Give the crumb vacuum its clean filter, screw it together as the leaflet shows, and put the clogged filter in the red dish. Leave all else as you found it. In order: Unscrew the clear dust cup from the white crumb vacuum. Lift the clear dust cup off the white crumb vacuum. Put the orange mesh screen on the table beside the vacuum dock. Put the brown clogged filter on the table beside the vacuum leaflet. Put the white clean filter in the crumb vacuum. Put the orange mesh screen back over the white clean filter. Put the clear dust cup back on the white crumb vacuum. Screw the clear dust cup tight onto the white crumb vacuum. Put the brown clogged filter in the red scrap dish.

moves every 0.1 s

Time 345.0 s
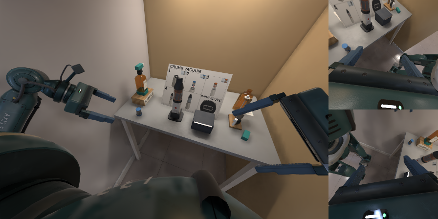C543 R544552282429568518488463592110e613579247 L452570325572566520528499404110e382579262 E518543

R500500500500500500474 L500500500500500500462
R501497508500501500500e505493500 L503501498500499500500
R504494519500503500500e513482499 L509504496500497499500
R508490533500506500500e515474502 L513505496501496498500
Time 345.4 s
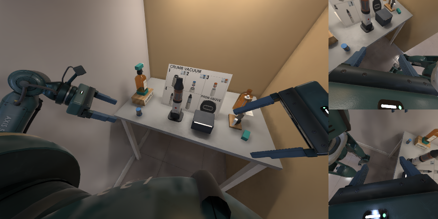C543 R545550287430568520491463592084e616576247 L454571324572566522531499405088e383580261 E518543

R510486545500509500500e507474513 L513505497501496498500
R511483552501510499500e498478523 L511506502501495498500
R512483554501511499500e493481527 L511509510501494498500
R512482555500513499500 L515512516501493497500
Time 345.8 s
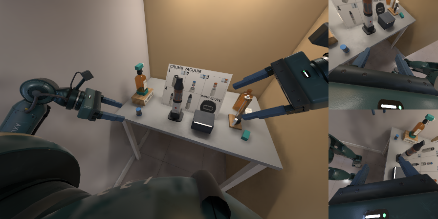C543 R549544308434569530504463593084e616566255 L459574327572563529538499407072e384582260 E518543

R511483554500514500500 L519514520501492497500
R512482555501514500500 L524516519502493497500
R512483555501514499500 L527517517502494497500
R512482555500515499500 L529518513501494497500
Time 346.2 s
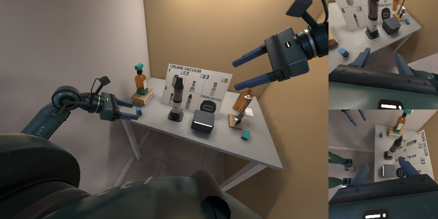C543 R554536331442569542521463590084e612557265 L470581334571560537547500411072e385583263 E518543

R512483555500516499500 L530517511501495498500e512511514
R513483554501516499500 L532515508501496498500e517515515
R513483555501517499500 L533514507501496498500
R513482554500518499500 L532512504501495498500
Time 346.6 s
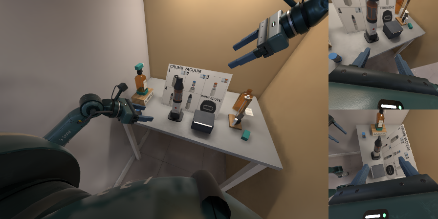C543 R559529354454570554541463583084e605546274 L483587337570558542552500415072e392589269 E518543

R513482554500518499500 L530510503501495499500
R513484550500519499500 L525507502501496499500
R512486546500519499500 L518506502501497499500
R508489534500516499500 L509505498501497499500
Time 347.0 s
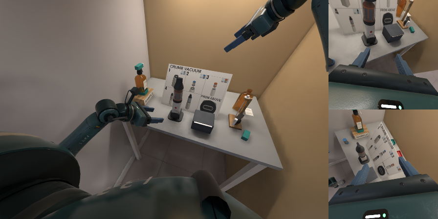C543 R565523374470571563560463571084e595533282 L493590338568556547557500418072e400595273 E518543

R505493520501512499500 L502503494
R503497509501508499500 L500501493
hold
hold
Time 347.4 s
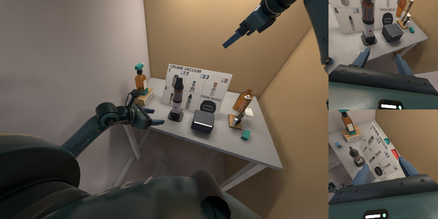C543 R566521377477571566566462564084e591529283 L493591336568555548557500418072e401597271 E518543

hold
hold
B502500500
B511501502
B526503505
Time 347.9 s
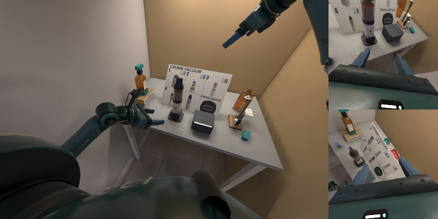C543 R566521377477571566566462564084e591530284 L493591336568555548557501418072e401597272 E518543

B541504508
L500502503 B549505509
R500501502 B550505510
B541504508
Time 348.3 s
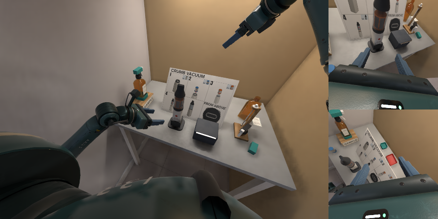C543 R566522377477571566566462564084e591529283 L493591336568556548557500418072e401597271 E518543

B526502505
hold
hold
hold
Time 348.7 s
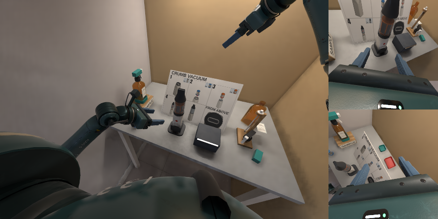C543 R565521377477571566566462565084e591529283 L493591336568555548557500418072e401597271 E518543

hold
hold
hold
hold
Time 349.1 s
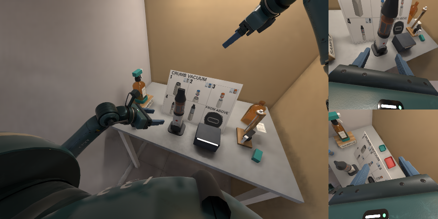C543 R565521377477571566566462564084e591529283 L493591336568555548557500418072e401597271 E518543

hold
hold
R493505496496500498500
R483512492492499496500
R471522488488498494500
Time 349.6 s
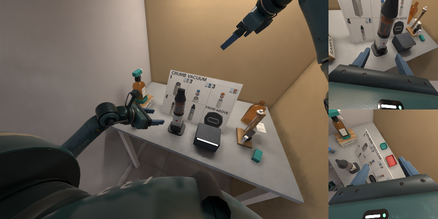C543 R562524376478575562565464567084e589529284 L493591336568555548557500418072e401597271 E518543

R463531484485498493500
R459536481483498493500
R459537480483497493500
R459536481484497494500
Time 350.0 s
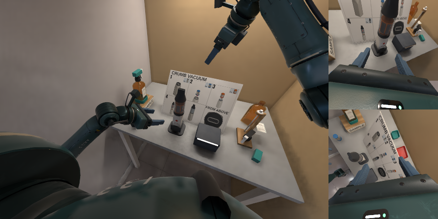C543 R546538368485589543559473576084e581531288 L493591336568555548557500418072e401597271 E518543

R460536481484498494500
R460537481484498494500
R460536481483497493500
R462534482483497494500
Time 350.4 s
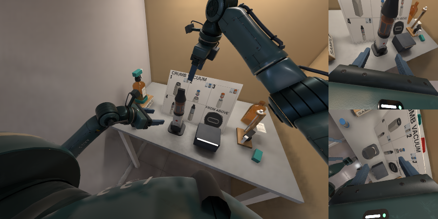C543 R530553360493598521555486583084e568534291 L493591336568555548557500418072e401597271 E518543

R466530483484497494500
R477521487487498495500e470494501
R488511492491498497500e479490501
R496504497495499499500e489492499
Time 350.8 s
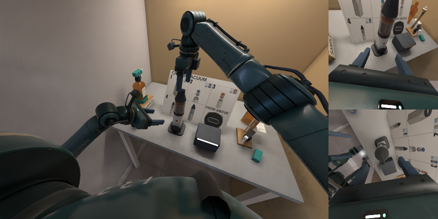C543 R520562355500600502552499586084e555533292 L493591336568555548557500418072e401597271 E518543

hold
hold
hold
hold
hold
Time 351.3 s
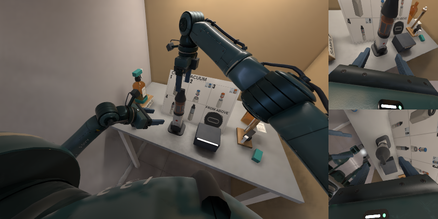C543 R519562355500600500551500586084e554531292 L493591336568555548557500418072e401596271 E518543

R499513500500500500488
R498527500
R498539501
R499542501
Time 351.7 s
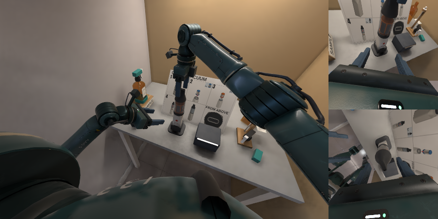C543 R519572355500600500551500586072e555538292 L493591336568555548557500418072e401596271 E518543

R499538500
R499529500
R500516500
hold
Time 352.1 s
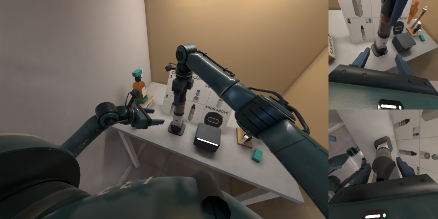C543 R518584355500600500551500586072e557546292 L493591336568555548557500418072e401596271 E518543

hold
R500499500500500500460
R500500500500500500460
R500500500500500500460
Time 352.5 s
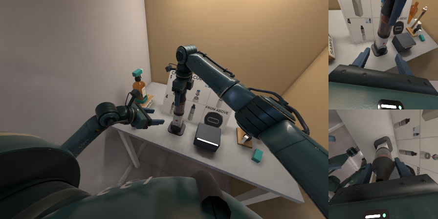C543 R518584355500600500551500586059e557546292 L493591336568555548557500418072e401596271 E518543

R500500500500500500460
R500500500500500500490
R500500500500500500490
R500500500500498500490
R500500500500487500500
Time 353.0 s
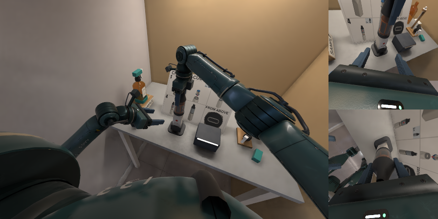C543 R518584355500600500550500586056e557546292 L493591336568555548557500418072e401596271 E518543

R500500500500474500500
R500499500500459500500
R500499500500449500500e502494500
R500499500500445500500
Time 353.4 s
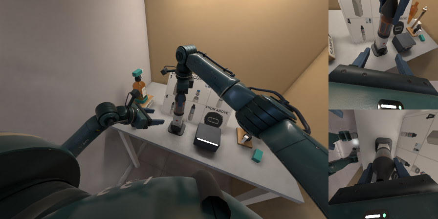C543 R518584355500600500500500600056e557545292 L493591336568555548557500418072e401597271 E518543

R500499500500445500500
R500499501500445501500
R500499501500445501500
R500499500501446501500e504496501
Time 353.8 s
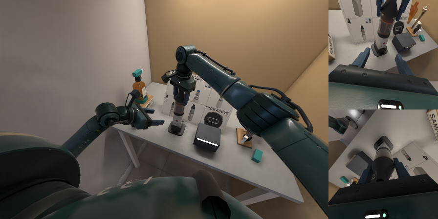C543 R518584355500600499429501571056e557544292 L493591336568555548557500418072e401597271 E518543

R500499500501445501500
R500499500501445501500
R499499501500446501500
R499499501500445501500
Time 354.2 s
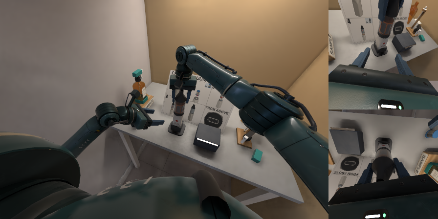C543 R519584355501600500400501500056e558542292 L493591336568555548557500418072e401597271 E518543

R499499500500445501500
R499499500500446501500e503496499
R499499500500445501500
R499499500500445502500
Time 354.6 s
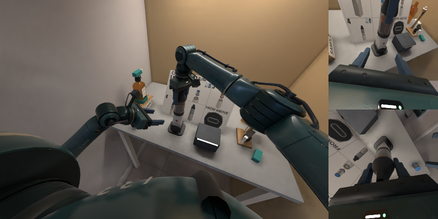C543 R518584355501600500430501429056e558541292 L493591336568555548557500418072e401597271 E518543

R499499500500445502500
R499499500500445501500
R499499499500445501500
R500499499500446501500e503495501
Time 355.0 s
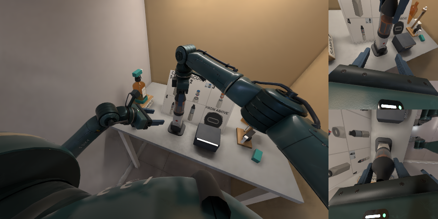C543 R518584355501600501501501400056e559541292 L493591336568555548557500418072e401597271 E518543

R500499500499445501500
R500499500499445501500
R500499499500445500500
R500499499500445500500
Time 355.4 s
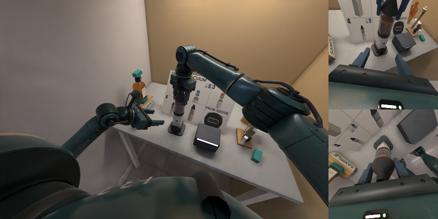C543 R518584355500600500572500431056e559540292 L493592336568555548557500418072e401597271 E518543

R500499500500446500500
R500499500500446500500
R500499500500447500500
R500499500500454500500e501495500
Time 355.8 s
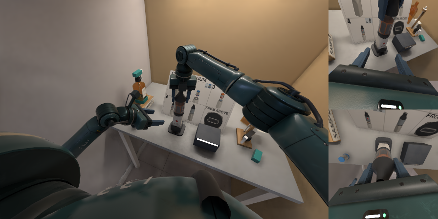C543 R518584355500600500600500501056e559540292 L493592336568555548557500418072e401597271 E518543

R500499500500464500500
R500499500500480500500
R500499500500492500500
hold
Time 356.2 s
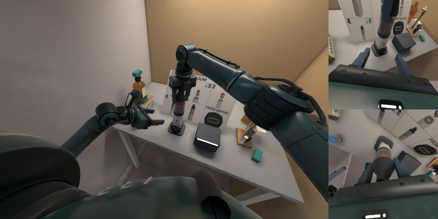C543 R518584355500600500594500534056e559538292 L493591336568555548557500418072e401597271 E518543

hold
R500499500500501500514
R500499500500501500510
hold
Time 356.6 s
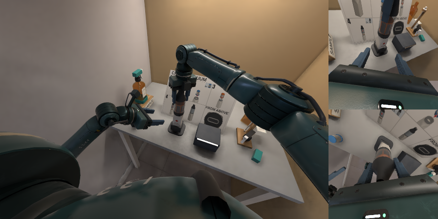C543 R518584355500600500594500534056e559538292 L493591336568555548557500418072e401597271 E518543

hold
hold
hold
R500501500500502500500
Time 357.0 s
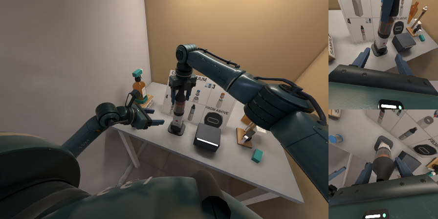C543 R518584355500600500594500534066e559538292 L493591336568555548557500418072e401597271 E518543

R500501500500512500500
R500500500500525500500
R501500500500538500500
R500500500500547500500
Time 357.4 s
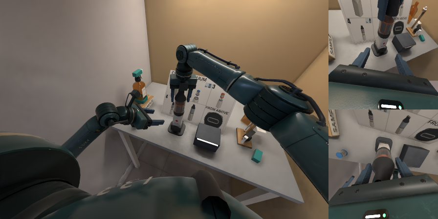C543 R518584355500600500600500493066e559539292 L493591336568555548557500418072e401597271 E518543

R500500500500552500500
R500500500499551499500e498498500
R500500500499544500500
R500500500500534500500
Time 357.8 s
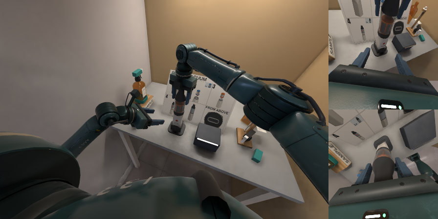C543 R518583355500600500573500432066e559538292 L493591336568555548557500418072e401597271 E518543

R500500500500520500500
hold
hold
R500500500500500500460
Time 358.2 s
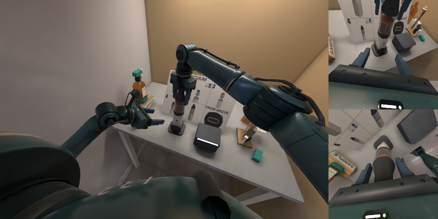C543 R518583355500600500565500424066e559539292 L493591336568555548557500418072e401597271 E518543

R500500500500500500460
R500500500500499500460
R500500500500499500460
R500500500500498500490
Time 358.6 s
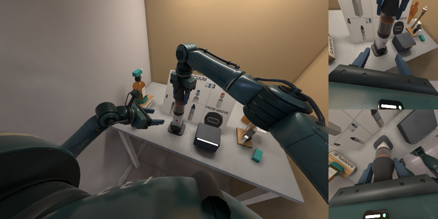C543 R518583355500600500566500425055e559539292 L493591336568555548557500418072e401597271 E518543

R500500500500488500490
R500500500500475500490
R500500500500463500500
R500500500500454500500
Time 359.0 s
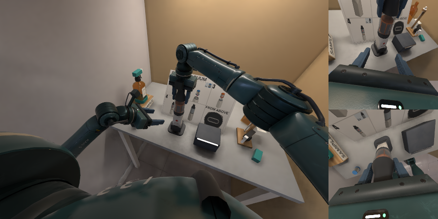C543 R518583355500600500590500457055e559539292 L493591336568555548557500418072e401597271 E518543

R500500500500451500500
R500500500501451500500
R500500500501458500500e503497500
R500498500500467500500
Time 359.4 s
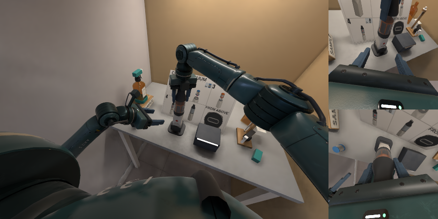C543 R518584355500600500598500520055e559539292 L493591336568555548557500418072e401597271 E518543

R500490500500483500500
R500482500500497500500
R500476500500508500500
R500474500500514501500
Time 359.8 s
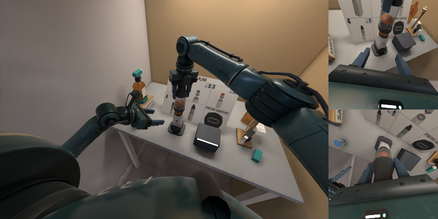C543 R518576355500600500598500522056e559535292 L493591336568555548557500418072e401597271 E518543

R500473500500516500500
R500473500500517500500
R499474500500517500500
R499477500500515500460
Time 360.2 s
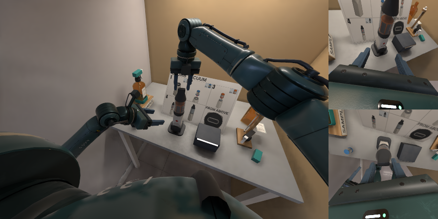C543 R518565355500600500600500498045e556529292 L493591336568555548557500418072e401597271 E518543

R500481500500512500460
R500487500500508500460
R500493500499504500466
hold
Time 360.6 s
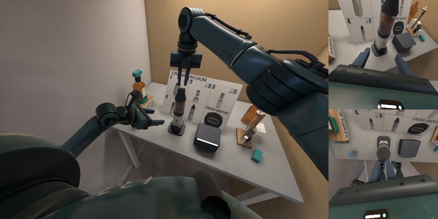C543 R518560355500600500599500488011e554525291 L493591336568555548557500418072e401597271 E518543

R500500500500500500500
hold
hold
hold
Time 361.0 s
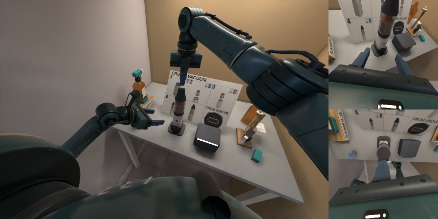C543 R518560355500600500599500488000e554525291 L493591336568555548557500418072e401597271 E518543

R500500500500500500540
R500500500500500500540
R500500500500500500540
R500500500500500500540
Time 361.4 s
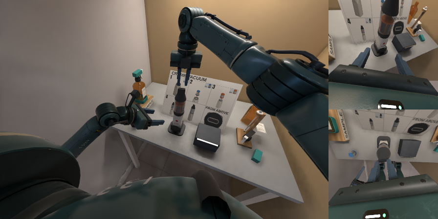C543 R518560355500600500599500488025e554525291 L493591336568555548557500418072e401597271 E518543

R500500500500500500540
R500500500500500500540
R500500500500500500534
hold
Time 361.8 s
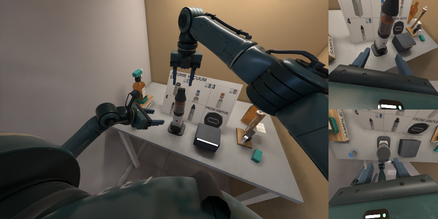C543 R518560355500600500599500488061e554525291 L493591336568555548557500418072e401597271 E518543

hold
hold
R500501500
R500509500500502500500
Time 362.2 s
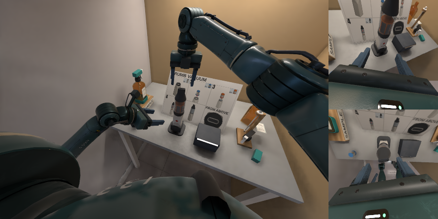C543 R518561355500600500599500488073e554526291 L493591336568555548557500418072e401597271 E518543

R501519500500504500500
R501529500500506500500
R500534501500507500500e508517502
R500536500500508500500e508518502
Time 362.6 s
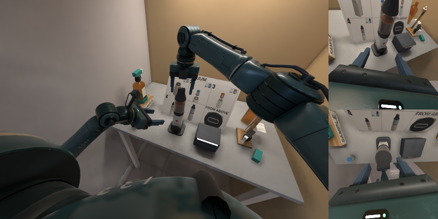C543 R518572355500600500598500479073e557531292 L493591336568555548557500418072e401596271 E518543

R501534500500508500500e508517501
R501528500500506500500
R500520500500504500500
R500511500
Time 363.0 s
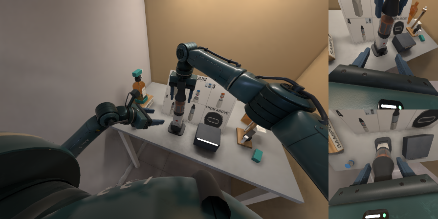C543 R518583355500600500596500471073e559537292 L493591336568555548557500418072e401597271 E518543

hold
hold
R499500500500500500460
R499500500500500500460
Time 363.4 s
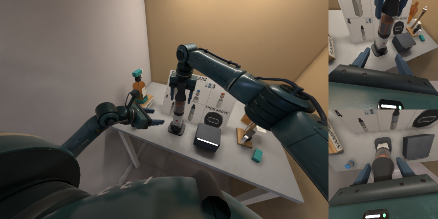C543 R519583355500600500596500471068e560538292 L493591336568555548557500418072e401597271 E518543

R500500500500500500460
R500499500500500500460
R500499500500500500490
R500500500500500500490
R500500500500499500490
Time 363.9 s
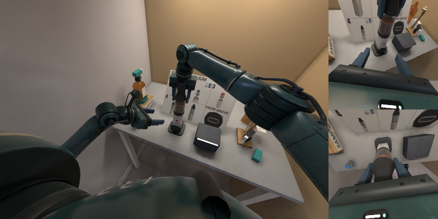C543 R518583355500600500596500471056e560538292 L493591336568555548557500418072e401597271 E518543

R500499500500492500500
R500499500500484500500
R501499500500476500500
R500499499500468500500
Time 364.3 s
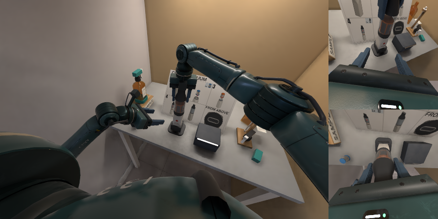C543 R519583355500600500600500493057e559538292 L493591336568555548557500418072e401597271 E518543

R500499499500469500500
R500499499501475500500
R501495499500485501490
R501491499500492501490
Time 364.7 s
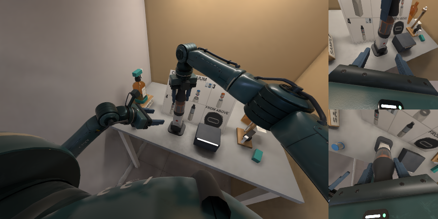C543 R518583355500600500598500520056e559538292 L493591336568555548557500418072e401596271 E518543

R501490500500496500490
hold
hold
hold
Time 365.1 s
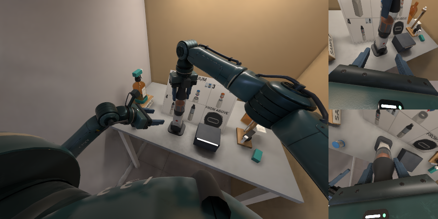C543 R519581355500600500597500523056e559537292 L493591336568555548557500418072e401597271 E518543

hold
hold
R500495499500505500500
R500490500500510500500
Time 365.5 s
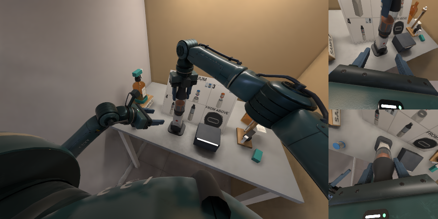C543 R519579355500600500598500518056e559536292 L493591336568555548557500418072e401597271 E518543

R500485500500514500500
R499482500500517500500
R500480500500519500500
R500480500500519500500
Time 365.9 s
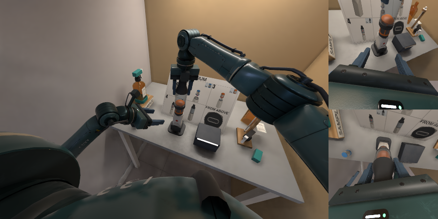C543 R519572355500600500600500493056e558533292 L493591336568555548557500418072e401597271 E518543

R500480500500519500500
R499480500500519500500
R500480500500519500500
R500481500500518500500
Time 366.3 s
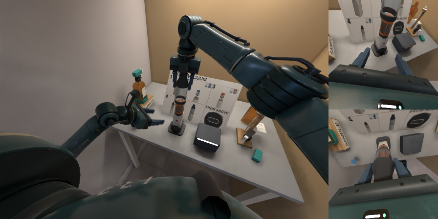C543 R519564355500600500594500466056e556528292 L493591336568555548557500418072e401597271 E518543

R500485500500514500500
R499489500500510500500
R500494500
R501498500500502500500
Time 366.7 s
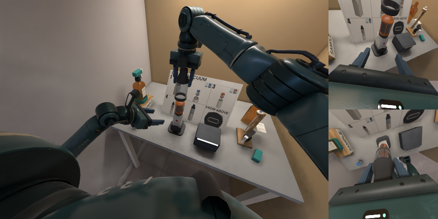C543 R518560355500600500589500455056e554525291 L493591336568555548557500418072e401597271 E518543

hold
hold
hold
R510497500500502500500e509495500
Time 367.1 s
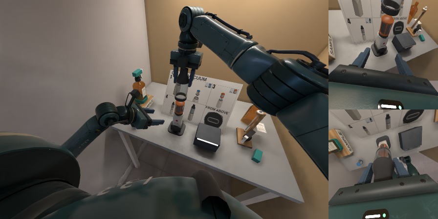C543 R519560355500600500589500454056e554525291 L493591336568555548557500418072e401597271 E518543

R523493500500504500500 L501500501
R537488501500506500500 L508498506
R545487501499507500500 L516496512
R548486502499509500500 L525494520499501501500
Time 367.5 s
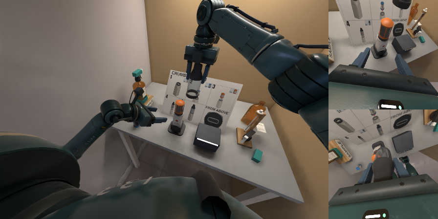C543 R535555356500600500584500446056e564523291 L497590339568556548557500418072e404598275 E518543

R546487502500509500500 L531493526498502502500
R535489501500508500500 L534492527497502503500
R524493500500506500500 L533492525497503504500
R511496500 L524494518497503504500
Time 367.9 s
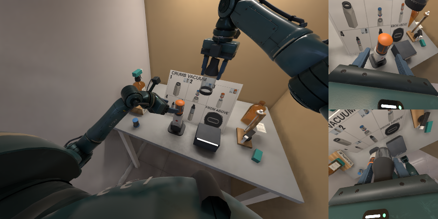C543 R548551356500600500578500438056e571522289 L511587350567561543554500416072e419597292 E518543

L515496512498503503500
L507499505499502502500
hold
hold
hold
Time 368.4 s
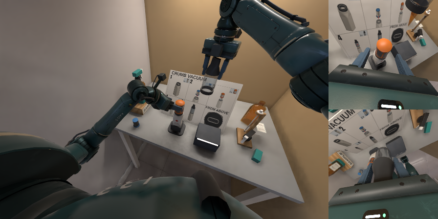C543 R548551356500600500578500438056e572521289 L514586352566563541552500415072e424595297 E518543

hold
L507505504500500500494
L514510509
L520515512499500500494
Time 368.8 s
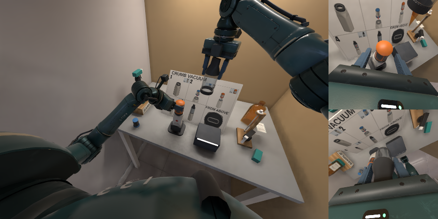C543 R548551356500600500578500438056e572521289 L517589355566564540552500415062e426595298 E518543

R500500500500501500500 L520517512
R500500500 L518516510
L513512508
L507507505
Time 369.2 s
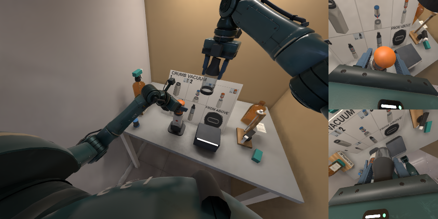C543 R548551356500600500578500437056e572521289 L524595359566564540552500415061e432596299 E518543

hold
hold
L499500499500500500494
hold
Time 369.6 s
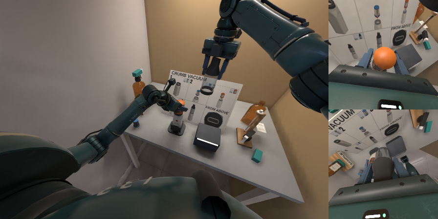C543 R548551356500600500578500437056e572522289 L524595359566564540552500415055e433596299 E518543

L500500500500500500494
hold
L500500500500500500494
hold
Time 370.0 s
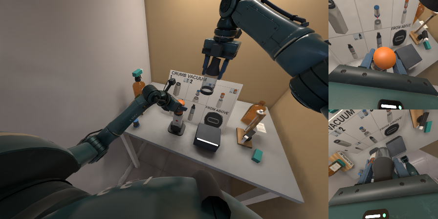C543 R548551356500600500578500437056e572522289 L524595359566564540552500415047e433596299 E518543

hold
hold
L500500500500500500494
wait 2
L500488500e505499503
L500475500
L500464500
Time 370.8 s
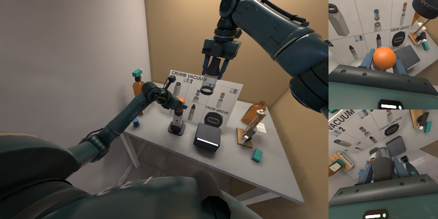C543 R548551356500600500578500437056e572521289 L524590359566564540552500415047e434595300 E518543

L499459501
L495458502
L489462504500499500500
L479471506500498500500
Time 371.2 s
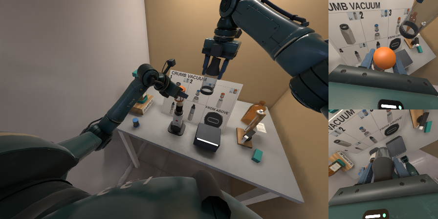C543 R548551356500600500578500437056e572521289 L522573360565564541553500415047e436588308 E518543

L469481506500497500500
L465496501500497500500e477503492
L466511494500497500500
L471526486500497500500
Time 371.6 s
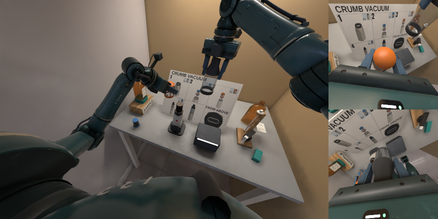C543 R548551356500600500578500437056e572521289 L508571360564564543557500418047e427588305 E518543

L478536479500497500500
L486543476500497500500
L492547476500498501500
L496549479500498501500
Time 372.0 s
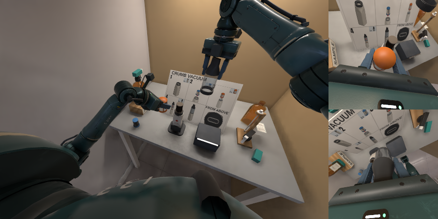C543 R548551356500600500578500437056e572521289 L502588351562563546560500420047e416597290 E518543

L499551481
L500551484500499500500
L501551487500498500500
L501551490
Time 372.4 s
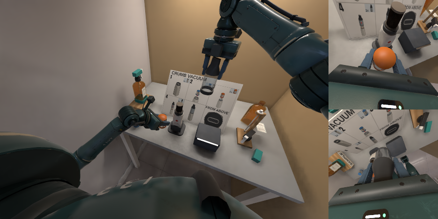C543 R548551356500600500578500437056e572521289 L501609344561564547561500421047e412602275 E518543

L501549493
L500540496
L500527498500499500500
L500514499
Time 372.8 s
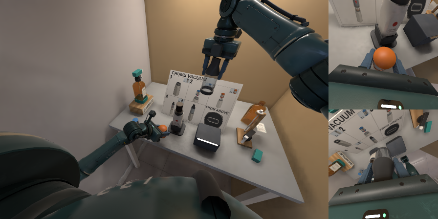C543 R548551356500600500578500437056e572521289 L502626342561564548562500421047e412605266 E518543

L500505500
hold
hold
hold
L500506500
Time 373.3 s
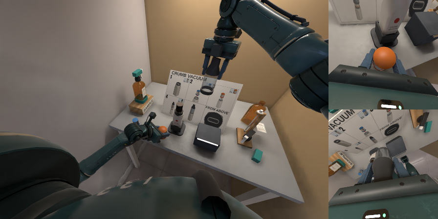C543 R548551356500600500578500437056e572521289 L502628342560564548562500421047e412605266 E518543

L500513500
L500515499
L500512499500500500515
L500506500500500500512
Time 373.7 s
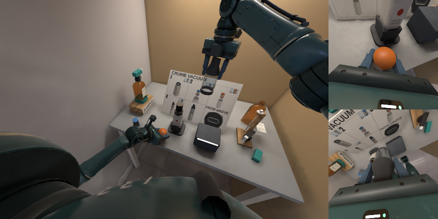C543 R548551356500600500578500437056e572521289 L502633341561564548562500421048e412606264 E518543

hold
hold
L499498500
L495490496
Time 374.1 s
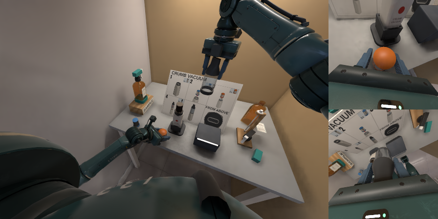C543 R548551356500600500578500437056e572521289 L502633341561564548562500421059e412606264 E518543

L489480491
L485471488
L484466487500501500504
L488461491500502500500
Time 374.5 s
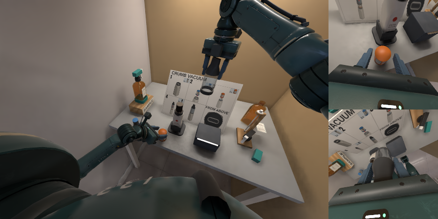C543 R548551356500600500578500437056e572521289 L496622337561564548562500421060e405602263 E518543

L495457496500503500500
L506453505500503500497
L514453512500503500500
L520456517499504500500
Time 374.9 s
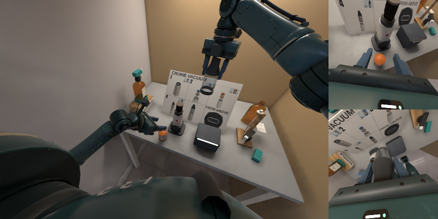C543 R548551356500600500578500437056e572521289 L497603338562564546559500419060e406599274 E518543

L523457520499504500500
L524460522500504501500e534492546
L524464521500504501500
L520472517500503500500
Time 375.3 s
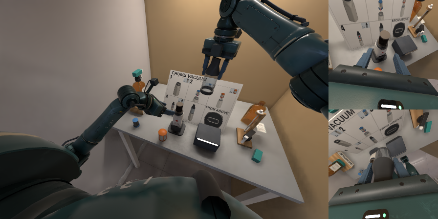C543 R548551356500600500578500437056e572521289 L507587347564565541554500416060e419596293 E518543

L514481512500502500500
L507491506
L502497502500501500500
L500500501
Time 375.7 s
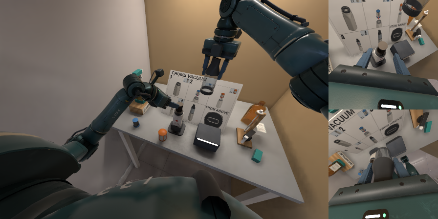C543 R548551356500600500578500437056e572521289 L511581350565565540552500415060e424593299 E518543

hold
hold
hold
hold
L507506505500500500494
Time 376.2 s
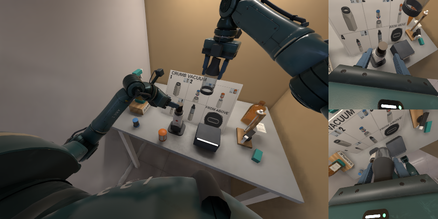C543 R548551356500600500578500437056e572521289 L511581351565565540552500415059e424593299 E518543

L514514510
L519520513500500500494
L521521513500500499494
L519518512
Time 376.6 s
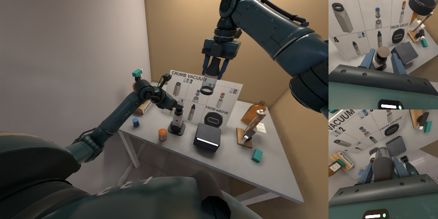C543 R548551356500600500578500437056e572521289 L519590356565565539552500415048e429595299 E518543

L514514509
L508508505
hold
hold
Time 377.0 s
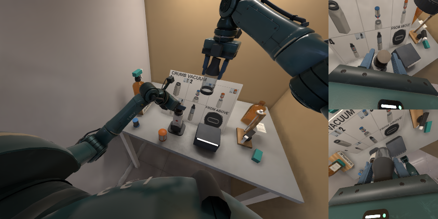C543 R548551356500600500578500437056e572521289 L522592358565565540552500415048e432596299 E518543

L500500499500499500494
hold
hold
L500500500500500500494
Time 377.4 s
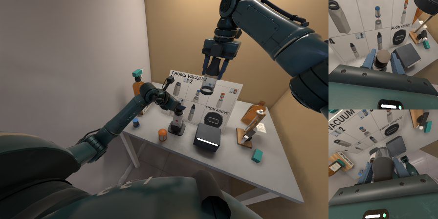C543 R548551356500600500578500437056e572521289 L522592358565565540553500415038e432596299 E518543

hold
L500500500500500500494
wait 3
L500500500500500500494
hold
hold
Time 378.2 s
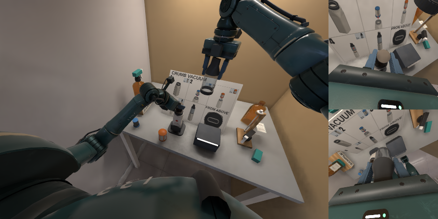C543 R548551356500600500578500437056e572521289 L522593358565565540553500415034e432596299 E518543

L500487500
L499474501
L494467504500498500500
L487471508500496500500e502490511
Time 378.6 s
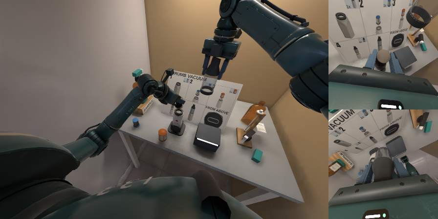C543 R548551356500600500578500437056e572521289 L520582359564565542555500416034e433593303 E518543

L475481516500493500500
L466495523500491500500
L460511527500490501500
L457522529500490500500
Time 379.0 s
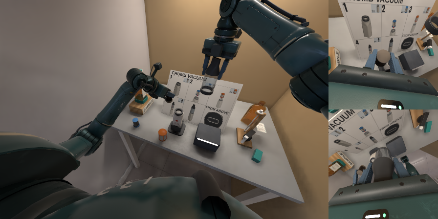C543 R548551356500600500578500437056e572521289 L506582368558565549565500424034e427591303 E518543

L458531527500491500500
L462536525500492500500
L467540522500492500500
L470544519500492500500e491511480
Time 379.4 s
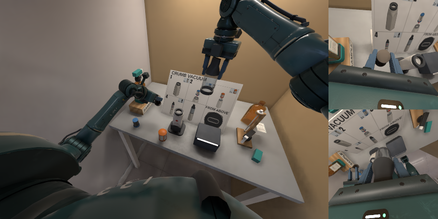C543 R548551356500600500578500437056e572521289 L491598378552565555573499432034e418593296 E518543

L476548515500493501500
L482549512500494501500
L490540507501496500500
L495529502501497500500
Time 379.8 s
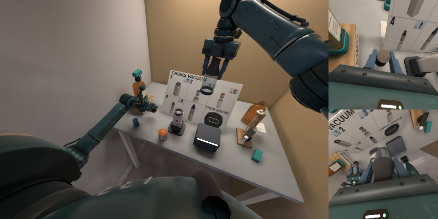C543 R548551356500600500578500437056e572522289 L484616383548565559578500437034e417598288 E518543

L499515500
hold
hold
hold
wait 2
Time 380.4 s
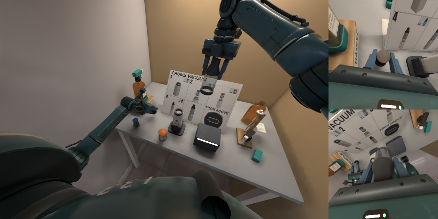C543 R548551356500600500578500437056e572522289 L484618383547565560578500438034e417599287 E518543

L499509500
L498518500
L499522500
L500517500
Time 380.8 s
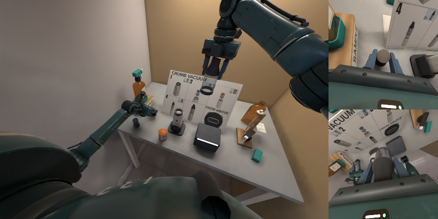C543 R548551356500600500578500437056e572522289 L484625383548565560578500437034e418600286 E518543

L500514500
L500511500500500500514
L500506500500500500512
hold
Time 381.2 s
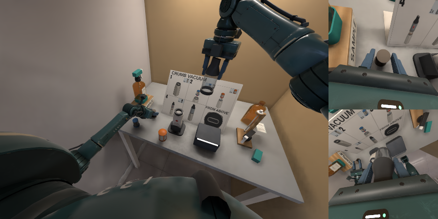C543 R548551356500600500578500437056e572522289 L484629383548565560578500437046e418601285 E518543

hold
L499498499
L496490495
L491480490500500500518
L487472484500499500500
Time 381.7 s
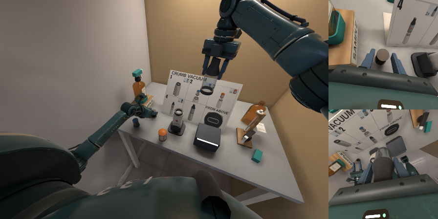C543 R548551356500600500578500437056e572522289 L482625381548565560578500438046e415600284 E518543

L483469480500498500500
L475474474500495500500
L468483468500493500500
L464493465500492500500
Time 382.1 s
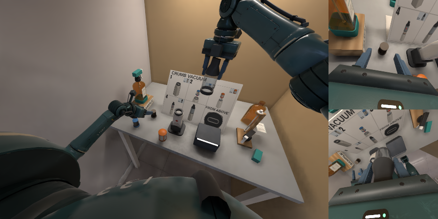C543 R548551356500600500578500437056e572522289 L472614370544564563582500443064e405598275 E518543

L462500464500491500500
L461506465500490500500
L463508467500490500500
L471508475500491500500
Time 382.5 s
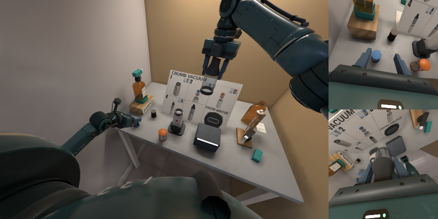C543 R548551356500600500578500437056e572522289 L456616355535564568589500454064e395595256 E518543

L480507483500493500500
L489505492500496500500
L496502498500498500500
hold
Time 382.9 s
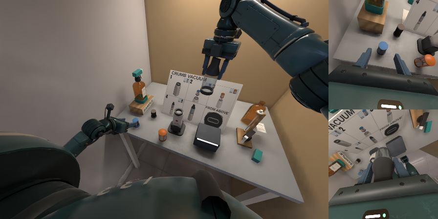C543 R548551356500600500578500437056e572522289 L451618351531564571592500460064e394595248 E518543

hold
hold
L504507508500500500494
L507515516
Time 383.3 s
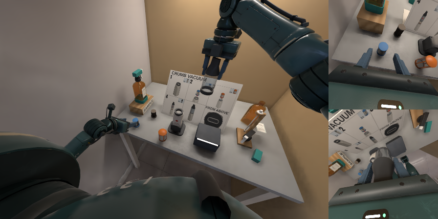C543 R548551356500600500578500437056e572522289 L452619353531564571592500461058e395596249 E518543

L509520522500500500494
L509521524
L509519521500500500494
L507515516
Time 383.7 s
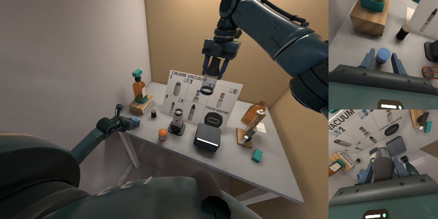C543 R548551356500600500578500437056e572522289 L456628362531564570592500460048e401600256 E518543

L504509509
hold
hold
L500499499500500500494
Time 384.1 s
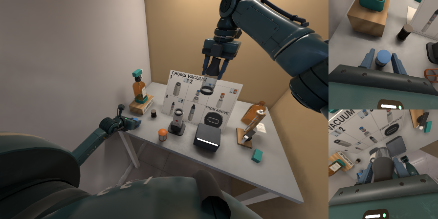C543 R548551356500600500578500437056e572522289 L457629364531564570592500460043e403601258 E518543

hold
L499500500500500500494
hold
L500500500500500500494
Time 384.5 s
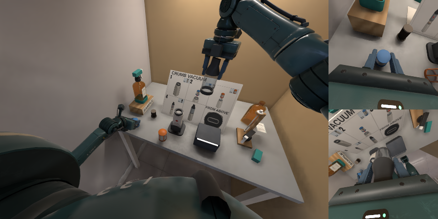C543 R548551356500600500578500437056e572522289 L456629363531564570592500460034e403601258 E518543

L500500500
hold
hold
L500488500500500500494
L502475500500501500500
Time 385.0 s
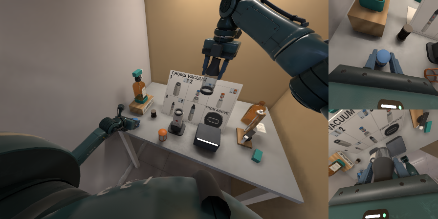C543 R548551356500600500578500437056e572522289 L456628363531564570592500460034e403601258 E518543

L506460500500503500500
L512453499500505500500
L520451498500507500500
L527455497500509500500
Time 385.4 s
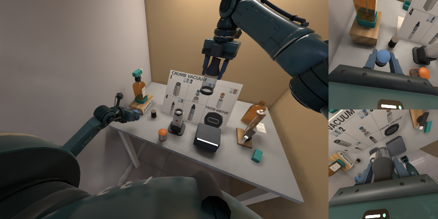C543 R548551356500600500578500437056e572522289 L461609363535564569589500455034e400597266 E518543

L535459497500510500500
L541464497500510500500
L546470497500511499500
L549474496500512499500
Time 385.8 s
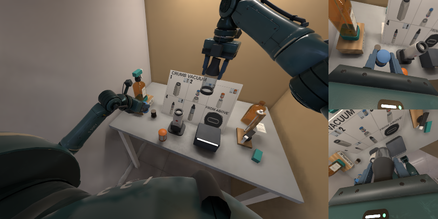C543 R548551356500600500578500437056e572522289 L477594362544564563582500443034e405595281 E518543

L551479495500512500500e531501532
L553483495500512500500e535501530
L554487495500513499500e536500527
L554490495500513499500
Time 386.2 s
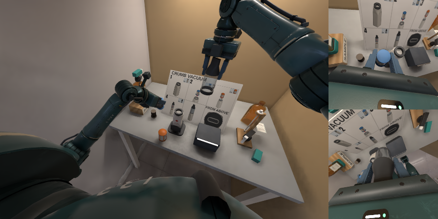C543 R548551356500600500578500437056e572522289 L499586360554564554570500429034e419595294 E518543

L553495495500513499500
L550499495500513499500
L538503496500512499500
L523505497500509500500
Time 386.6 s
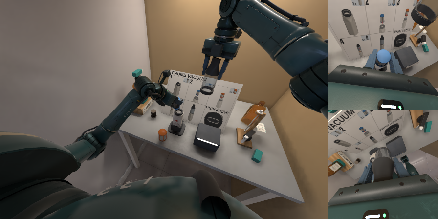C543 R548551356500600500578500437056e572521289 L518585358563564544558500418034e431594301 E518543

L510504499500505500500
hold
L500500500
hold
hold
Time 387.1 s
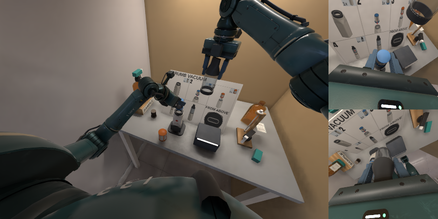C543 R548551356500600500578500437056e572521289 L522586358565564540552500415034e433594301 E518543

L499506500
L499512500
L500513500
L500510500
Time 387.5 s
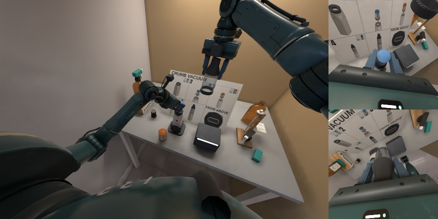C543 R548551356500600500578500437056e572521289 L522590358566564540552500415034e432595300 E518543

L500508500
L500508500
hold
hold
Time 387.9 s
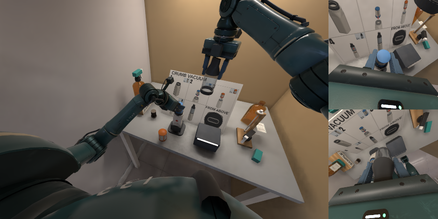C543 R548551356500600500578500437056e572521289 L522593358566564540552500415034e431596299 E518543

L500501500500500500500
hold
L500501500500500500514
L500501500500500500512
L500500500
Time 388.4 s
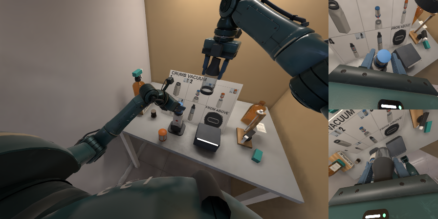C543 R548551356500600500578500437056e572521289 L522593358566564541552500415046e431596298 E518543

hold
L499498499
L494490496
L489481493500500500527e495497502
L483473490e492495503
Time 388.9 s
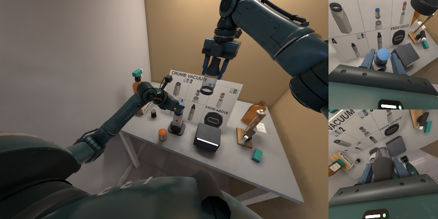C543 R548551356500600500578500437056e572521289 L519589356566564541553500415048e430595299 E518543

L480472486500499500500
L474481481500498500500
L469495475500497500500
L466511472500496501500
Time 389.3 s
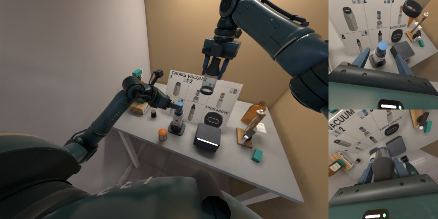C543 R548551356500600500578500437056e572521289 L509582349565563543555500416073e421594296 E518543

L467523471500496500500
L471534475500497500500
L475541479499497500500
L481545483499497500500
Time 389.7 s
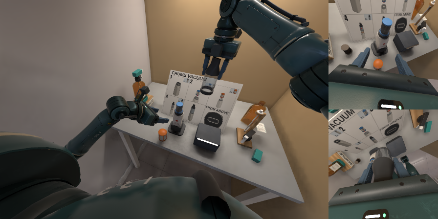C543 R548551356500600500578500437056e572521289 L497594338562563546559500419073e406597278 E518543

L485548486500497500500
L489549491
L493548494
L497539497500499500500
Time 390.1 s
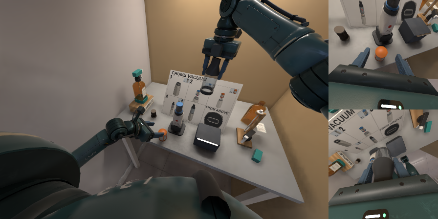C543 R548551356500600500578500437056e572521289 L492615334561563547561500421073e400599262 E518543

L499527499
L499513500
hold
L500501500
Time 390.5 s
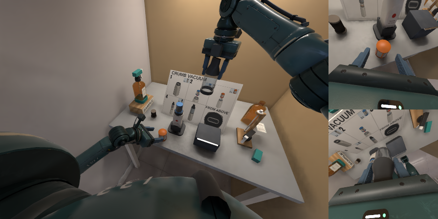C543 R548551356500600500578500437056e572521289 L491622333561563548561500421073e401599258 E518543

hold
hold
hold
L506507505500500500494
L512515510
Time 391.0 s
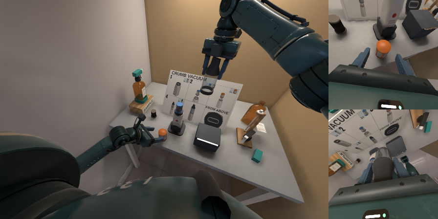C543 R548551356500600500578500437056e572521289 L492623334561563548561500421068e402600259 E518543

L517521514500499500494
L519521516500499500494
L517519514
L513515511
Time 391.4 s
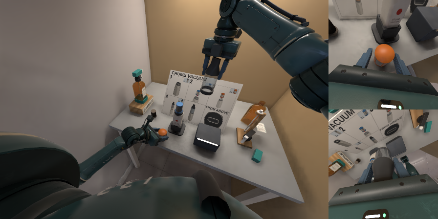C543 R548551356500600500578500437056e572521289 L500631340561563548562500421061e410605262 E518543

L507509505
L503502502
L500500500
L500500500500500500494
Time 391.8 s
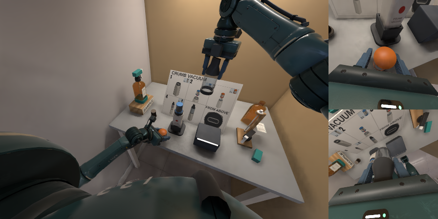C543 R548551356500600500578500437056e572521289 L502634341561563548562500421061e413606263 E518543

hold
L500500500500500500494
hold
L500500500500500500494
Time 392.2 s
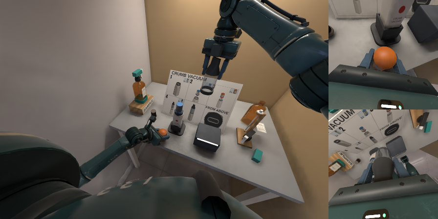C543 R548551356500600500578500437056e572521289 L502634341561563548562500421050e413606263 E518543

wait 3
L500500500500500500494
hold
hold
L500486500
L500471500
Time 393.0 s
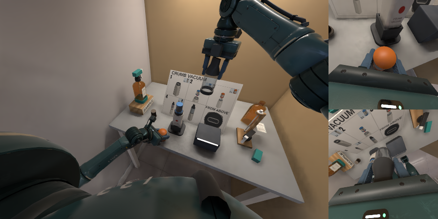C543 R548551356500600500578500437056e572521289 L502632341561563548562500421047e413606264 E518543

L499456502500501500500
L499449505500502500500
L499445508500502500500
L499443512500502500500
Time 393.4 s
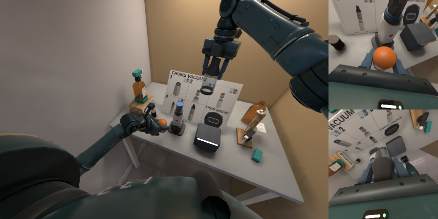C543 R548551356500600500578500437056e572521289 L501611343561563547561500421047e412603272 E518543

L500445515500503500500
L501446518500503500500
L503448521500503500500
L506449524500503500500
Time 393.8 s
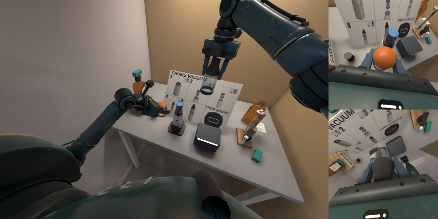C543 R548551356500600500578500437056e572521289 L501589351563564545558500419047e415596289 E518543

L512451526500503500500e526479542
L519457524500503500500
L528469518500503499500
L535484510500503499500
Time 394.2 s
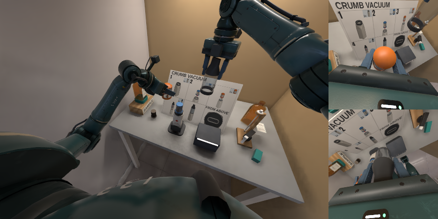C543 R548551356500600500578500437056e572521289 L509571360565564542554500416047e427588306 E518543

L537502501
L535514495
L525521493
L514522495
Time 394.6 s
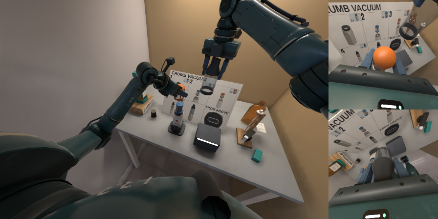C543 R548551356500600500578500437056e572521289 L523575359566564541553500415047e436589307 E518543

L505515498
L501506499500501500500
hold
hold
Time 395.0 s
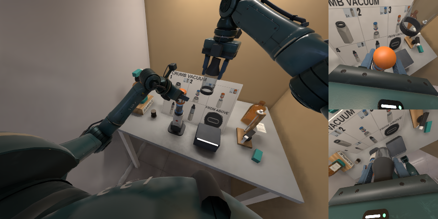C543 R548551356500600500578500437056e572521289 L524579359566563540552500415047e436590306 E518543

hold
L500509500
L500519500
L499527500e497513487
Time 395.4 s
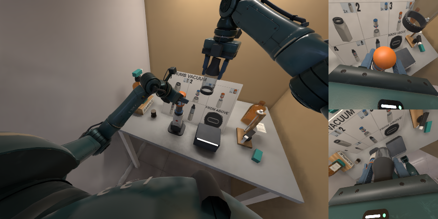C543 R548551356500600500578500437056e572521289 L524584359566564540552500415047e435592304 E518543

L499527501e497513486
L500525500e496510488
L500521500500499500500
L500515500
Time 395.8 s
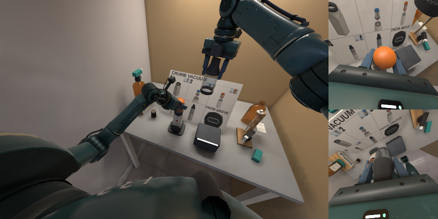C543 R548551356500600500578500437056e572521289 L524594359566564541553500415047e434596299 E518543

L500511500
hold
hold
L500502500
L500502500500500500514
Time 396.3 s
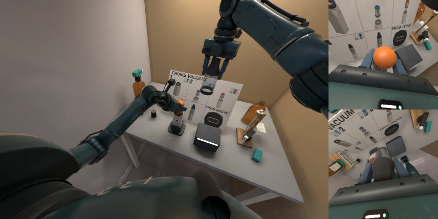C543 R548551356500600500578500437056e572521289 L524595359566563541553500415047e433597298 E518543

L500502500500500500512
hold
hold
L497493498
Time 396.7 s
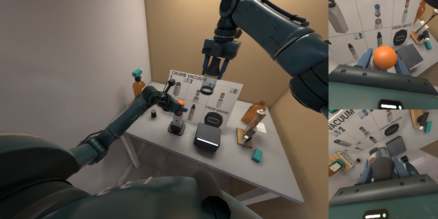C543 R548551356500600500578500437056e572521289 L524596359566563541553500415059e433597298 E518543

L491484494
L485474491500501500500
L481466488
L476465484500502500500
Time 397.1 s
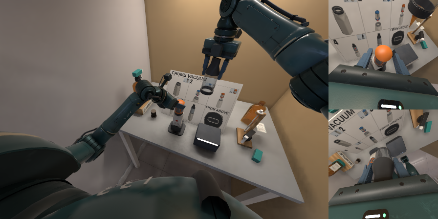C543 R548551356500600500578500437056e572521289 L518586356566563541552500415059e429594299 E518543

L471470478501505499500
L467481472502507497500
L463495466502509496500e458503471
L463509464502511496500e455506458
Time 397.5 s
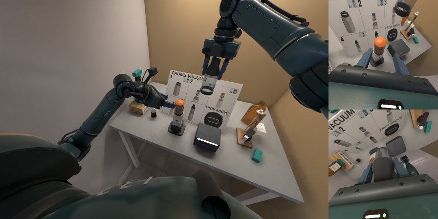C543 R548551356500600500578500437056e572521289 L505578345572560536545500411059e415593294 E518543

L465520464502512496500
R494502500500498500500 L468527466502511496500
R484505500500496500500 L470531467501511496500
R471509499500494500500 L475528473501511496500
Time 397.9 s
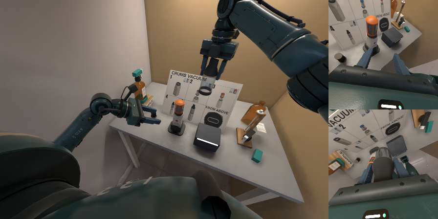C543 R545552356500600500579500439056e570522289 L491588330580555524529500404059e397594271 E518543

R460513499500493499500 L484520482501509496500
R454515499500492500500 L491513490501506497500
R453516500500492500500 L496506496
R459513499500492500500
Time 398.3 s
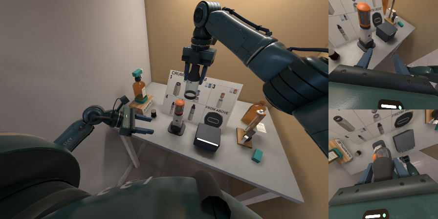C543 R527558356500600500586500448056e560525291 L486594325584551517520500402059e394593261 E518543

R470510499500493500500
R482505500501495500500
R493502500
R499500500500500500500
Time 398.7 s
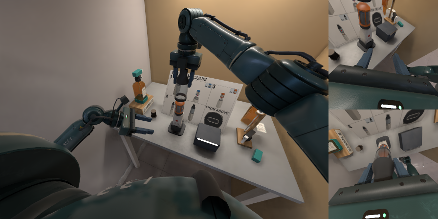C543 R518561355500600501589500455056e554526291 L486594325584551517520500402059e394593261 E518543

hold
hold
hold
R500509499e507503500
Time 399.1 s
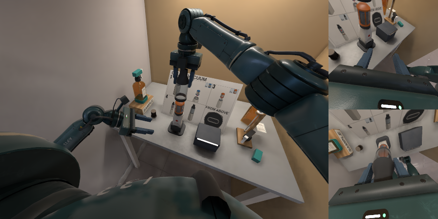C543 R519561355500600500589500454056e553526291 L486594325584551517520500402059e394593261 E518543

R500520498e511509502
R500528499
R500530499
R500531500
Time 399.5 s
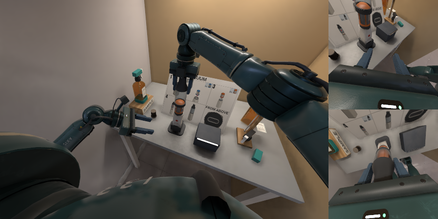C543 R519571355500600500589500455056e557531292 L486594325584551517520500402059e394593261 E518543

R500530500
R500525500
R500519500
R500514500
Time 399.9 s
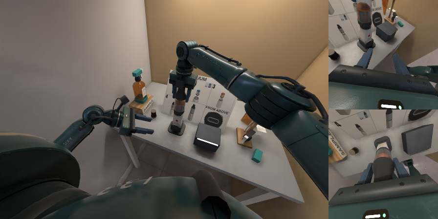C543 R519582355500600500589500454056e559538292 L486594325584551517520500402059e394593261 E518543

R500511500
R501507500
R500507500
hold
hold
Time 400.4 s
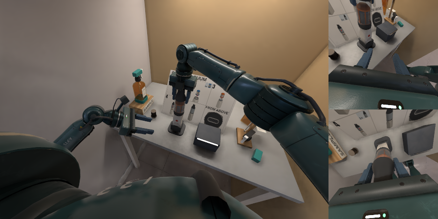C543 R519583355500600500589500454056e559538293 L486594325584551517520500402059e394593262 E518543

R500502500
R500498500
R500497501
R500497501
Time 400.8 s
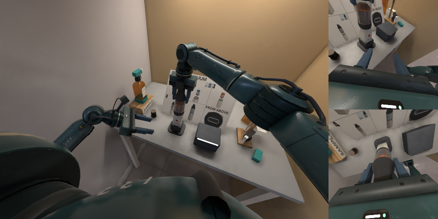C543 R518583355500600500589500454056e559538292 L486594325584551517520500402059e393593261 E518543

R500500501
R500504501
R500506501
R500507501
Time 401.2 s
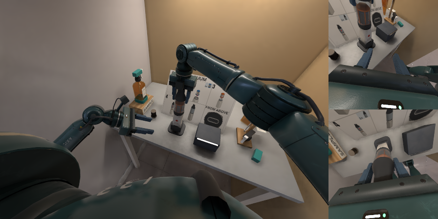C543 R518583356500600500589500454056e558538293 L486594325584551517520500402059e394593262 E518543

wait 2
R500502501
R500498501
R500497500
R499498499
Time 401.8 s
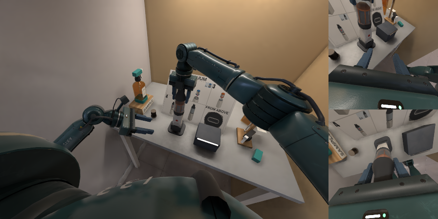C543 R518583355500600500589500454056e559538292 L486594325584551517520500402059e394593261 E518543

R499500499
R499504499
R500506499
R500507500
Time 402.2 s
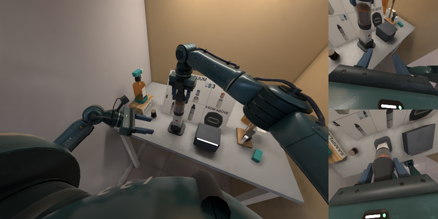C543 R518583355500600501589500455056e559539293 L486594325584551517520500402059e394593262 E518543

hold
hold
R500502500
R500498500
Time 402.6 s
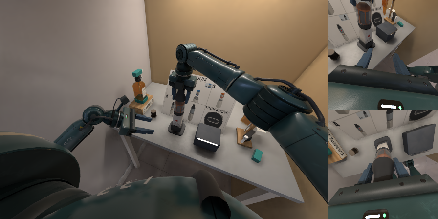C543 R518583355500600500589500455056e559539293 L486594325584551517520500402059e394593262 E518543

R500497501
R499498501
R499503501
R500506501
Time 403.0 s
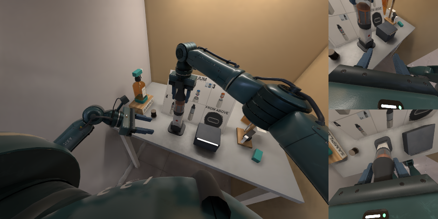C543 R518583355500600500589500454056e558538292 L486594325584551517520500402059e394593262 E518543

R500507501
R500507501
hold
hold
R500502501
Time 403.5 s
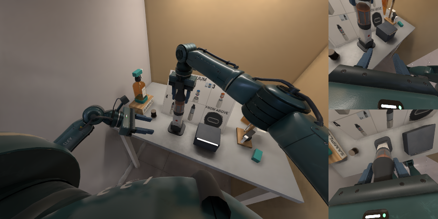C543 R518583356500600500589500455056e558539293 L486594325584551517520500402059e394593262 E518543

R500498501
R501497501
R502498500
R502502500
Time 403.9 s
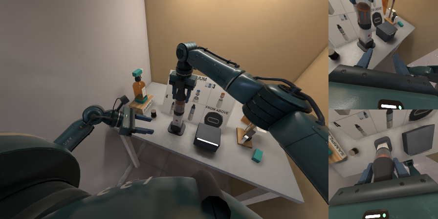C543 R519582355500600500589500455056e558538292 L486594325584551517520500402059e394593262 E518543

R501506500
R501507500
R501507500
hold
hold
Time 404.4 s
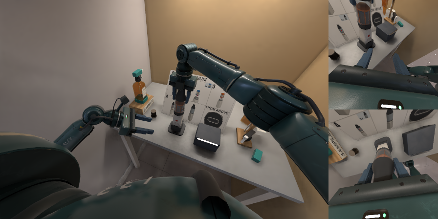C543 R519583356500600501589500455056e559539293 L486594325584551517520500402059e394593262 E518543

R501502501
R501498500e501495501
R500497498
R500498496
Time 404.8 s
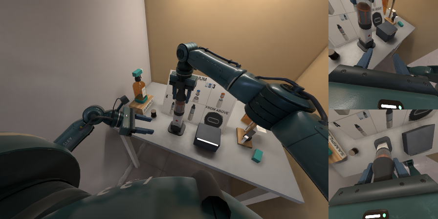C543 R519583355500600500589500454056e560538292 L486594325584551517520500402059e394593261 E518543

R500502496
R500506498
R500507499
R500507499
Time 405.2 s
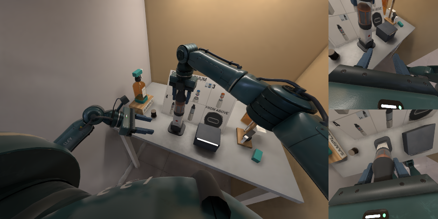C543 R519583355500600501589501454056e561539292 L486594325584551517520500402059e394593262 E518543

hold
hold
R500502499
R500498500
R499497501
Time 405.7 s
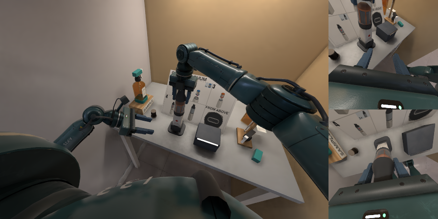C543 R519583355500600500589500454056e561538292 L486594325584551517520500402059e394593261 E518543

R498498503
R498502502
R499506502
R500507501
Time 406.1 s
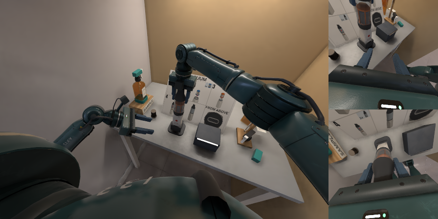C543 R518583355500600500589500454056e558538293 L486594325584551517520500402059e394593262 E518543

R500507500
hold
R500507501
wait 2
R500502501
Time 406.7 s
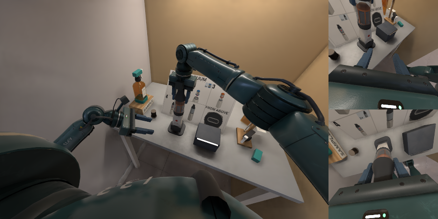C543 R518583356500600500589500454056e559538293 L486594325584551517520500402059e394593262 E518543

R500498500
R502497499
R503498498
R503502499
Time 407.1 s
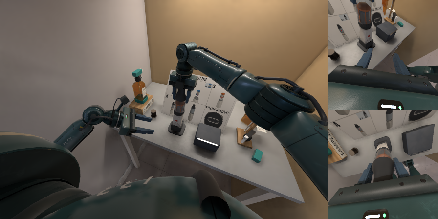C543 R519582355500600500589500455056e560538292 L486594325584551517520500402059e394593261 E518543

R501507500
R501507500
R502507500
hold
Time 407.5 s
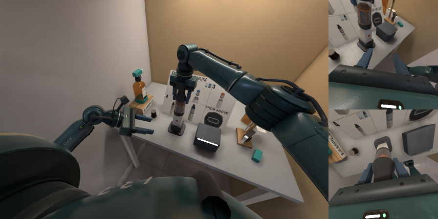C543 R519583355499600501589501455056e561539293 L486594325584551517520500402059e394593262 E518543

R501508500
hold
hold
R502502500
R501498500
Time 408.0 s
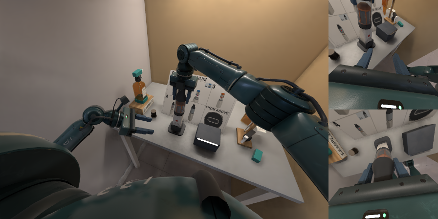C543 R519583355499600500589501455056e560539292 L486594325584551517520500402059e394593261 E518543

R499497499
R496498499
R496503499
R498506499
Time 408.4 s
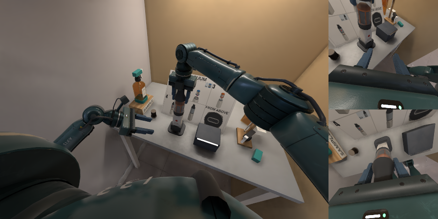C543 R518583355500600500589500454056e559538292 L486594325584551517520500402059e394593261 E518543

R500507499
R500507500
hold
R499508500
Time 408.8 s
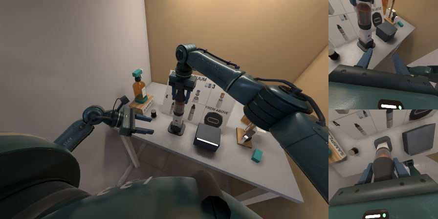C543 R518583355500600501589500454056e559539293 L486594325584551517520500402059e394593262 E518543

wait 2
R501505501
R501503501499502500500
R501502501499513500500
R501502501500527500500
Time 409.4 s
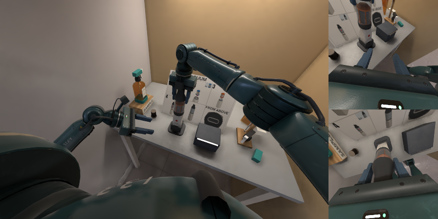C543 R518583355500600500586500448056e559539292 L486594325584551517520500402059e394593261 E518543

R501502500500541500500e502499501
R501503500500550500500
R500503501499555499500
R500503501499556499500
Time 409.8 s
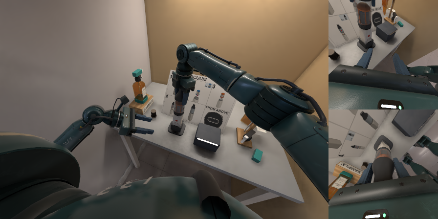C543 R518583355500600500536500407056e559539292 L486594325584551517520500402059e393593262 E518543

R500503500499556499500
R501503500500556500500
R501503500499556500500
R501503500499556500500e500502500
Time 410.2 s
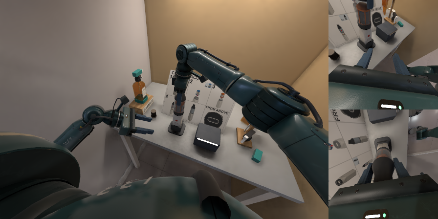C543 R519583355500600500458500409056e559540292 L486594325584551517520500402059e393593262 E518543

R500503500499556500500
R500503500499557500500
R500503500499556500500
R500503500499556500500e500503499
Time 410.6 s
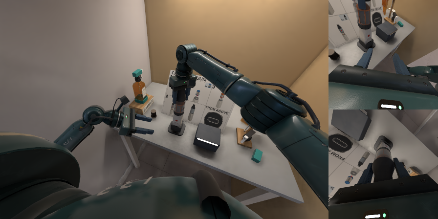C543 R519584355500600500406500467056e559541292 L486594325584551517520500402059e394593261 E518543

R500503500499556500500
R500503500499556500500
R500503500499556500500
R500503500500556500500e502502499
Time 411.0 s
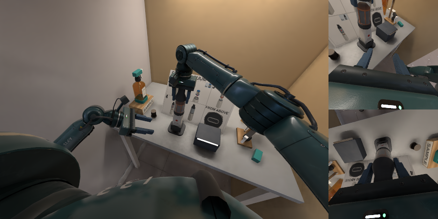C543 R519584355501600500410501544056e558542292 L486594325584551517520500402059e394593261 E518543

R500503500500557500500
R501503501500556501500
R501503501500556501500
R500503501500555500500
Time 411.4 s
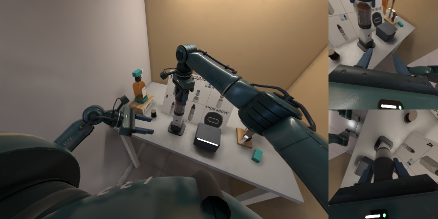C543 R519584355500600500470500595056e558543292 L486594325584551517520500402059e394593262 E518543

R500503501500555500500
R501503501500555500500
R501503501500548500500e501503499
R501503501500538500500
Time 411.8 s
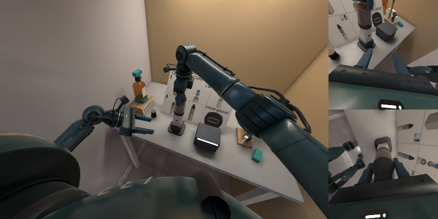C543 R518584355500600500543500590056e557544292 L486594325584551517520500402059e394593262 E518543

R501503501500521500500
R501503500500508500500
hold
hold
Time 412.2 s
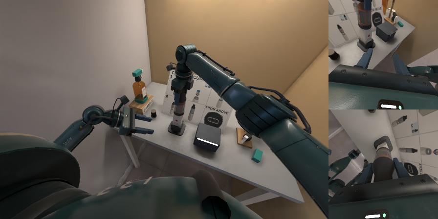C543 R518584355500600500559500581056e557544292 L486594325584551517520500402059e394593262 E518543

R501503501500500500515
R501503501500500500510
hold
hold
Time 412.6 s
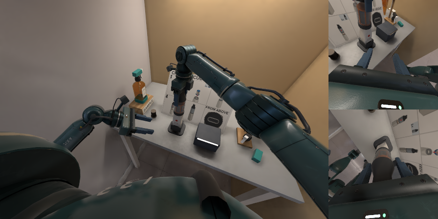C543 R518585355500600500559500581066e557545292 L486594325584551517520500402059e394593261 E518543

R500500500500498501500
R500500500500488501500
R500500500500474500500
R500500500501461500500
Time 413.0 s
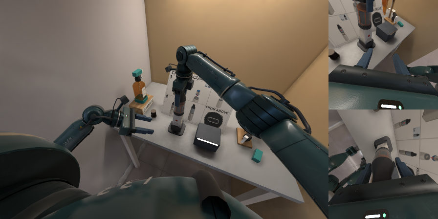C543 R519585355500600500544500590066e557545292 L486594325584551517520500402059e393593261 E518543

R500499500500452500500
R501500500500448500500e503494500
R500500500500446500500
R500500500500446501500
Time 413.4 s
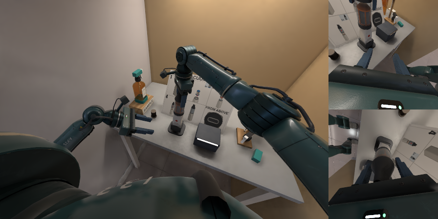C543 R519585355500600500472500596066e558543292 L486594325584551517520500402059e394593261 E518543

R499500500500448501500
R500500500500455500500
R500500500500465500500
R500500500500480500500
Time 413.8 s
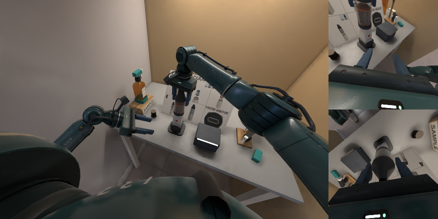C543 R519585355500600500420500560066e558543292 L486594325584551517520500402059e394593261 E518543

hold
R500500500
R500500500500500500460
R500500500500500500460
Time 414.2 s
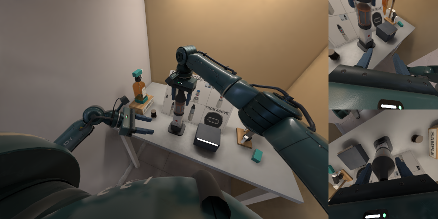C543 R519585355500600500416500555063e558543292 L486594325584551517520500402059e394593261 E518543

R500500500500500500460
R500500500500501500490
R500500500500503500490
R500500500500513500490
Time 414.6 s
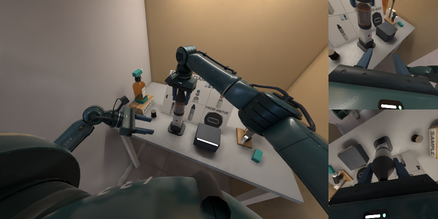C543 R519585355500600500417500556056e558543292 L486594325584551517520500402059e394593261 E518543

R500500500500526500500
R500500500500539500500e501500500
R500500500500548500500
R500500500500552500500
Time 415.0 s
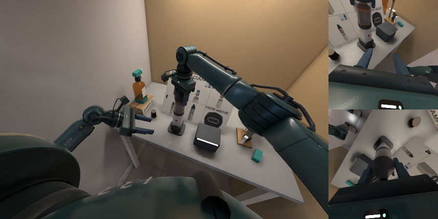C543 R519585355500600500455500589056e558543292 L486594325584551517520500402059e394593261 E518543

R500500500500554500500
R500500500500553500500
R499500500500552500500e499500501
R499500501500545499500
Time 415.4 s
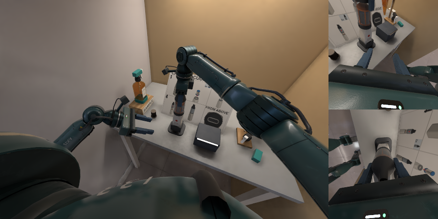C543 R519585355500600500529500596056e558545292 L486594325584551517520500402059e394593261 E518543

R500500501500535500500
R500500500500521500500
hold
hold
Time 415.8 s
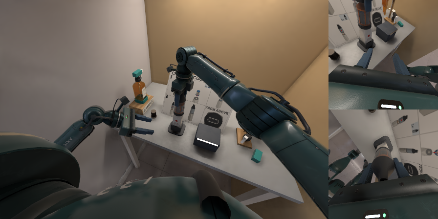C543 R519585355500600500558500581056e557546292 L486595325584551517520500402059e394593261 E518543

hold
R500500501500509500500
R500500501500516500500
R500500501500513500500
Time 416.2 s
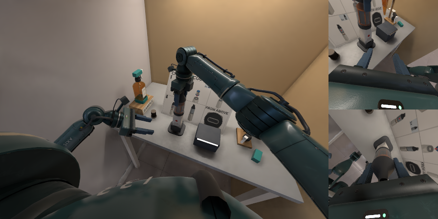C543 R518585355500600500566500575056e557546292 L486594325584551517520500402059e394593261 E518543

R500500501500506500500
hold
hold
R500500501500502500514
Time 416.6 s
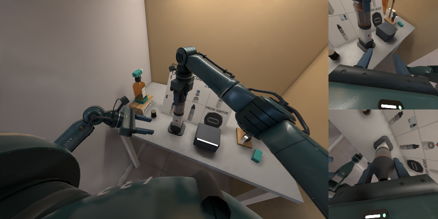C543 R518585355500600500570500572056e557546292 L486594325584551517520500402059e394593261 E518543

R500500501500502500510
R500500500500501500500
hold
R501500500500494500500
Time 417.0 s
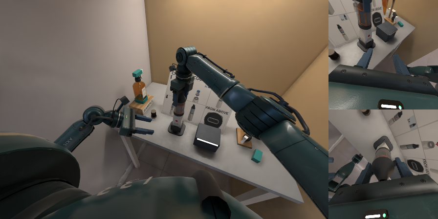C543 R518585355500600500570500572066e557546292 L486595325584551517520500402059e394593261 E518543

R500500500500484500500
R500500500500472500500
R500500500500462500500
R500500500500457500500
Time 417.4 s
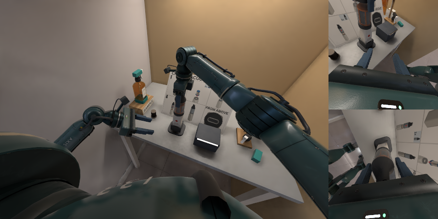C543 R519585355500600500533500595066e557545292 L486595325584551517520500402059e394593261 E518543

R500500500500456500500
R500500500500459501500
R500500500500465501500e503495501
R500500500500476500500
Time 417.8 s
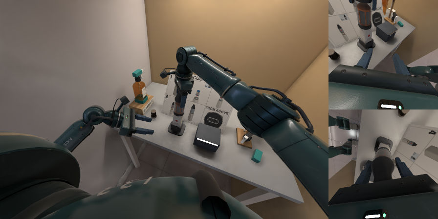C543 R519585355500600500478500598066e558544292 L486594325584551517520500402059e394593261 E518543

hold
R500499500500498500500
hold
R500500500500500500460
R500500500500500500460
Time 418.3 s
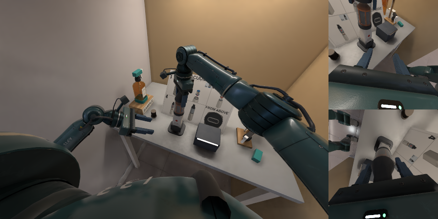C543 R519585355500600500474500596066e558543292 L486594325584551517520500402059e394593261 E518543

R500500500500500500460
R500500500500500500460
R500500500500500500490
R500500500500500500490
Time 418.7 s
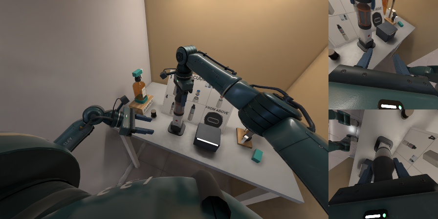C543 R519585355500600500474500596056e558543292 L486594325584551517520500402059e394593261 E518543

R500500500500505500490
R500500500500513500500
R500500500500522500500
R499501500500532500500
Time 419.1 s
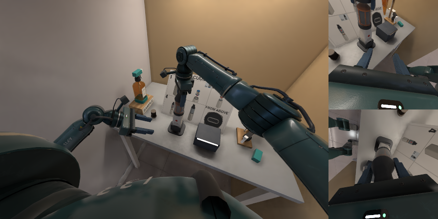C543 R519585355500600500491500600056e558544292 L486594325584551517520500402059e393593261 E518543

R499501501499536500490
R500501501499531500490
R500501501500522500490
R500501501500512500490
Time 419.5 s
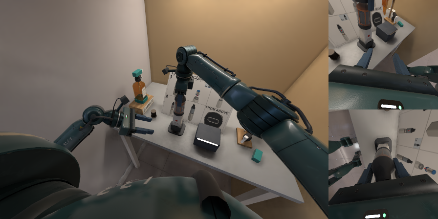C543 R518585355500600500525500597056e558545292 L486594325584551517520500402059e394593261 E518543

R500501501500506500490
R501501501499504500490
hold
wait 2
R500501501500504500525
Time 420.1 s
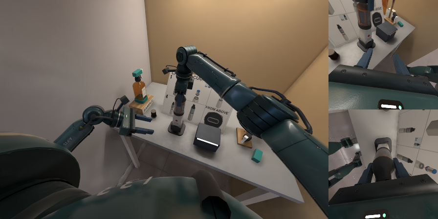C543 R519585355500600501527500596060e558545292 L486594325584551517520500402059e394593261 E518543

hold
hold
hold
hold
hold
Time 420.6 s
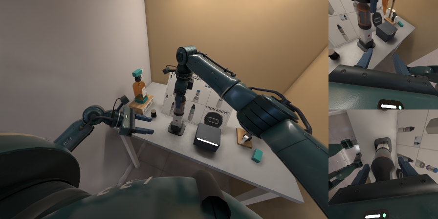C543 R518585355500600500529500596080e558545292 L486594325584551517520500402059e394593261 E518543

R500494500
R500483500
R500471500
R500460500
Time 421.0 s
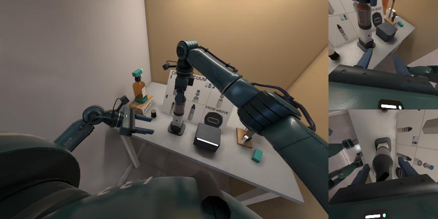C543 R518578355500600501529500596080e557541292 L486594325584551517520500402059e394593261 E518543

R502454499499499500500e495465499
R504451497500497500500e498463499
R509451494500495500500e506463496
R515454490500494500500e515465494
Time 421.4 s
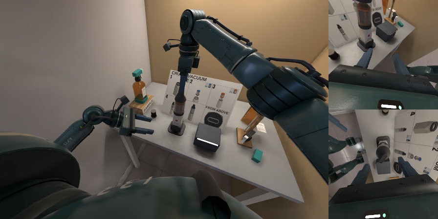C543 R520559354500600500526500597080e557527292 L486594325584551517520500402059e394593261 E518543

R520455487500493500500e522465492
R523459484500492500500e526468490
R524461483500491500500e527467487
R526464482500491500500e527467484
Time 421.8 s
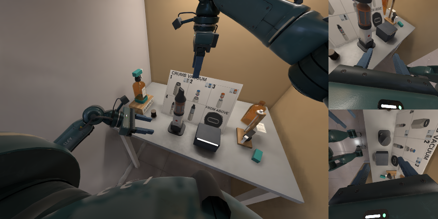C543 R530541348500600501514499599080e567513287 L486594325584551517520500402059e394593261 E518543

R522470484500492500500e521472485
R516479489499493501500e514483488
R509489494499495500500e506491494
R504496498
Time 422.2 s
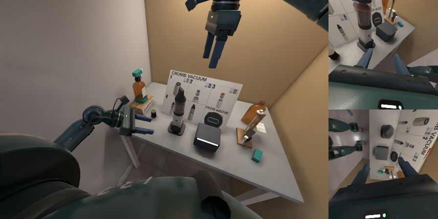C543 R537532343500600500504500600080e573505283 L486594325584551517520500402059e394593261 E518543

hold
hold
hold
E492500
E470500
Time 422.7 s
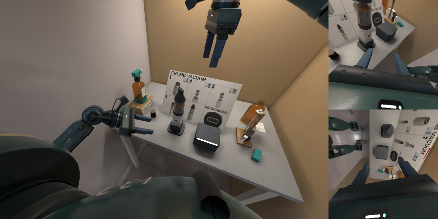C543 R535532343500600500503500600080e573504284 L485594324584551519522500402059e393593260 E517543

E438500
E404500
E377500
E365500
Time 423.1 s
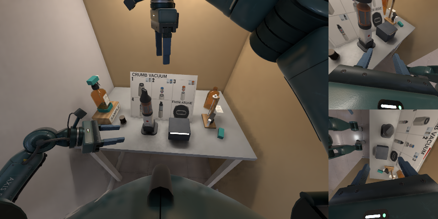C543 R488532348500600500464500593080e546504307 L449594311571551549557500418059e389593217 E494543

E367500
E386500
E419500
hold
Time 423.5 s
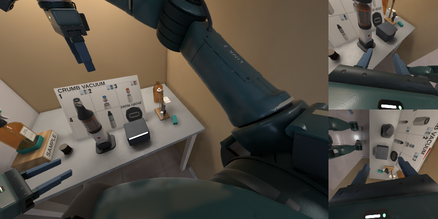C543 R436532330500600500426500568080e505504319 L417594280541551575588500452059e405593168 E468543

hold
hold
hold
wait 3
R500498500 L500498500
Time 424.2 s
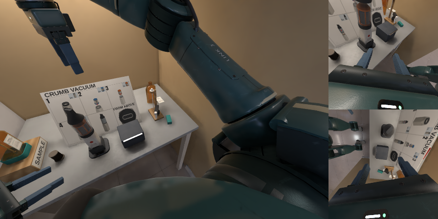C543 R432532328500600500424500565080e501504319 L415594277538551577590500456059e407593165 E466543

R500492500e501493501 L500493500e500493500
R500484500e501484501 L500484500e500484500
R500477500e501477500 L500476500e499478501
R500473500e500476498 L500473500e497477501
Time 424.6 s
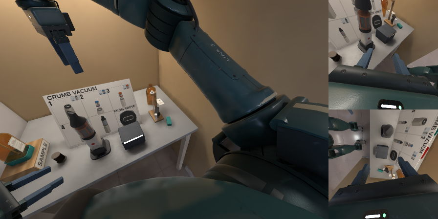C543 R432531328500600500424500565080e501504319 L415593277538551577590500456059e407593165 E466543

R500474500e499477499 L500474500e498477501
R500476500e500477500 L500477500e499477500
R500480500e501479501 L500480500e501478500
R500485500e503481504 L500485500e503480499
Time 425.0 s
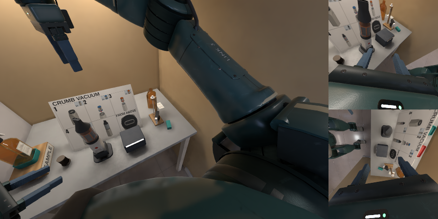C543 R432530328500600500424500565080e501504319 L415593277538551577590500456059e407593165 E466543

hold
R500499500
hold
hold
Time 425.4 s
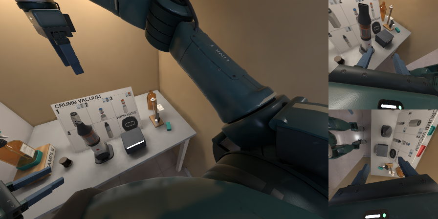C543 R432532328500600500424500565080e501504319 L415594277538551577590500456059e408593165 E466543

hold
B500500501
B502499508
B505497521
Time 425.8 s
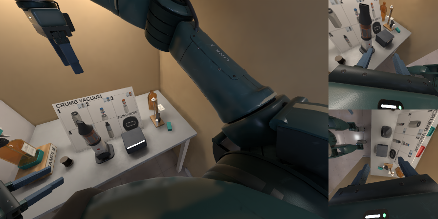C543 R432532328500600500424500565080e502504319 L415594277538551577590500456059e407593165 E466543

B510495537
B514494552
B518493563
B519493570
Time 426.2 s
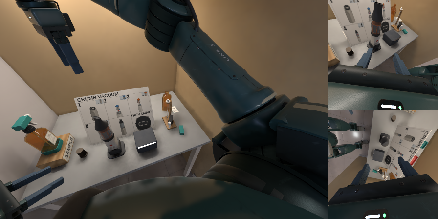C543 R432532328500600500424500565080e504504318 L415594277538551577590500456059e406593166 E466543

B520492573
B520492574
B519492570
B517493563
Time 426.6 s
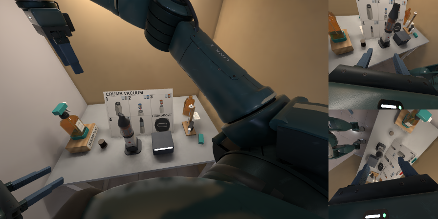C543 R432532328501600500424500565080e504504318 L415594277538551577590500456059e406593166 E466543

B514495551
B510496538
B506498522
R501500500500500501500
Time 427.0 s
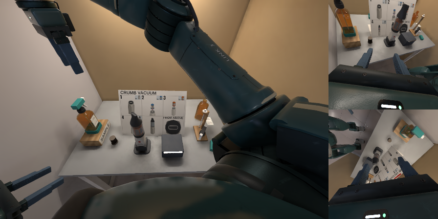C543 R432532328501600500424500565080e502504319 L415594277538551577590500455059e407593165 E466543

B500500502
B500499502
B501499504
B502499506
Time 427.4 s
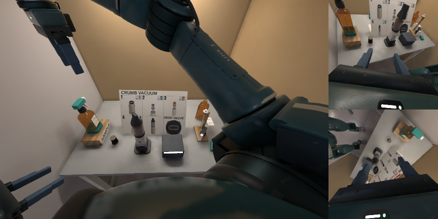C543 R432532328500600500424500565080e502504320 L415594277538551577590500456059e407593165 E466543

B502499507
B502499509
B503499510
B503499512
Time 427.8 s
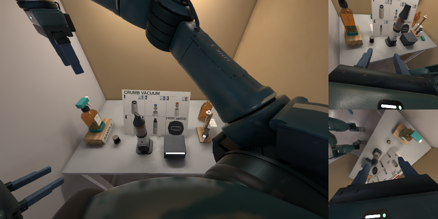C543 R432532328500600500424500565080e502504320 L415594277538551577590500456059e407593165 E466543

R499500500 B504498513
B504498514
B504498515
B504498516
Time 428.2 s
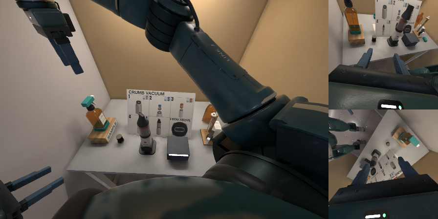C543 R432532328500600500424500565080e502504319 L415594277538551577590500456059e407593165 E466543

B504498516
B504498517
B505498517
B505498518
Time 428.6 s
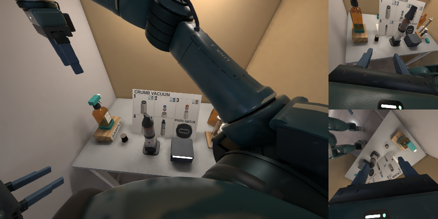C543 R432532328500600500424500565080e502504319 L415594277538551577590500456059e407593165 E466543

B505498518
B505498519
B505498519
B505498518
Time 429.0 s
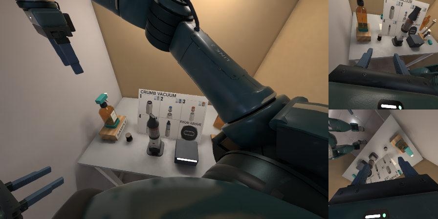C543 R432532328500600500424500565080e502504319 L415594277538551577590500456059e407593165 E466543

B505498518
B504498517
B504498517
B504498516
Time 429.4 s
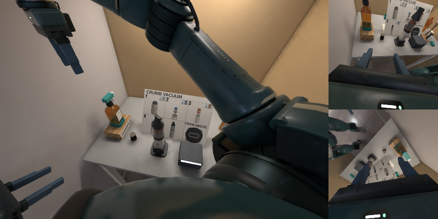C543 R432532328500600500424500565080e502504319 L415594277538551577590500456059e407593165 E466543

B504498515
B504498514
B504498513
B503498512
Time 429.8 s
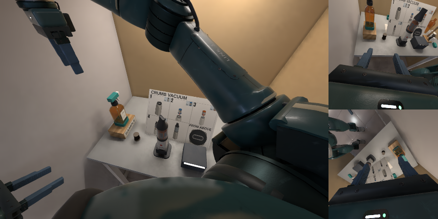C543 R432532328500600500424500565080e502504319 L415594277538551577590500456059e407593165 E466543

B503499511
B502499509
B502499508
B502499506
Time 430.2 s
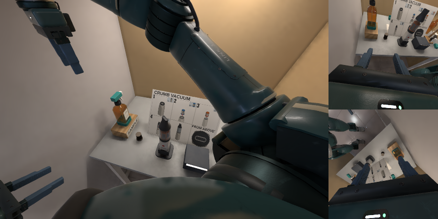C543 R432532328500600500424500565080e502504320 L415594277538551577590500456059e407593165 E466543

B502499505
hold
B500500502
hold
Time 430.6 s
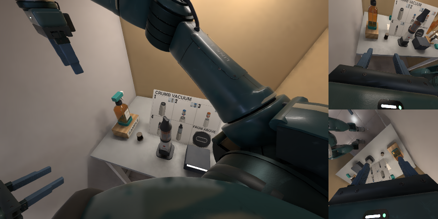C543 R432532328500600500424500565080e502504320 L415594277538551577590500456059e407593165 E466543

hold
hold
hold
hold
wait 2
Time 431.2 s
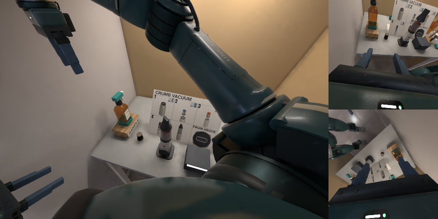C543 R432532328500600500424500565080e502504320 L415594277538551577590500456059e407593165 E466543

hold
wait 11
Re501496499
Re503490496
Re504487494
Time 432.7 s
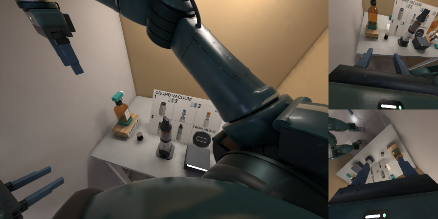C543 R432532328500600500424500565080e502502319 L415594277538551577590500456059e407593165 E466543

R500499500e504486493
Re503486493
Re503488494
hold
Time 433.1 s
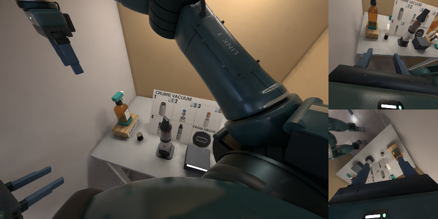C543 R432532328500600500424500565080e504497316 L415594277538551577590500455059e407593165 E466543

hold
hold
R506510504499502501483
R512521508499505501500
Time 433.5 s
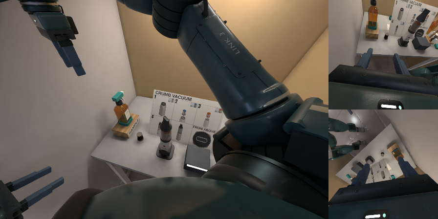C543 R433535329499600499425500566075e505497318 L415594277538551577590500456059e408593165 E466543

R517536511499506501500
R518546512499506502500e528513524
R518552511499506502500e528515522
R518552510499507501500
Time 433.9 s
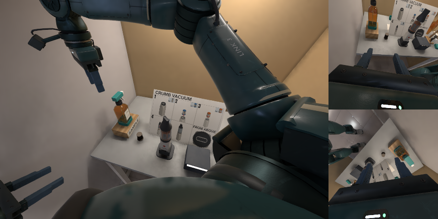C543 R441554333497600499431499573063e516502327 L415594277538551577590500456059e407593165 E466543

R517552510499506501500
R516552510499506501500
R516553510499506501500e517520514
R516553510499505501500e515520512
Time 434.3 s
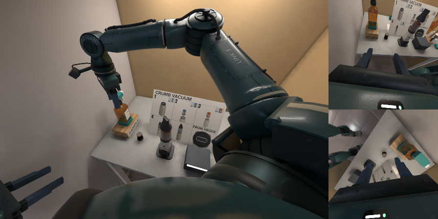C543 R447573337495600497437499578063e524511334 L415594277538551577590500455059e407593165 E466543

R516553510499505501500e514522511
R515553510499506501500e512522509
R515554510499506501500
R515553509500506501500
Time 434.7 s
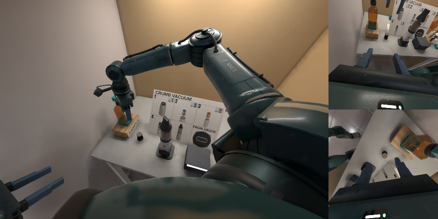C543 R454598342493600496444499583063e529520338 L415594277538551577590500456059e407593165 E466543

R515553509500506501500
R515553509499506501500
R515552509499506502500e506526504
R514550509499506502500e505525503
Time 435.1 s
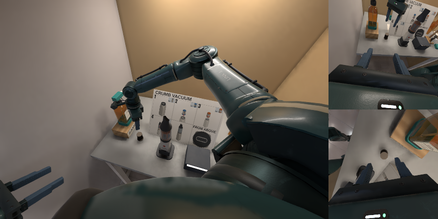C543 R460620345491599496452500588063e532532340 L415594277538551577590500456059e407593165 E466543

R511539507499506501500e503519501 Le500500500
R507527505499505501500
R503514502500503501500
R501503501
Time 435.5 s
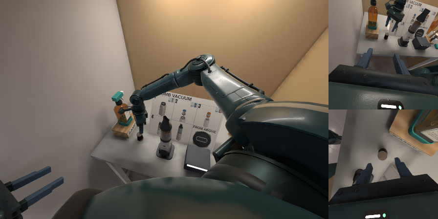C543 R462630347489599495457500590063e533538341 L415594277538551577590500456059e407593165 E466543

hold
hold
hold
R497510498500500500494
R495521496
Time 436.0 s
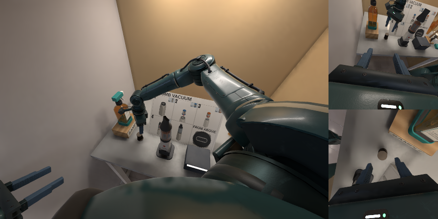C543 R462631347489599495457500590060e533539341 L415594277538551577590500456059e407593165 E466543

R494531496500500500494
R494533497500500500494
R496530498500500500494
R497523499e491512496
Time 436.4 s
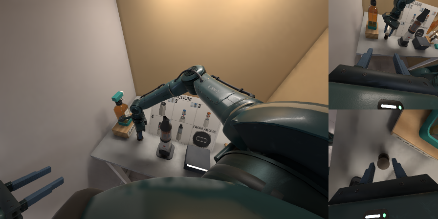C543 R460644345489599495457500590048e528548339 L415594277538551577590500456059e407593165 E466543

R499513499
hold
hold
R500500500500500500494
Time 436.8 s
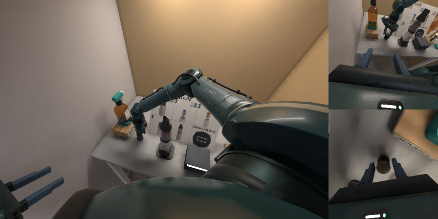C543 R459648345489599495457500590048e526549338 L415594277538551577590500456059e407593165 E466543

hold
R500500500500500500494
hold
R500500500500500500494
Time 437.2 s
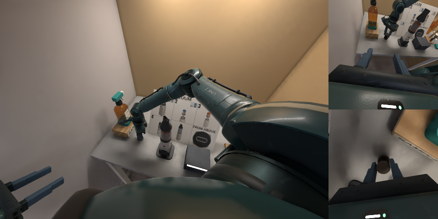C543 R459648345489599495457500590036e526549338 L415594277538551577590500456059e407593165 E466543

hold
R500500500
hold
R500500500500500500494
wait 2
R502487501
R504473502500501500500
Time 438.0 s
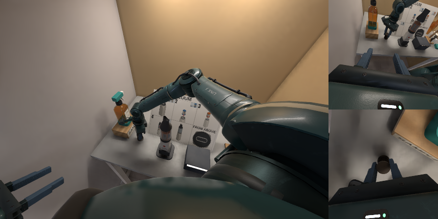C543 R460646345489599495457500590034e527548339 L415594277538551577590500456059e408593165 E466543

R509460504500502500500
R515454505500502500500
R520449508500503500500e530466504
R523449509499504500500e531468502
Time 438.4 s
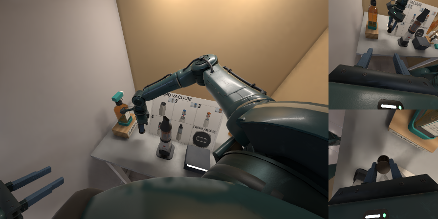C543 R466628348489599496460499592034e537536341 L415594277538551577590500455059e407593165 E466543

R524451509499504499500e533471499
R525452510499504499500e533475497
R528452512499505500500e535478495
R530454514500506500500e536481493
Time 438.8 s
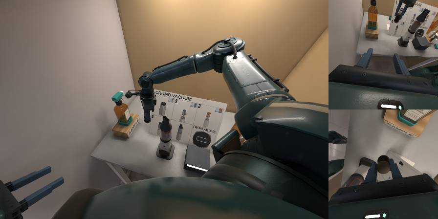C543 R476607352489599496466500594034e552525340 L415594277538551577590500455059e407593165 E466543

R532456515500506500500e536484491
R534458516499507499500e534487490
R536462517499508499500e533490489
R539465519500509500500
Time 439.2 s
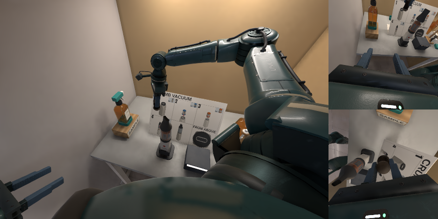C543 R490589359488599497476500597034e567520336 L415594277538551577590500455059e407593165 E466543

R541469520500509500500
R544472522500510499500
R545478524500511499500
R547484525500512500500e525503487
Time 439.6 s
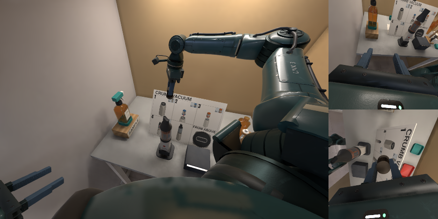C543 R506579367488599499489500599034e580520330 L415594277538551577590500455059e407593165 E466543

R548490526500512500500
R549495527500513499500
R549503528500514499500
R548510527500514499500
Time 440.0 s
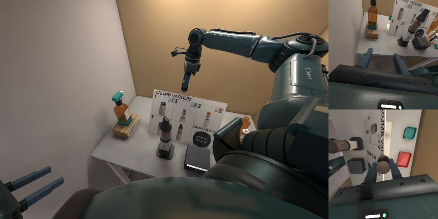C543 R528575379488599501510500600034e589523326 L415594277538551577590500455059e407593165 E466543

R547517527500514499500
R545521526500514500500
R542528525501514500500
R539533524501513499500
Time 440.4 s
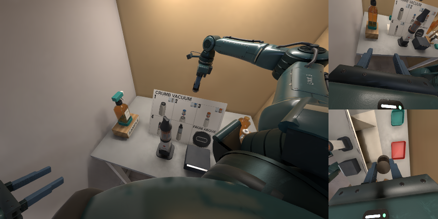C543 R547584390488599503530501596034e592528324 L415594277538551577590500456059e407593165 E466543

R535538522500513499500
R531541520500513500500
R526545517501512500500
R522547515501511499500
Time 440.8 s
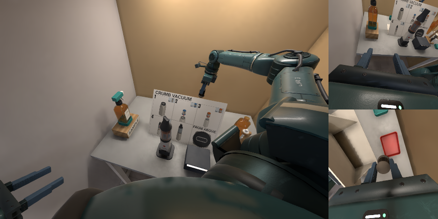C543 R561601399489599505547501588034e590533326 L415594277538551577590500456059e407593165 E466543

R516547512501510499500
R510544509501509500500
R505541506501507500500
R502539504501506500500
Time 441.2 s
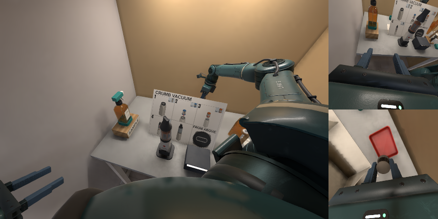C543 R566620403491599506558500582034e585539330 L415594277538551577590500456059e407593165 E466543

R499535502501505500500
R497532501500504500500
R496526500500503500500
R496520499
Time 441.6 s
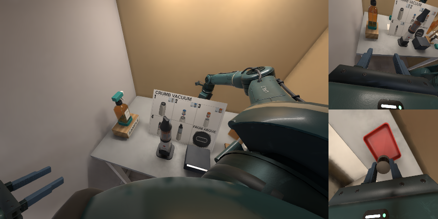C543 R565634403491599507562500578034e579545332 L415594277538551577590500456059e407593165 E466543

R498511499500501500500
hold
hold
hold
hold
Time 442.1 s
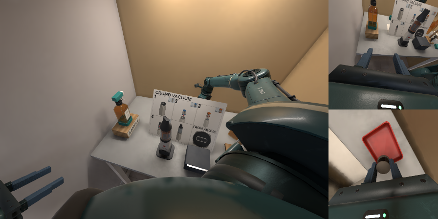C543 R564637403491599507563500577034e578547333 L415594277538551577590500456059e407593165 E466543

R497507504
R494515507
R494520506
R498518502
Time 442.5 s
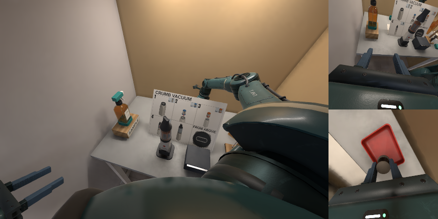C543 R562642405491599506563501578034e573552334 L415594277538551577590500456059e407593165 E466543

R500514500501500500500
R500510500501500500514
R500505500500500500512
hold
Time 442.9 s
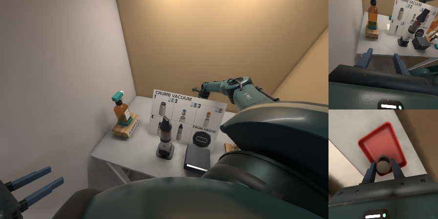C543 R562646405491599507563500577045e570556335 L415594277538551577590500456059e407593165 E466543

R500501500
hold
R500500500
hold
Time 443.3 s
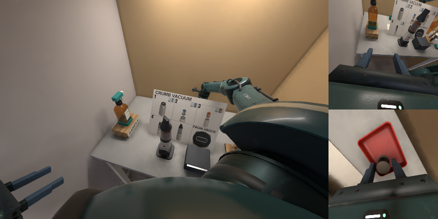C543 R562646405491599507563500578046e570556335 L415594277538551577590500456059e407593165 E466543

hold
hold
R500489500
R500477500
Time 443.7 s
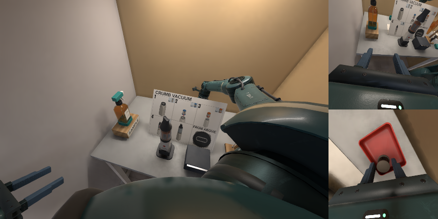C543 R562643405491599507563500578046e571554334 L415594277538551577590500456059e407593165 E466543

R502467500
R503463500500498500500e517473496
R505458499500496500500
R504454496500494500500
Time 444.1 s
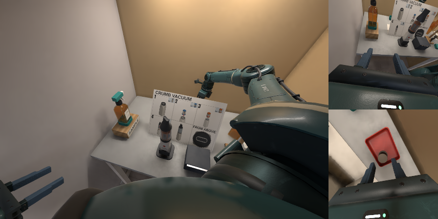C543 R564627404491599507560500580046e579544333 L415594277538551577590500455059e407593165 E466543

R502452493499493500500
R498451491499492500500
R492452489499492501500
R488453487500491501500
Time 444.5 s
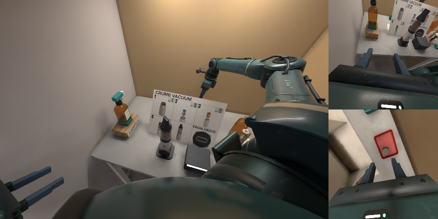C543 R562606401490599506551500586046e588536327 L415594277538551577590500455059e407593165 E466543

R482456485500490500500
R478458484499489500500e507487493
R473462483499488500500
R469465482499488500500
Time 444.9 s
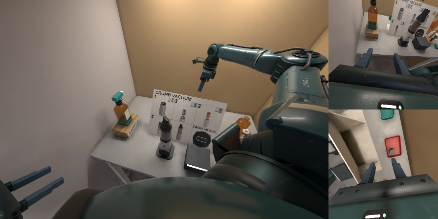C543 R553589394489599505536500593046e593531324 L415594277538551577590500456059e407593165 E466543

R466468480499488500500
R464472479500488500500
R462477477500487500500
R462481478499488500500
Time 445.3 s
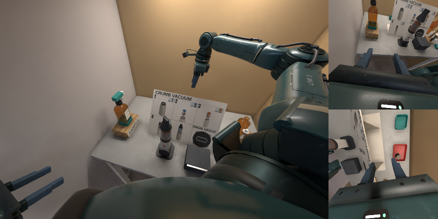C543 R538578384489599503518499598046e592528324 L415594277538551577590500455059e407593165 E466543

R467488481499490501500
R475493486499493501500
R487497493
R496499498500499500500
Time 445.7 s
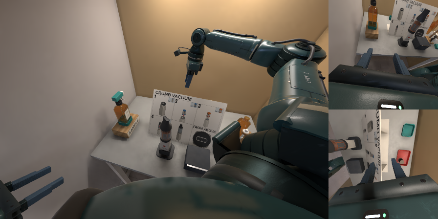C543 R529575380488599501510500599046e589527326 L415594277538551577590500456059e407593165 E466543

hold
hold
hold
hold
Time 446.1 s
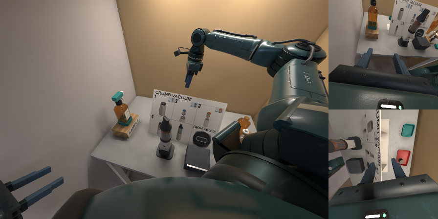C543 R529575380488599501510500599046e589527326 L415594277538551577590500456059e407593165 E466543

hold
hold
hold
hold
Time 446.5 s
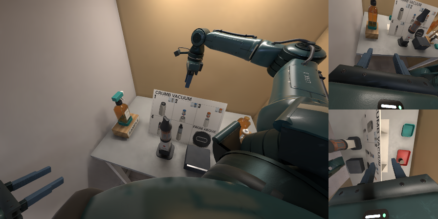C543 R529575380488599501510500599046e589527326 L415594277538551577590500456059e407593165 E466543

done
